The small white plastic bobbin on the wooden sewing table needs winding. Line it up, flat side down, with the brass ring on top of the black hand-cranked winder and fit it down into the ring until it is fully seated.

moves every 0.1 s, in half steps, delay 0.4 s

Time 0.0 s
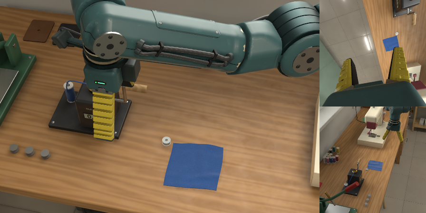C550 R474671394500600500524500597092e545636395

hold
R501502503
R502506505500500500497
R506510513
R510516520500500500495
R513522528
R518528534500500500495
R519532541
R520536545500500500494
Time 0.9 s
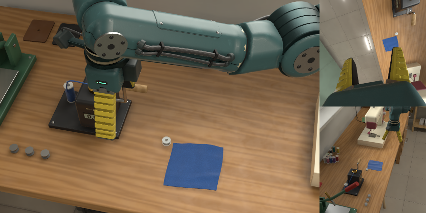C550 R475672395500600500524500597089e546636396

R520542550
R524548551500500500493
R526552552
R524556553502500501492
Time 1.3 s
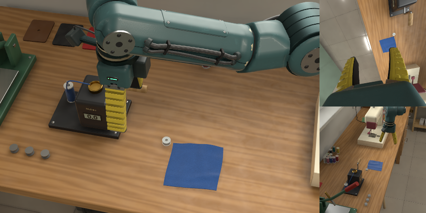C550 R478678402500600500524500597080e550639398

R524558553
R524560551502500501492
R521564548
R519566543502500501493
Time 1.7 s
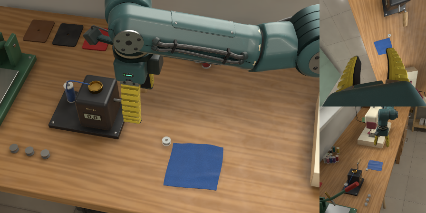C550 R483688413500600499524501597068e556642400

R517566540
R517566536500500500494
R515566531
R511564523502500501495
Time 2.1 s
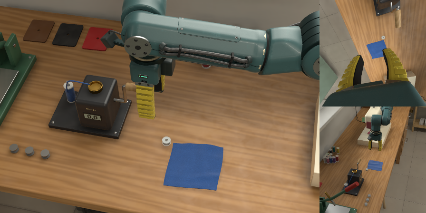C550 R488701424500600500524500597055e559645401

R507560515
R504554512502500501496
R504546508
R501538504
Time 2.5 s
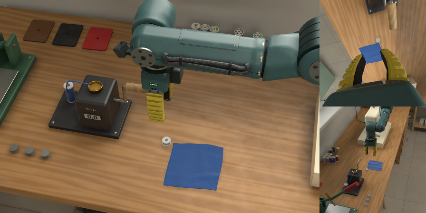C550 R492715432500600499524501597044e559649401

R502530501
R500520500
R500510500
hold
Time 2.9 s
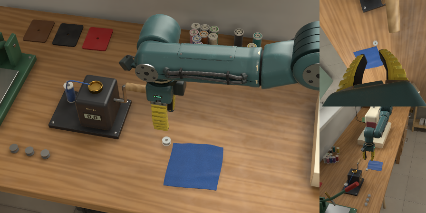C550 R493727434500600500524500597037e558652402

R500500500
hold
hold
R500502500
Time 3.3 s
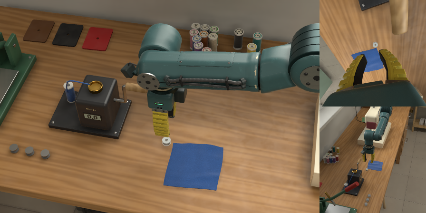C550 R493732435500600500524500597037e557653402

R499504502
R499508504
R498512506
R500518506
R500522506
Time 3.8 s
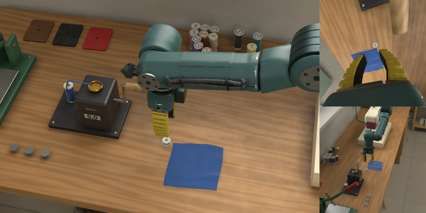C550 R493732435500600500524500597037e557653402

R500526506
R498528506
R498530506
R499532504
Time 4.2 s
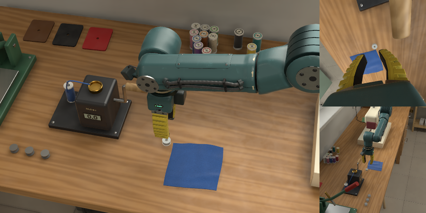C550 R493735436500600500524500597037e556654403

R501532504
R501530503
R499528502
R500526500
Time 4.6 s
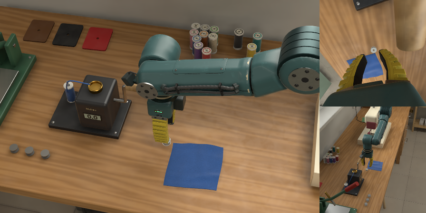C550 R493741437500600500524500597037e554655403

R500524500
R502522501
R500516500
R500510500
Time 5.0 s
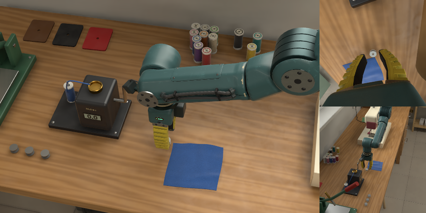C550 R493748438500600500524500597037e551657404

R500506500
hold
hold
R500500500500500500491
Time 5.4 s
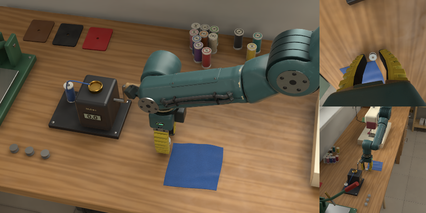C550 R493752438500600500524500597037e550658405

hold
hold
hold
R500500500500500500493
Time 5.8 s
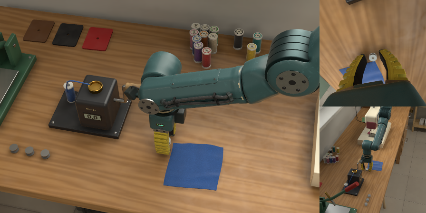C550 R493753438500600500524500597037e549658405

hold
R500500500500500500494
Re510510497
R500500500500500500494
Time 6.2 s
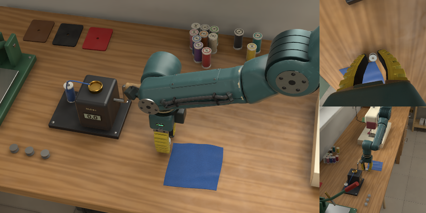C550 R493753438500600500524500597027e549658405

hold
hold
hold
hold
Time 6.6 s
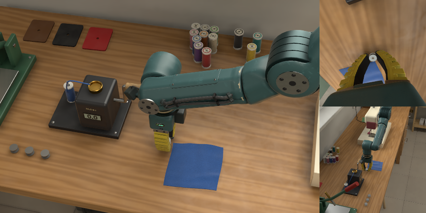C550 R493753438500600500524500597017e550658405

hold
R500496500
R500492500
R500486500
R500480500
R498474499
R501470498
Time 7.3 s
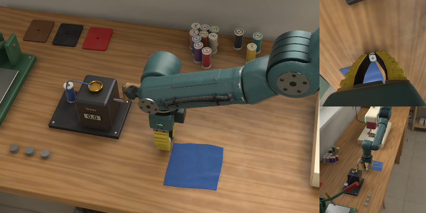C550 R493752438500600500524500597016e550659405

R500464500
R500460500
R500454500
R498450499
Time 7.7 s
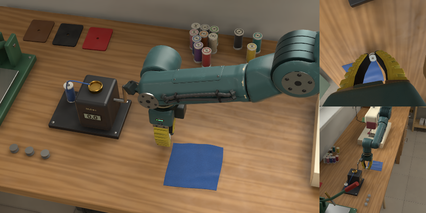C550 R493747437500600500524500597016e552658404

R497446501
R496444501
R493442502
R490442503
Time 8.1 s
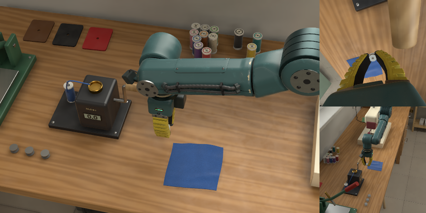C550 R493738437500600500524500597016e555656403

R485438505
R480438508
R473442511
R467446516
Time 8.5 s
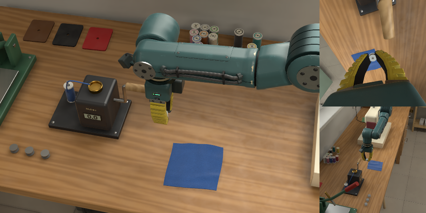C550 R492726438500600500524500597016e557654403

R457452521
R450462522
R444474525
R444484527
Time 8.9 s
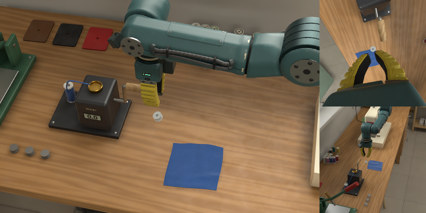C550 R487713440500600500524500597015e554651404

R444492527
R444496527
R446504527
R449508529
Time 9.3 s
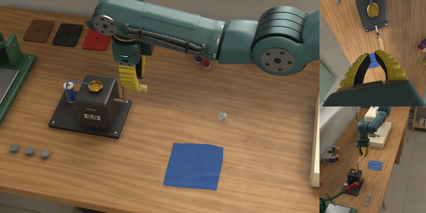C550 R476706445500600500524500597015e543648407

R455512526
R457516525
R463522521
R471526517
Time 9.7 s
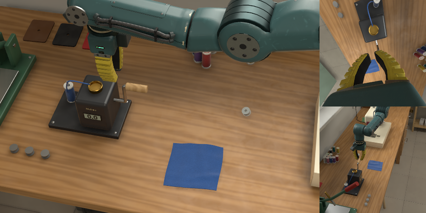C550 R464706451501600500524500597015e530644412

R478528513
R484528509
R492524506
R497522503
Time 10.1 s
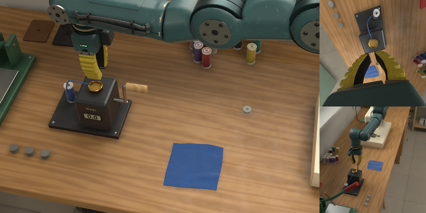C550 R456710456501600500524500597015e519641417

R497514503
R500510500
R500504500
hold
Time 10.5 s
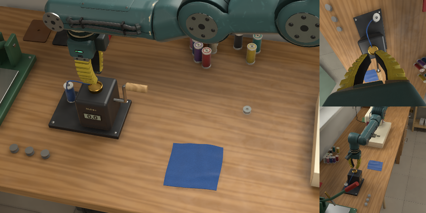C550 R453715458500600500524500597015e514639419

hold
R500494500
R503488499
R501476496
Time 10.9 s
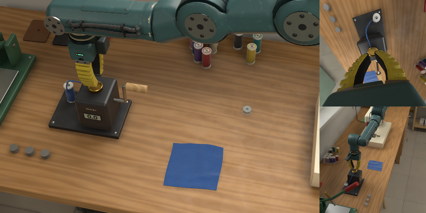C550 R453717458500600500524500597015e514639419

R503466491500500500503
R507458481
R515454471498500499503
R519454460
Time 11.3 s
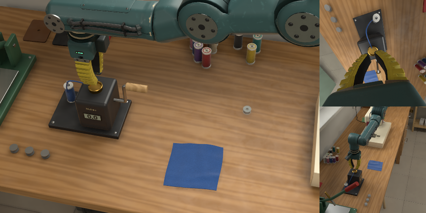C550 R453715458500600500524500597015e514639419

R520456450
R527460437
R529464430501500498505
R533470425
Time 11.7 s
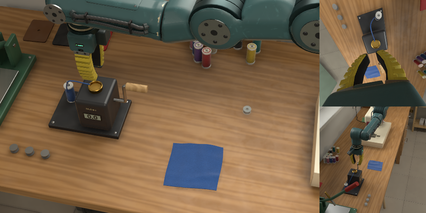C550 R455706453499600500524500597022e519640416

R534474423
R536476422
R535480419498500499505
R535484419
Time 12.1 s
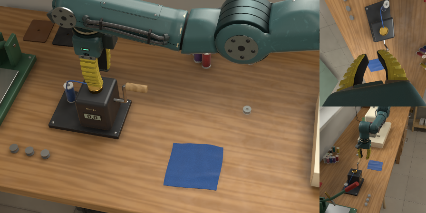C550 R461698440499600501524499597028e528642409

R535486421
R533490427
R529492432499500497504
R527494437
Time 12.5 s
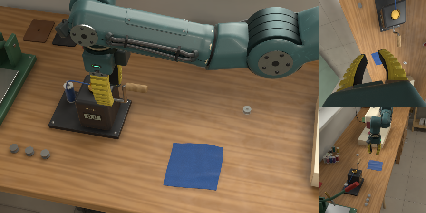C550 R468693423499600501524499597034e538644403

R523494442498500499500
R521496452
R517498459
R512500472
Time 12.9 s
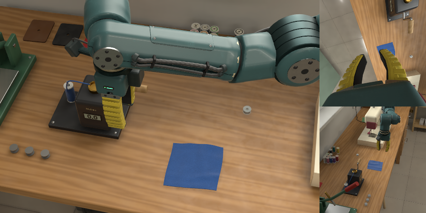C550 R474690407500600501524499597039e547645399

R506500483
R503500492
hold
hold
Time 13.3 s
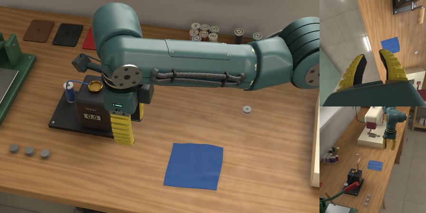C550 R478689398500600500524500597039e552645398

hold
R503500503500500500497
R506502506
R512502513
R517504517
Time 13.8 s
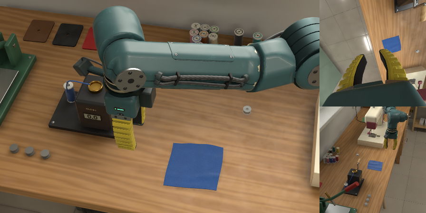C550 R479689396500600500524500597039e553646397

R525504524
R530508530
R534510536
R537510539
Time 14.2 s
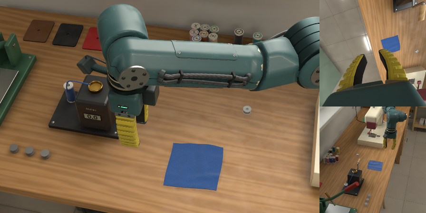C550 R481690398500600500524500597037e554646398

R542512543
R547514547
R552518550
R553518553
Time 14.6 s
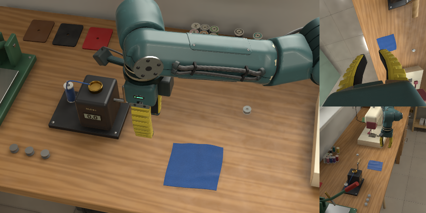C550 R488691405500600500524500597037e560646399

R554520556
R558522559
R561524560
R559526559
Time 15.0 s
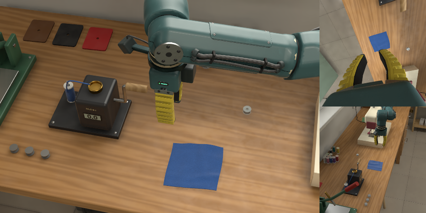C550 R498695415500600500524500597037e570647400

R559530559
R561534560
R559538559
R558542559
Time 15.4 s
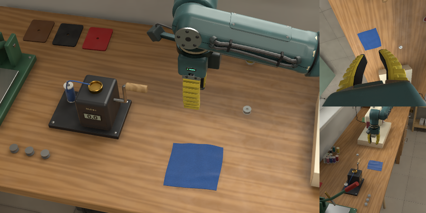C550 R511699427500600499524501597037e578646398

R554544557
R553548555
R548554549
R543558545
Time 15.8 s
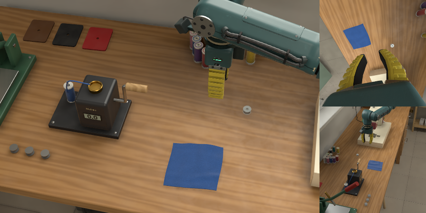C550 R524707440499600499524501597037e581647392

R536562541
R530564534
R522564527
R518562521
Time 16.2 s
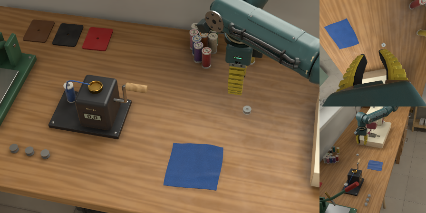C550 R535718450499600499524501597037e577650389

R514560515
R509558510
R504552508
R502544505
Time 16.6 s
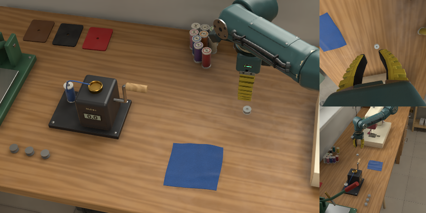C550 R541731457500600499524501597037e572654391

R501536503
R502530501
R499520502
R500512500
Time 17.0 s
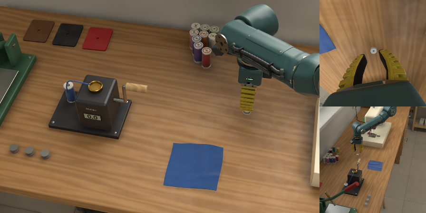C550 R543743459500600500524500597037e569657394

Re504522495
R501502498
hold
hold
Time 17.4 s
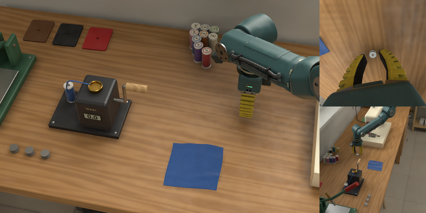C550 R543749459500600500524500597037e568659396

R500504500
R500506500
R499508502
R499510502
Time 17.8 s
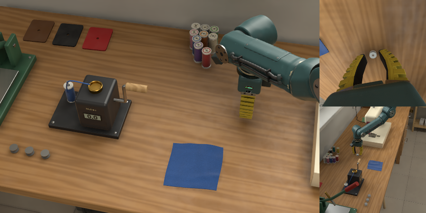C550 R543749459500600500524500597037e568660396

R499514502
R500514500
R500510500
R500506500
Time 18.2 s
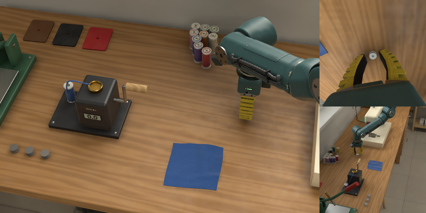C550 R543751459500600500524500597037e568660396

R500504500500500500497
R500504500500500500490
hold
hold
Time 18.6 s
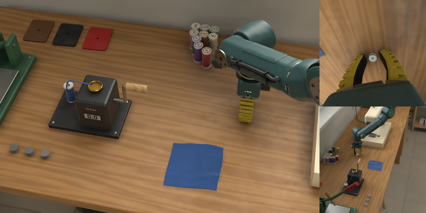C550 R543753460500600500524500597037e567661397

hold
R500504500500500500492
hold
hold
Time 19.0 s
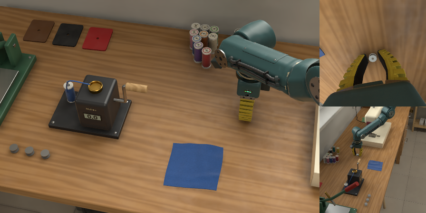C550 R543753460500600500524500597030e567661398

hold
hold
hold
R500500500
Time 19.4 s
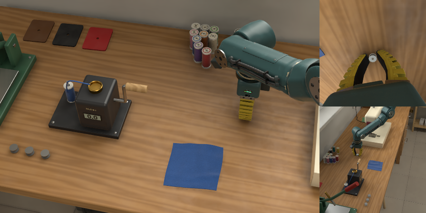C550 R543753460500600500524500597024e567661398

hold
hold
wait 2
R500500500500500500491
hold
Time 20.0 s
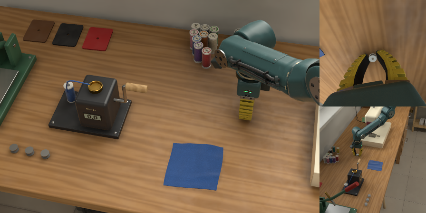C550 R543753460500600500524500597023e567661398

hold
hold
hold
hold
hold
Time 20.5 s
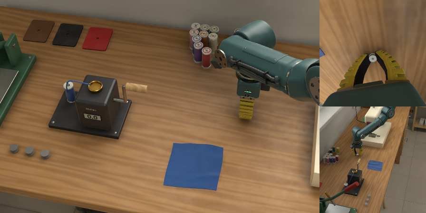C550 R543753460500600500524500597016e567661398

hold
R500498500
R500496500
R500494500
R500492500
R500492500
R500492500
R500490500
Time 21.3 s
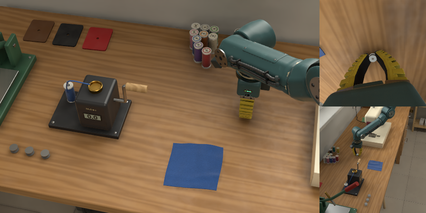C550 R543752460500600500524500597016e567661397

R500490500
R500494500
R500496500
hold
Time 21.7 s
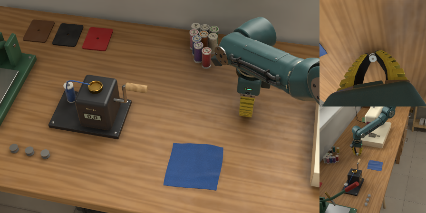C550 R543751460500600500524500597016e567660397

hold
hold
R496500501
R489500502
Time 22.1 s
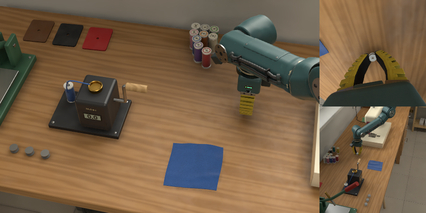C550 R543749460500600500524500597016e568660396

R479500505
R472500507
R465498509
R459498509
R452498508
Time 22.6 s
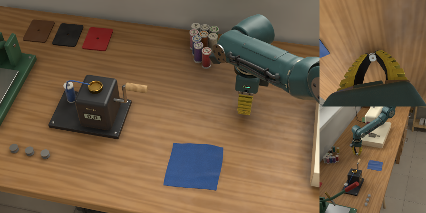C550 R541749460500600500524500597016e567660397

R448500509
R445500510
R445498512
R445498512
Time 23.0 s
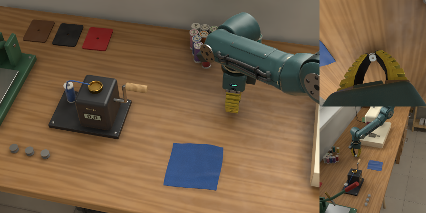C550 R533749462500600500524500597016e565661400

R449500512
R452498510
R454498509
R461498507
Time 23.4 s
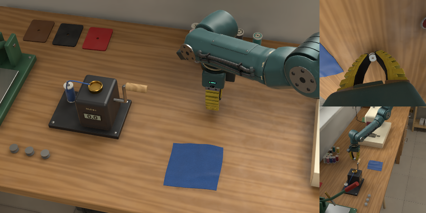C550 R522749464500600500524500597016e559661406

R469498508
R480500503
R486500503
hold
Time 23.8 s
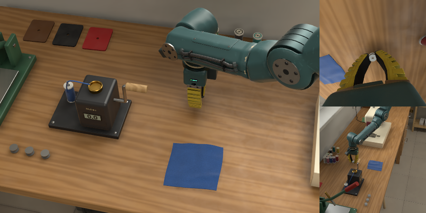C550 R511749466500600500524500597016e553661411

hold
hold
hold
R498498499
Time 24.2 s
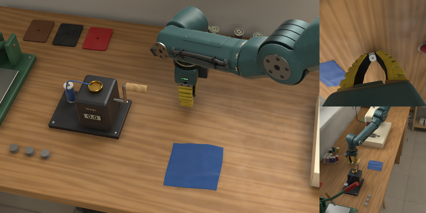C550 R507749467500600500524500597016e549660413

R497494501
R496488501
R493482502
R491476501
R488472504
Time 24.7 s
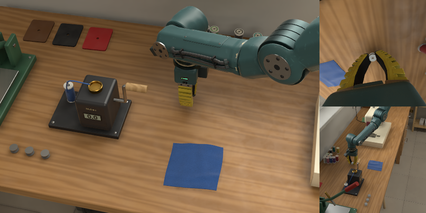C550 R507748467500600500524500597016e549660413

R486468503
R482464504
R480460503
R475458504
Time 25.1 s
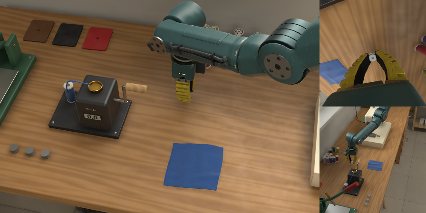C550 R506744468500600500524500597016e549659413

R471456504
R466456505
R464456504
R461456503
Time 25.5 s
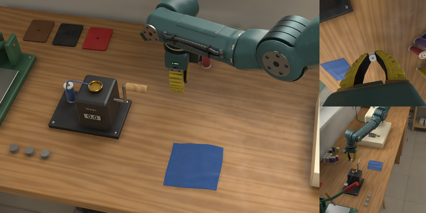C550 R502736469500600500524500597016e548658413

R455458501
R451460500
R451464495
R447466494
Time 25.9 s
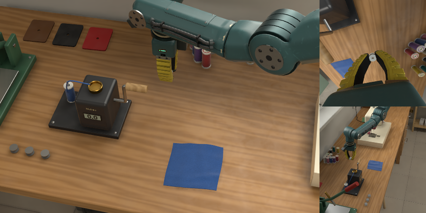C550 R495727470500600500524500597016e545655415

R446470491
R444472491
R443478486
R444482484
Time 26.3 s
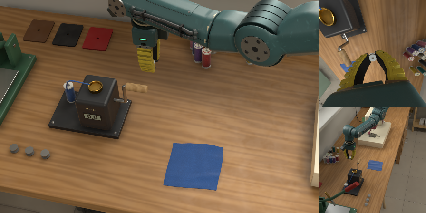C550 R484718469500600500524500597016e538652417

R445488480
R447492481
R450498478
R454502479
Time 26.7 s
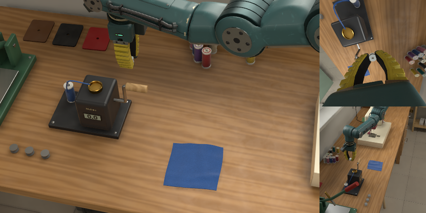C550 R472713467500600500524500597016e530648419

R461510480
R466514482
R474518484
R479522486
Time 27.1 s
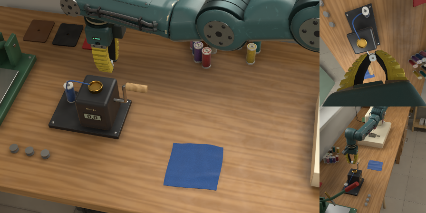C550 R461712463500600500524500597016e522644420

R488522492
R493518495
R496514499
R501510498
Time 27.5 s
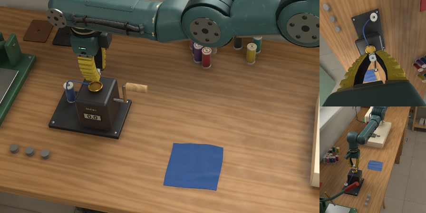C550 R454715459500600500524500597016e516642419

hold
hold
hold
hold
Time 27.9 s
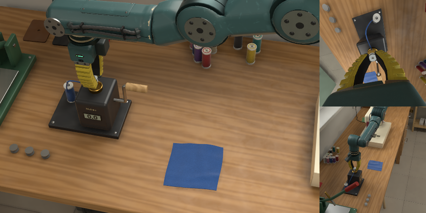C550 R453719458500600500524500597016e514642419

R500502500
hold
R500504500
R498506499
R500508500
R499506502
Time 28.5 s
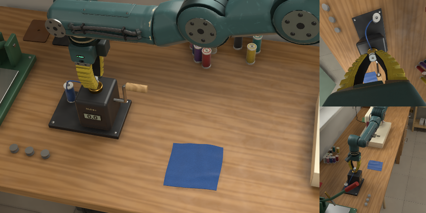C550 R453719458500600500524500597016e514642419

R500508500
R500508500
R501508498
R500506500
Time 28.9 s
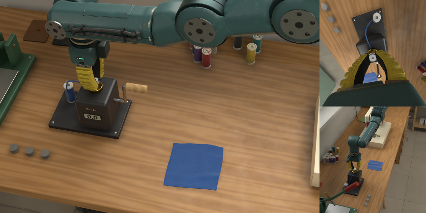C550 R453720458500600500524500597016e514642419

R500504500
R500504500
R500502500
hold
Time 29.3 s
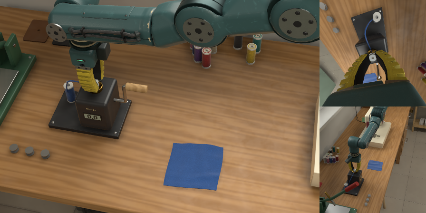C550 R453722458500600500524500597016e513642420

hold
hold
R500500500500500500505
hold
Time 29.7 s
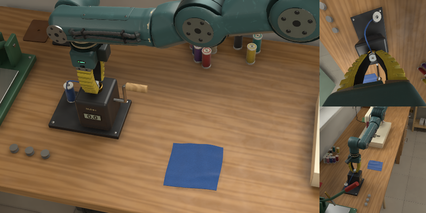C550 R453723458500600500524500597016e513642420

hold
hold
hold
hold
hold
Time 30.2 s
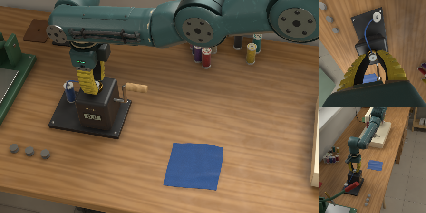C550 R453723458500600500524500597022e513642420

R500500500500500500503
hold
hold
hold
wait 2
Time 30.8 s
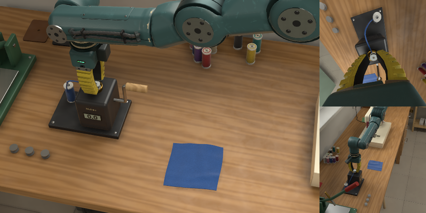C550 R453723458500600500524500597025e513642420

R500498500
R500494500500500500497
R500492500500500500497
R502492501500500500494
R502492501
hold
R502498501
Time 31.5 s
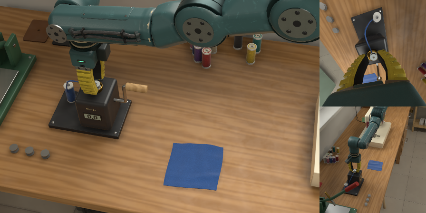C550 R453722458500600500524500597024e513642420

R502500501500500500489
hold
R499500502
hold
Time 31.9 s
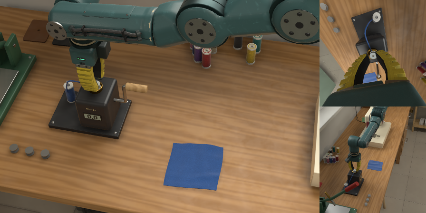C550 R453721458500600500524500597019e514642419

hold
R500500500500500500491
hold
hold
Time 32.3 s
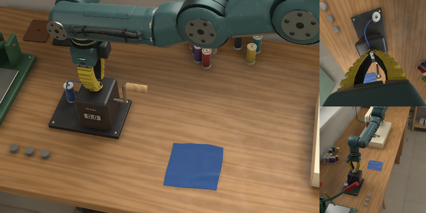C550 R453721458500600500524500597009e514642419

hold
hold
hold
R500502500
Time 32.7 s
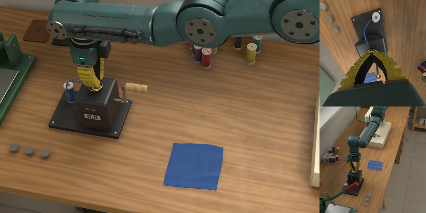C550 R453721458500600500524500597000e514642419

R500504500
R500504500
R503506499
hold
R500504500
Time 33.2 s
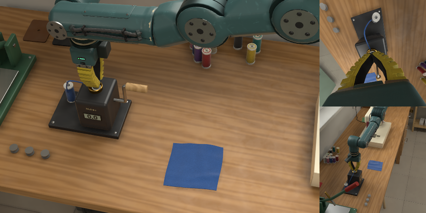C550 R453721458500600500524500597000e514642420

hold
R498502499
R499502497
hold
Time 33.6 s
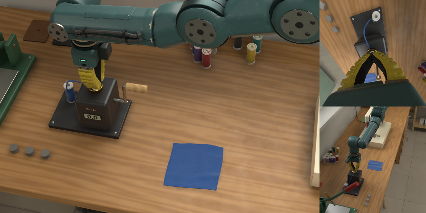C550 R454722458500600500524500597000e514642419

R499504497
hold
R500506500
hold
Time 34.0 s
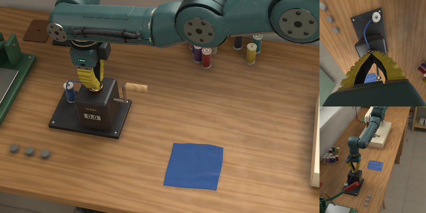C550 R453722458500600500524500597000e513642420

hold
R500508500
hold
R500510500
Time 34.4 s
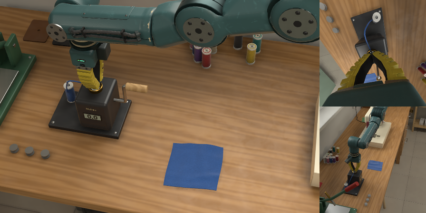C550 R453722458500600500524500597000e513642420

hold
R500512500
hold
R501514498
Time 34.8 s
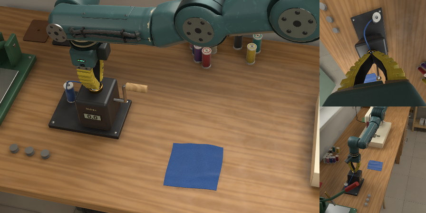C550 R453722458500600500524500597000e513642420

hold
hold
R501512498
R501508498
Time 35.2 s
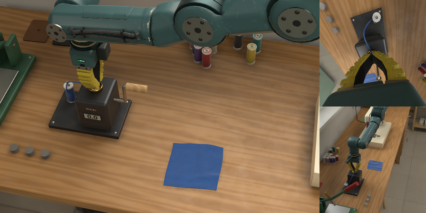C550 R453722458500600500524500597000e513642420

R501504498
R501502498
R501498498
R501496498
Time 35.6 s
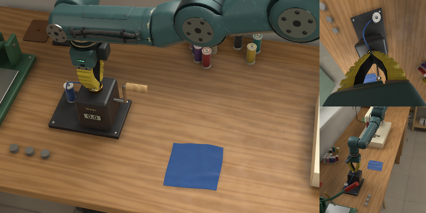C550 R453722458500600500524500597000e513642420

R500492500
R497492501500500500510
R500494500
R500496500500500500520
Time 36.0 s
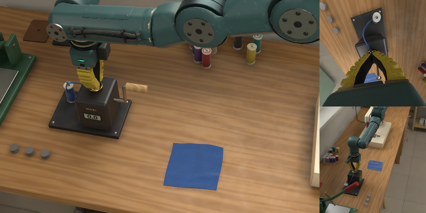C550 R453722458500600500524500597000e513642419

hold
R500498500
hold
R500500500500500500507
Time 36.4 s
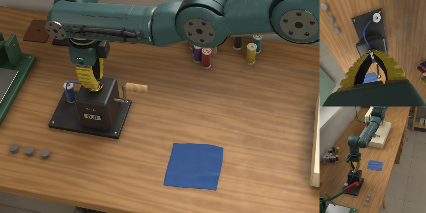C550 R453720458500600500524500597013e514642419

hold
hold
hold
hold
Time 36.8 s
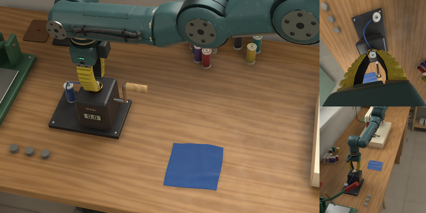C550 R453720458500600500524500597025e514642419

R500504500500500500496
R500506500
R500508500
R500510500
R500510500
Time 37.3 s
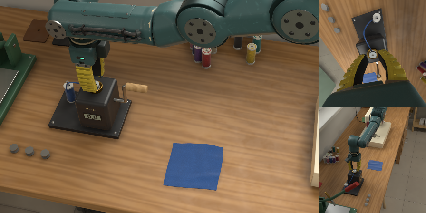C550 R453720458500600500524500597029e514642419

R500506500
R500504500
hold
hold
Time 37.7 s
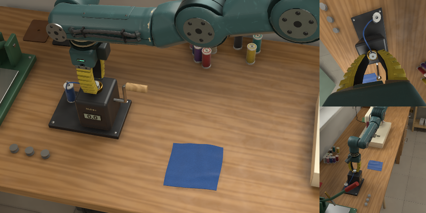C550 R453722458500600500524500597026e513642420

R500500500500500500493
hold
hold
hold
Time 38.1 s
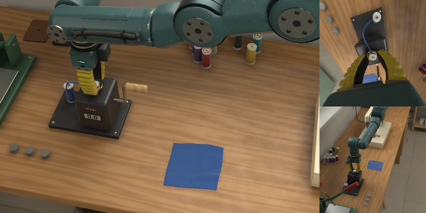C550 R453723458500600500524500597026e513642420

R500500500500500500495
hold
hold
hold
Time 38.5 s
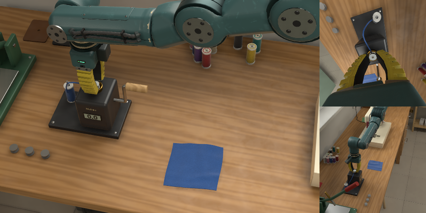C550 R453723458500600500524500597020e513642420

R500500500500500500495
hold
hold
hold
hold
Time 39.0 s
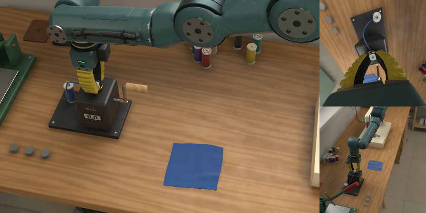C550 R453723458500600500524500597017e513642420

hold
hold
R500498500
hold
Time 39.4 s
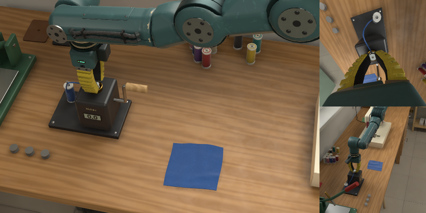C550 R453723458500600500524500597015e513642420

R500498500
R500498500
hold
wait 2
R500498500
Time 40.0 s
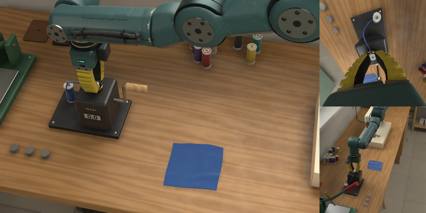C550 R453723458500600500524500597015e513642420

hold
R500496500
R500492500
R500490500
R500490500
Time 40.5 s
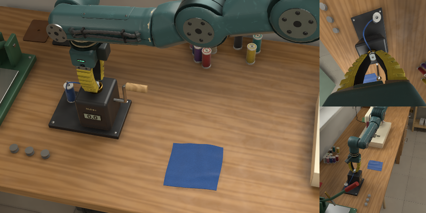C550 R453722458500600500524500597015e513642420

R500490500
R498490499
R498490499
R500492500
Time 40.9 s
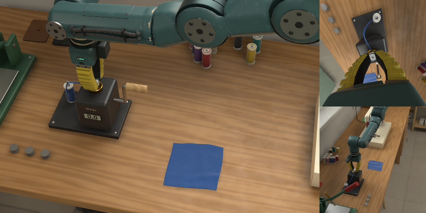C550 R453721458500600500524500597015e514642419

hold
R502498501
hold
hold
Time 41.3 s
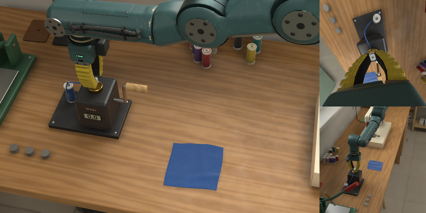C550 R453718458499600500524500597015e514642419

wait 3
R500504500
R500506500
R500508500
R500508500
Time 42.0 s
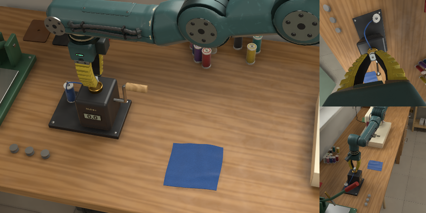C550 R453718458500600500524500597015e514642419

R500508500
R500508500
R500510500
R500510500
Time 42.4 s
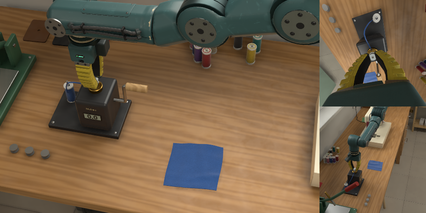C550 R453719458500600500524500597015e514642419

R500510500
R500508500
R500508500
hold
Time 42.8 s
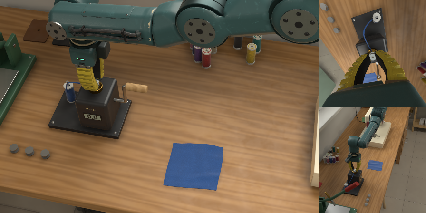C550 R453721458500600500524500597015e514642419

R500504500
hold
R500504500
hold
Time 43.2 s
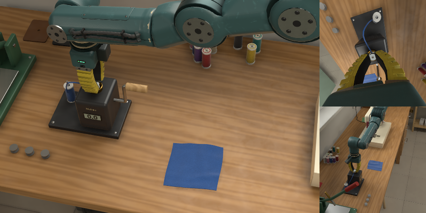C550 R453723458500600500524500597015e513642420

hold
hold
R500506500
R500508500
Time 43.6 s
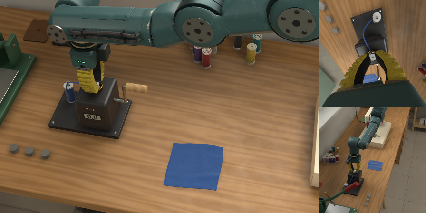C550 R453723458500600500524500597015e513642420

hold
R500510500
hold
R500512500
hold
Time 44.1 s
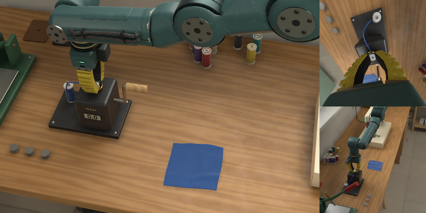C550 R453723458500600500524500597015e513642420

hold
R500510500500500500504
hold
R501508498
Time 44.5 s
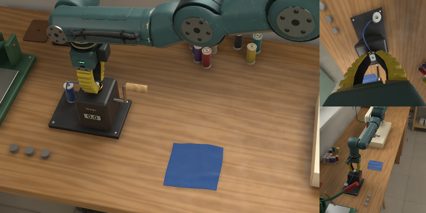C550 R453723458500600500524500597015e513642420

R500506500
R500504500
R500502500
R500500500
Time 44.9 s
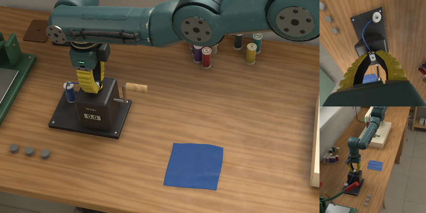C550 R453723458500600500524500597015e512642420

R500500500
R500500500500500500508
R500498500
hold
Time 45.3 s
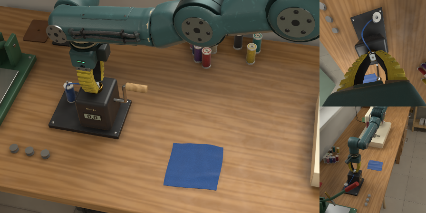C550 R453723458500600500524500597014e513642420

hold
hold
hold
hold
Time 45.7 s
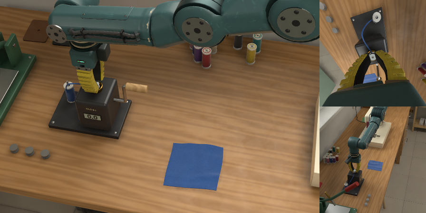C550 R453723458500600500524500597015e513642420

R500498500
R500494500
R502488501
R501482503
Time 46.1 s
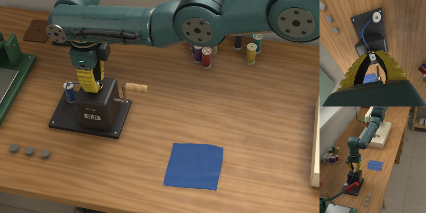C550 R453723458500600500524500597015e513642420

R504476508
R509474512
R517476517
R524482521500498500500
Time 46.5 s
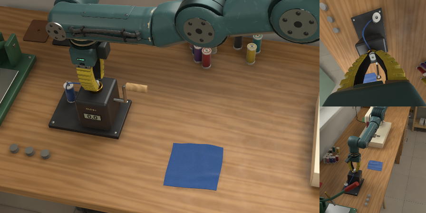C550 R453721458500600500524500597015e513642420

R531488526500494500500
R539494529500492500500
R546502527500492500500
R548508526500490500500
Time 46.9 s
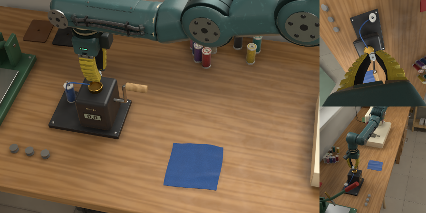C550 R456716461500600500524500597015e516642420

R551512523501486498500
R557516520501486498500
R561520513500484500500
R562522510500482500500
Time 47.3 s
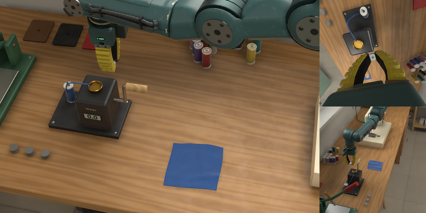C550 R464715467499600500518500598015e522645421

R564522506501482498500
R563522503501482498500
R565522498500480500500
R566522494500478500500
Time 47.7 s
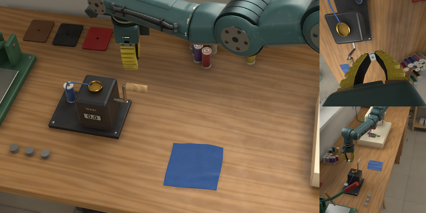C550 R477718470499600500507500600015e530649421

R565522489500478500500
R564522487500480500500
R563520484499480497500
R561518484499478497500
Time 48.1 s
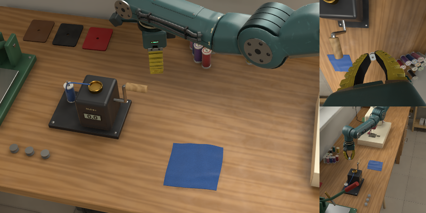C550 R490723471499600500492500600015e540654417

R558514480500478500500
R559514478500480500500
R555514477500480500500
R550512478500480500500
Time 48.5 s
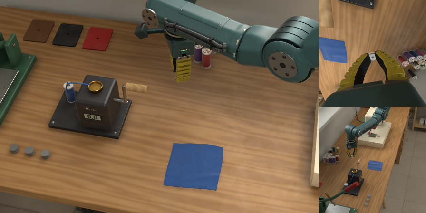C550 R504727467500600500477500597015e550657412

R549510477501480498500
R544508478501482498500
R540506478500484500500
R537506479500486500500
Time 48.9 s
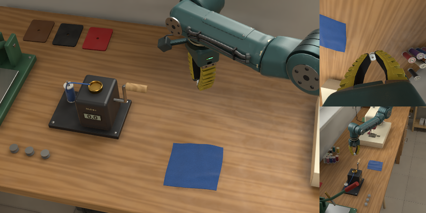C550 R516730463499600500462500592015e560658405

R532506482500486500500
R528504482500488500500
R522502485500490500500
R519502488500492500500
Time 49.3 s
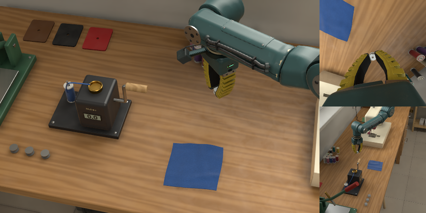C550 R525731458500600500450500587015e567658399

R513502494
R508500496498498499500
Re500486500
R501500498500498500500
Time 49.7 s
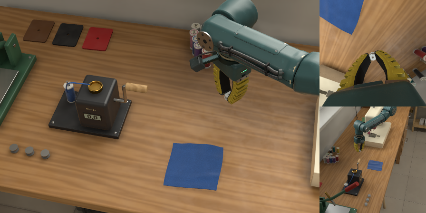C550 R531732454500600500443500582015e571657394

hold
R500500500
hold
hold
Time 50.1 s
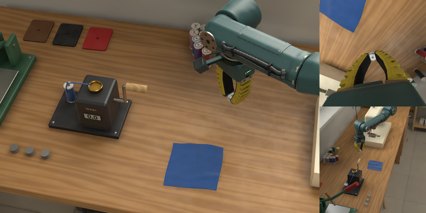C550 R532732454500600499442500581015e572657393

R500504500
R500518500e500512500
R500534500e499524502
R500540500e500532500
R500536500e500532500
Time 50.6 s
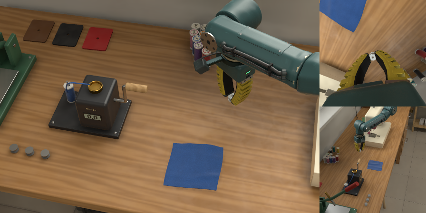C550 R532732453500600500441500581015e572656393

R500532500e503530499
R500532500e503530499
R500532500e502530501
R500528500e503530499
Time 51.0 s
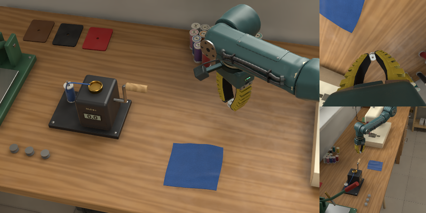C550 R532738453500600500441500581015e572661393

R500528500e503530499
R500524500e503528499
Re503520499
hold
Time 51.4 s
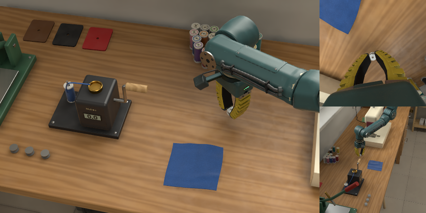C550 R532745453500600500441500581015e572667393

Re502502501
R500500500
hold
hold
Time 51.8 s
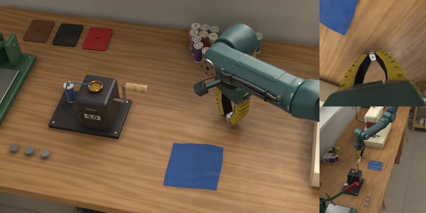C550 R532750453500600500441500581015e572673393

R500500500501500498500
R500500500504500495500
R498498499506500494500
R498498499508500490500
R498498499508500488500
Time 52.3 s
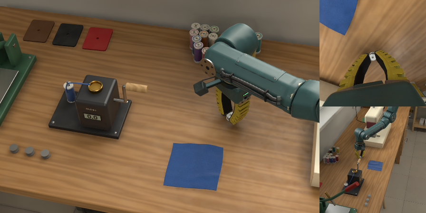C550 R532750453500600500441500581015e572673393

R498498499512500485500
R501498498513500481500
R500498500514500479500
R498498499516500480500
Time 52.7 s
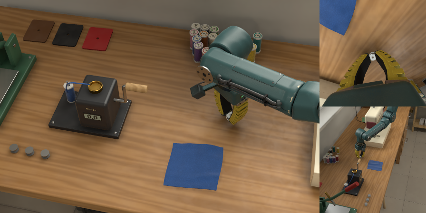C550 R532749453506600504441500581015e573673393

R496498499516500478500
R499500497517500476500
R498500499518500474500
R501500498518500474500
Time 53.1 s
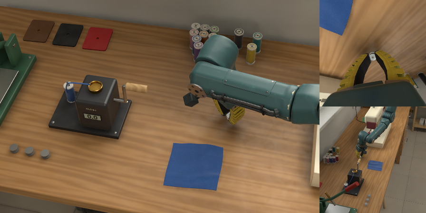C550 R532749453519597514441500581015e573674395

R498500499520500475500
R498502499520500475500
R498502499518500473500
R498502499518500474500
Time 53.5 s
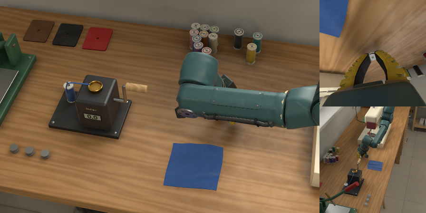C550 R532749453536589526441501581015e570675398

R498502499519500477500
R501502498517500476500
R499500497517500476500
R498500499516500480500
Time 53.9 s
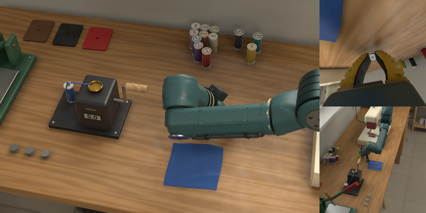C550 R531749453553576538441501581015e564677401

R498500499513500481500
R500502500512500483500
R498502499512500485500
R500502500509500486500
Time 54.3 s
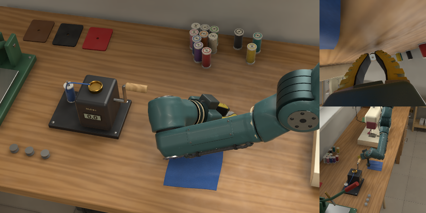C550 R531749452565560547441500581015e555679402

R500500500508500490500
R500500500504500495500
R501502498501500496500
R500500500
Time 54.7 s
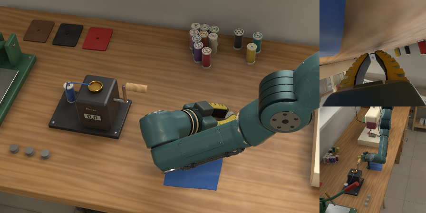C550 R531749452571548552441500581015e547680403

hold
hold
hold
R500502500503500499500
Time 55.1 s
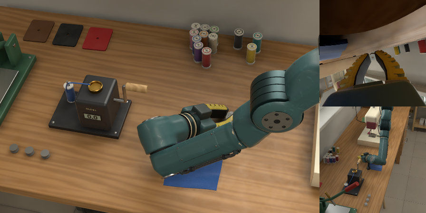C550 R531750452573543553441500581015e544680403

R500502500503500497500
R500504500503500497500
R497504501504500495500
R500504500505500493500
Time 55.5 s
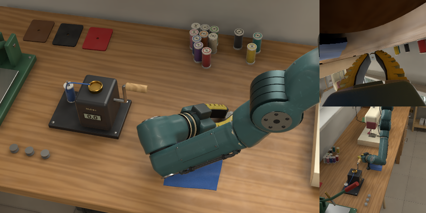C550 R531749452573543553441500581015e544680403

R498504499504500495500
R500504500504500495500
R500504500504500495500
R498502499504500495500
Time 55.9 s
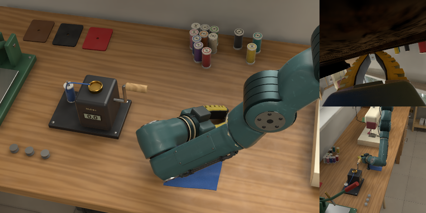C550 R531750452575538554441500581015e541680403

R500502500501500496514
R502502501501500498504
R503502499501500498503
hold
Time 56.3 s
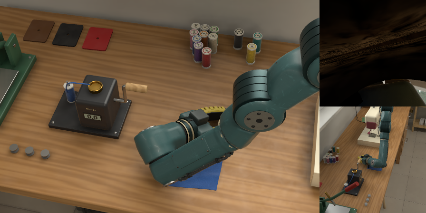C550 R531751452576534555441500581015e536679403

hold
hold
hold
hold
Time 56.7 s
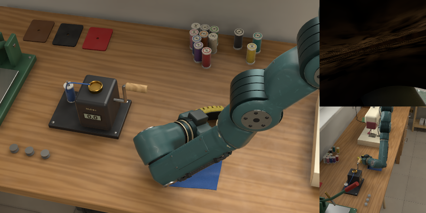C550 R530751452576533556441500581022e535679403

R503500499500500500504
R503500499499500502500
R502498501496500505500
R501494503493500508497
R502490501491500514500
R503490499490500516500
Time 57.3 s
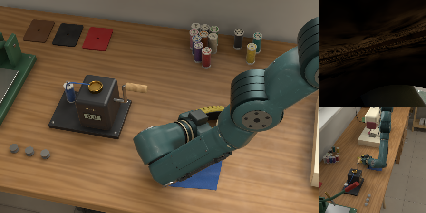C550 R530751452576534555441500581023e535679403

R503488499487500519500
R502486501484500520500
R503484503484500522500
R503484503481500523494
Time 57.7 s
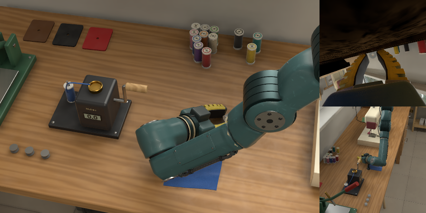C550 R530750452574541554441500581025e542680403

R503482503480500525500
R505480504480500525486
R507482505480500527500
R506484506479500529481
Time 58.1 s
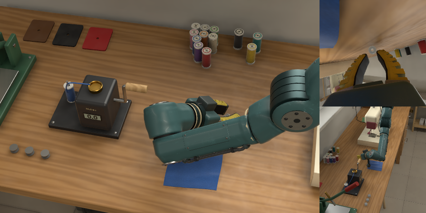C550 R531747452566558548441500581025e554679402

R509490510479500529500
R513498511480500527480
R512508508480502527500
R508514507480502527500
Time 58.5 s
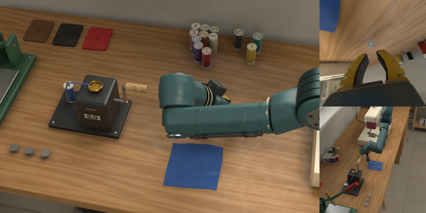C550 R532743453553576538441501581025e565676400

R506516506482500526500
R505516504482500526500
R503514503483500524500
R501514503486500522500
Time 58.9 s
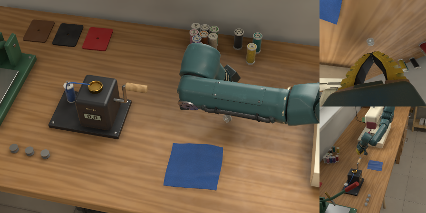C550 R534743455535590525441501581000e572674397

R501514503486500521500
R502514501488500517500
R501512503491500514500
R502512501492500512500
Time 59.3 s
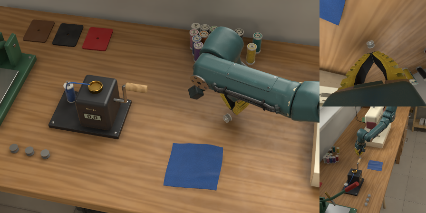C550 R536746456518598512442501581000e573673394

R502510501493500508500
R500508500496500505500
hold
R501504498
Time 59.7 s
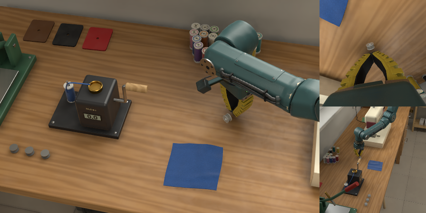C550 R536749457504600503441500581000e572673393

R500502500
hold
hold
R494502498
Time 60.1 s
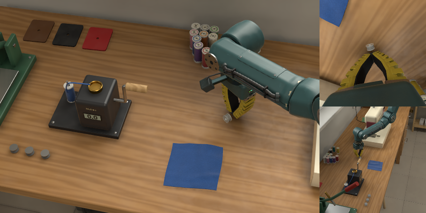C550 R536751457500600500441500581000e571673393

R491504497
R491502497
R493498495
R495494496
R495494496
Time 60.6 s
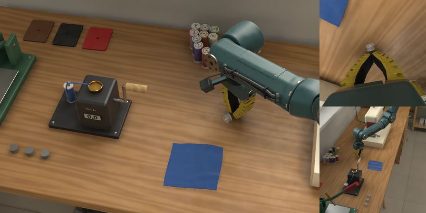C550 R536751457500600500442500581000e571673394

R495496496
R495496496
R495498496
R495498496
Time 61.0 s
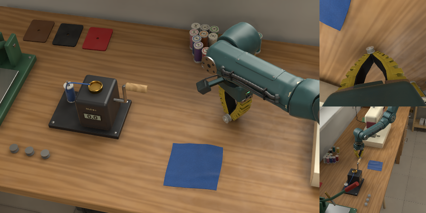C550 R534751456500600500442500581000e571673394

R496498494
R495498496
R495498496
hold
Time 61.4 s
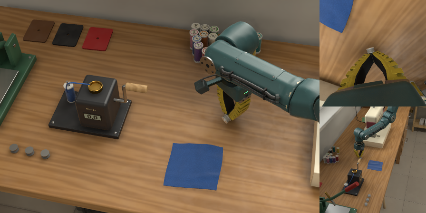C550 R533750455500600500441500581000e571673394

R499500497
hold
hold
hold
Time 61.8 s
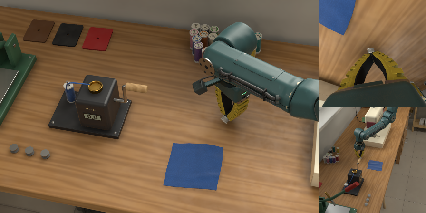C550 R532749454500600500441500581000e572673394

R498500499500500500514
R494500498500500500520
R491500495
R490500492500500500520
R488500492
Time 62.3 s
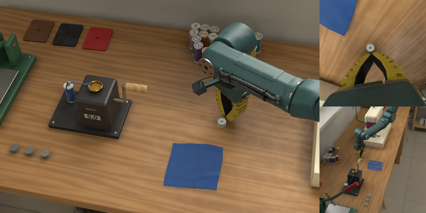C550 R532749454500600500441500581000e572673394

R488500492500500500503
R488500492
R489500490
R492500493
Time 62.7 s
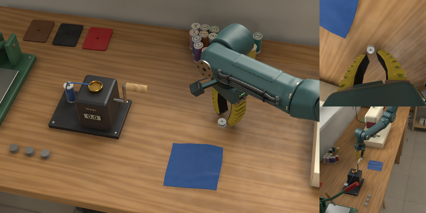C550 R530749453500600500441500581029e572673394

R495498496
hold
R498500499
hold
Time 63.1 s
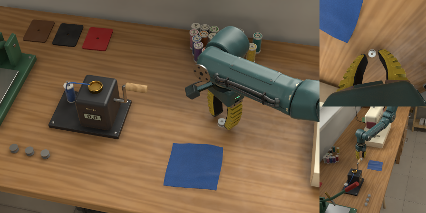C550 R527749451500600500442500581033e572673394

hold
R500502500500504500500
R500504500500508500495
R500506500500514500500
R500506500500520500493
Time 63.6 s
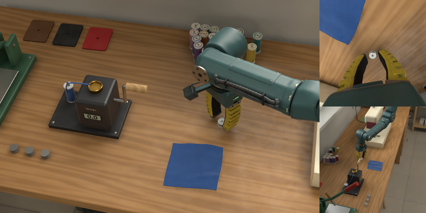C550 R527749450500600500441500581033e573673394

R501508498500522500500
R501508498500522500500
R500506500499518502500
R499504502499512502500
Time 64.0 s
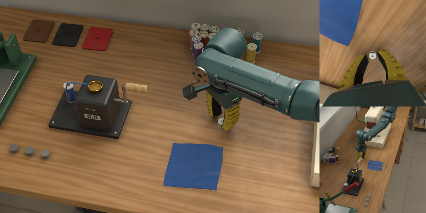C550 R527750450500600500446500584029e572673394

R500502500500506500500
R500500500
hold
R499500502500500500494
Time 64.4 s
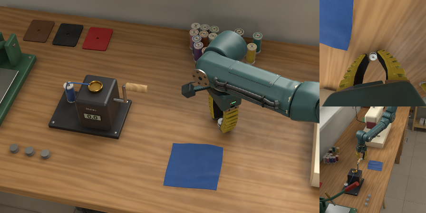C550 R527752450500600500460500592025e572674394

R500500500
hold
hold
R500500500500500500495
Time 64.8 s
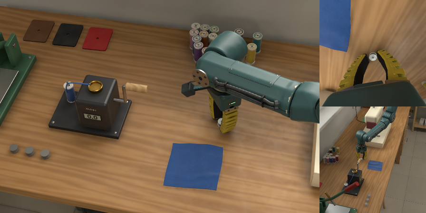C550 R527752450500600500462500593025e572674394

hold
R500500500500500500495
hold
hold
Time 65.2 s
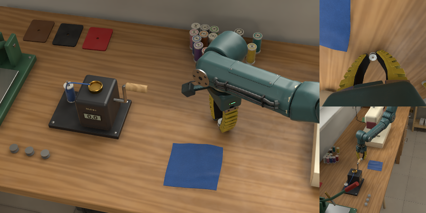C550 R527752450500600500463500593021e572674394

hold
R500498500
R500496500
R500494500
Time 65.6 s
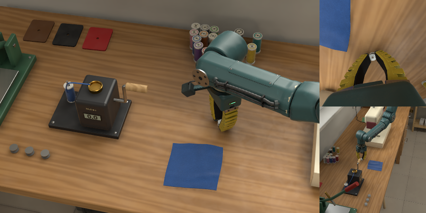C550 R527752450500600500463500593015e572674394

R500492500
R500492500
R500492500
R500494500
hold
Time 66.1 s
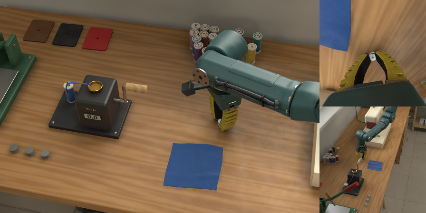C550 R527751450500600500463500593015e572673394

hold
hold
R497498501
R494498504500502500500
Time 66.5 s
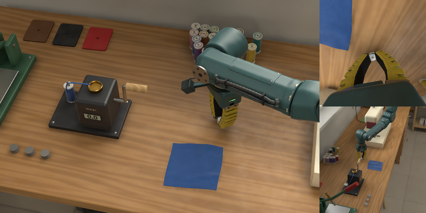C550 R527749450500600500463500593015e573673394

R491498507500504500500
R488498510500506500500
R484494515500508500500
R479492518500508500500
R476490521500510500500
R473486522500512500500
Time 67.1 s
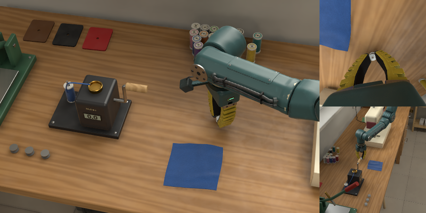C550 R526749451500600500464500593015e572673395

R470482525500512500500
R467478526500514500500
R465474526500516500500
R463470525500516500500
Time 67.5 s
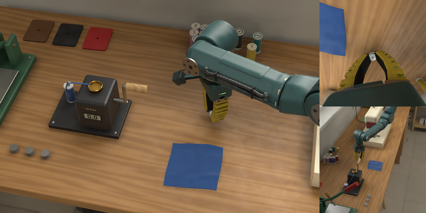C550 R521748455500600500470500595015e568674398

R462466524500516500500
R459462526500516500500
R458460523500516500500
R454458522500516500500
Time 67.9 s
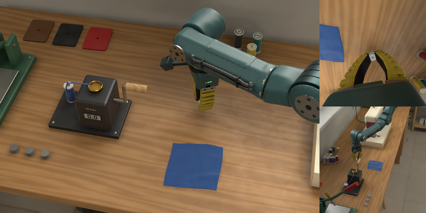C550 R515743460500600500480500598015e561674403

R453458517500516500500
R452456517500516500500
R451456512500516500500
R447456511500516500500
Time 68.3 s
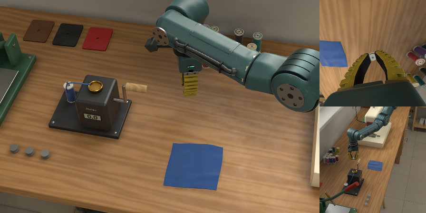C550 R506735466500600500492500600015e554672409

R445458506500516500500
R444462503500514500500
R443464499500512500500
R443466494499512502500
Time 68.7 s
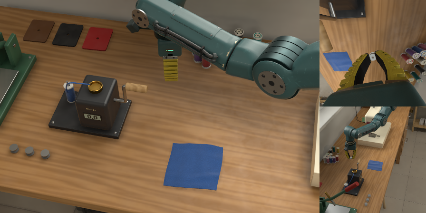C550 R496726469500600500504500600015e546669414

R442470490499512502500
R443476488500510500500
R443480486500508500500
R445482482499506502500
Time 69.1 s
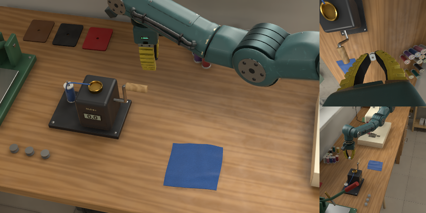C550 R484718470500600500515500599015e537664418

R448488479
R450494478500502500500
R455500478
R459506477
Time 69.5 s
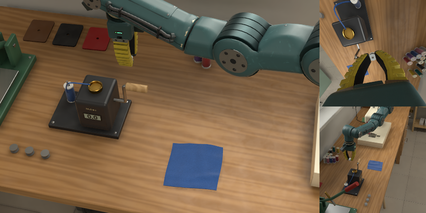C550 R472712468500600500522500597015e529660420

R465514479
R471518481
R478522484
R483522488
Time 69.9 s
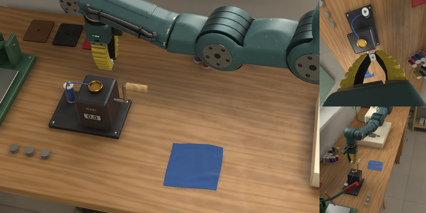C550 R461711463500600500524500597015e521657420

R490522492
R495518496
R501514498
R500508500
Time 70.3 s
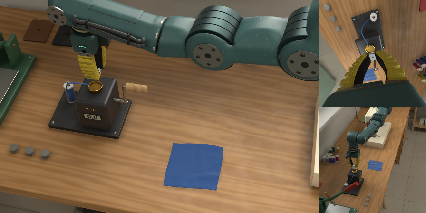C550 R454714459500600500524500597015e517655419

hold
hold
R500500500
hold
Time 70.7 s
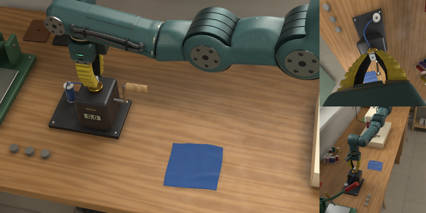C550 R453718458500600500524500597015e516656418

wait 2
R500502500
R500504500
R500506500
R500508500
R500510500
R500510500
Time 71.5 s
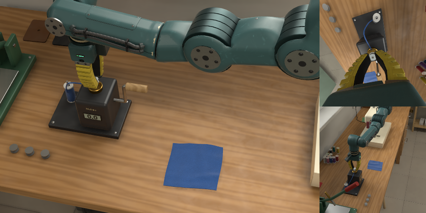C550 R453719458500600500524500597015e516656418

R498508499
R498506499
R500506500
R500506500
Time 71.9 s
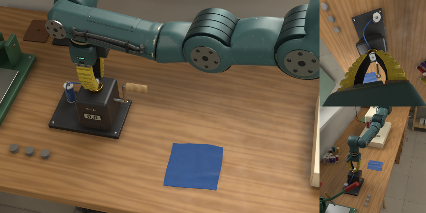C550 R453721458500600500524500597015e516656419

R500506500
R500506500
R500506500
R500504500
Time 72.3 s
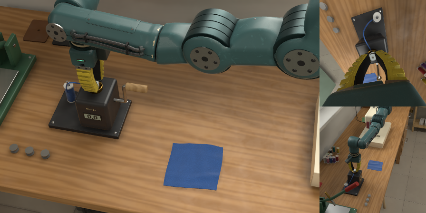C550 R453722458500600500524500597015e516657419

R500506500
R500508500
R500510500
hold
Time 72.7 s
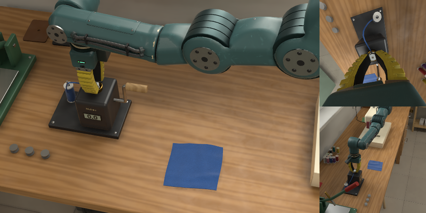C550 R453723458500600500524500597015e516657419

hold
hold
hold
hold
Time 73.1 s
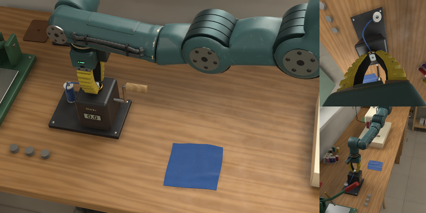C550 R453723458500600500524500597015e516657419

R500508500
R500506500
R500504500
R500502500
R500500500
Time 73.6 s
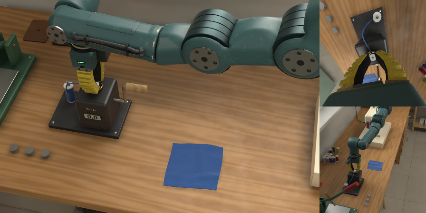C550 R453723458500600500524500597015e516657419

hold
R500498500
hold
hold
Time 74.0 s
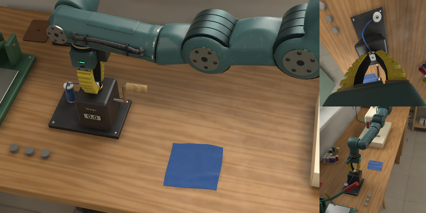C550 R453723458500600500524500597015e516657419

hold
hold
hold
hold
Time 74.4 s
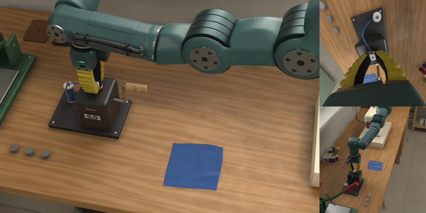C550 R453723458500600500524500597015e516657419

R500498500
hold
hold
hold
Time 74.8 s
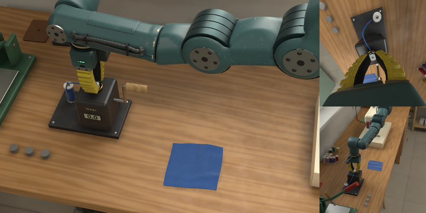C550 R453723458500600500524500597015e516657419

R500498500
R500496500
R500494500
R500492500
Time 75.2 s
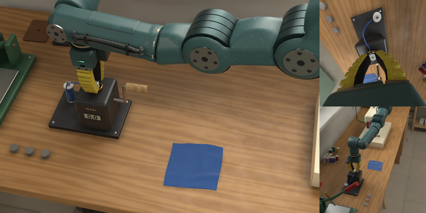C550 R453723458500600500524500597015e516657419

R500490500
R500488500
R500490500
R500492500
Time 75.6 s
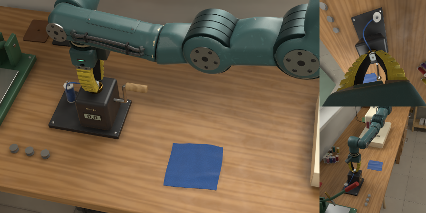C550 R453722458500600500524500597015e516657419

hold
hold
R500504500
R500506500
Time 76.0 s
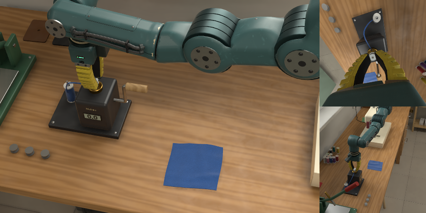C550 R453720458500600500524500597015e516656418

R500510500
R500510500
R500510500
R500508500
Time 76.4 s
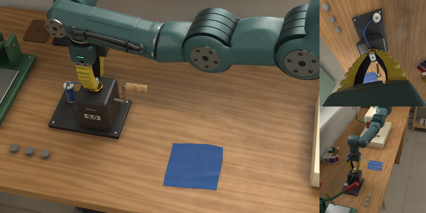C550 R453720458500600500524500597015e516656418

R500508500
R500508500
R500506500
R500506500
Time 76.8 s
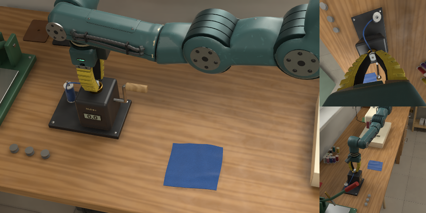C550 R453722458500600500524500597015e516657419

R500508500
R500510500
R500512500
R500514500
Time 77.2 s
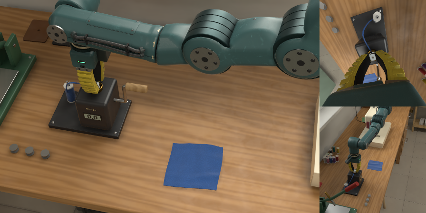C550 R453723458500600500524500597015e516657419

R500516500
R500516500500500500505
hold
hold
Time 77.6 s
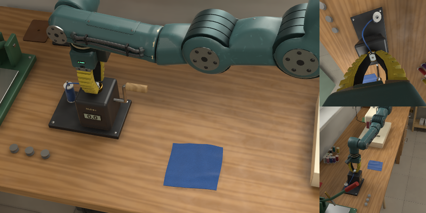C550 R453723458500600500524500597015e516657419

hold
hold
R500514500
R500510500
R500508500
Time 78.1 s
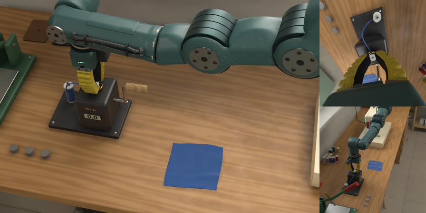C550 R453723458500600500524500597015e516657419

R500504500
R500502500
R500500500500500500514
R500500500500500500505
hold
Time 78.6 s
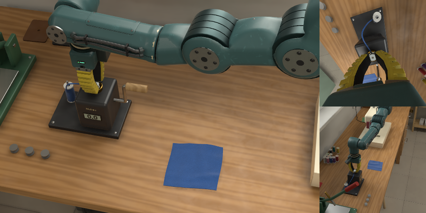C550 R453723458500600500524500597015e516657419

hold
hold
hold
hold
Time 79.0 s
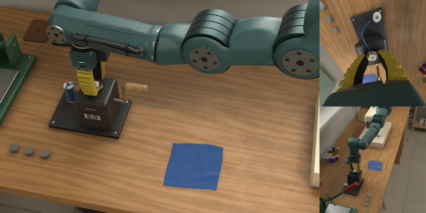C550 R453723458500600500524500597030e516657419

hold
R500500500500500500506
hold
hold
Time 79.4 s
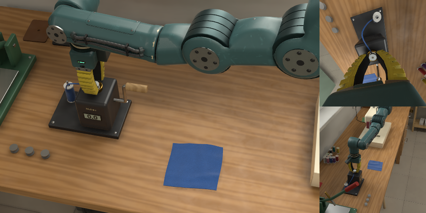C550 R453723458500600500524500597021e516657419

hold
hold
R500496500
R502490501
R503484499
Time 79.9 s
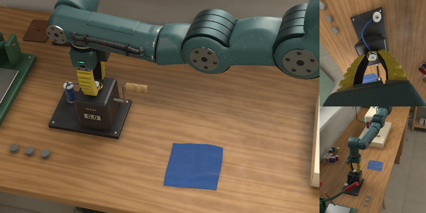C550 R453723458500600500524500597028e516657419

R503478499500500500503
R501468496
R505462493500500500509
R510458489
R514458486500500500509
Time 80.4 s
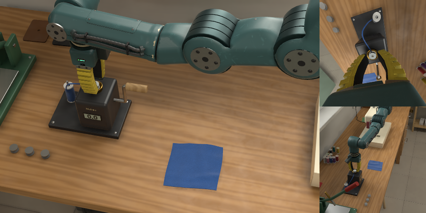C550 R453721458500600500524500597028e516657418

R517458481
R521458476499500497510
R527462471
R530466470500500500511
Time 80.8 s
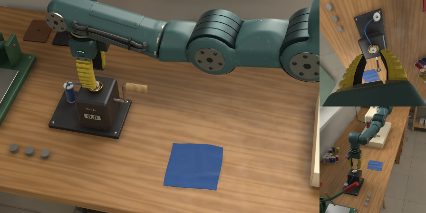C550 R454713457499600500524500597041e518656417

R533472467
R534476465498500499511
R534480463
R534484465499500497511
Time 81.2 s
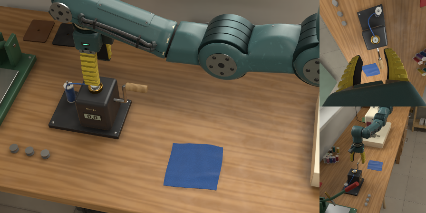C550 R459704452500600500524500597060e523657414

R531490467
R525492471501500498504
R523494476
R517496481498500499500
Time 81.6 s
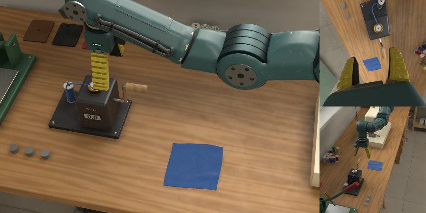C550 R466699444499600500524500597080e530659410

R514498486
R508500490
hold
hold
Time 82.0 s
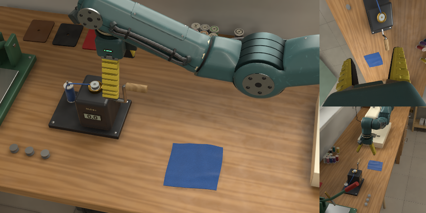C550 R472697438500600501524499597091e536661407

R500500500
hold
hold
hold
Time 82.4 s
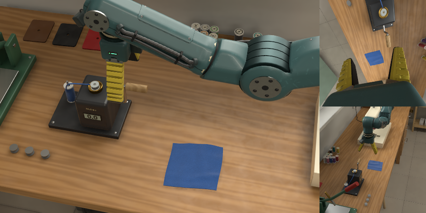C550 R474697436500600500524500597091e538662406

hold
hold
hold
hold
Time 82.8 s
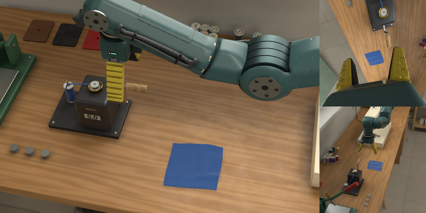C550 R474697436500600500524500597091e538662406

hold
hold
hold
hold
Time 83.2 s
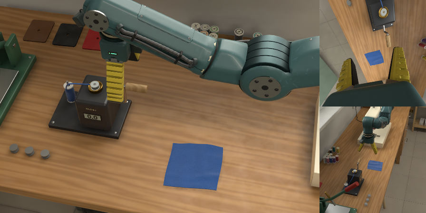C550 R474697436500600500524500597091e538662406

done
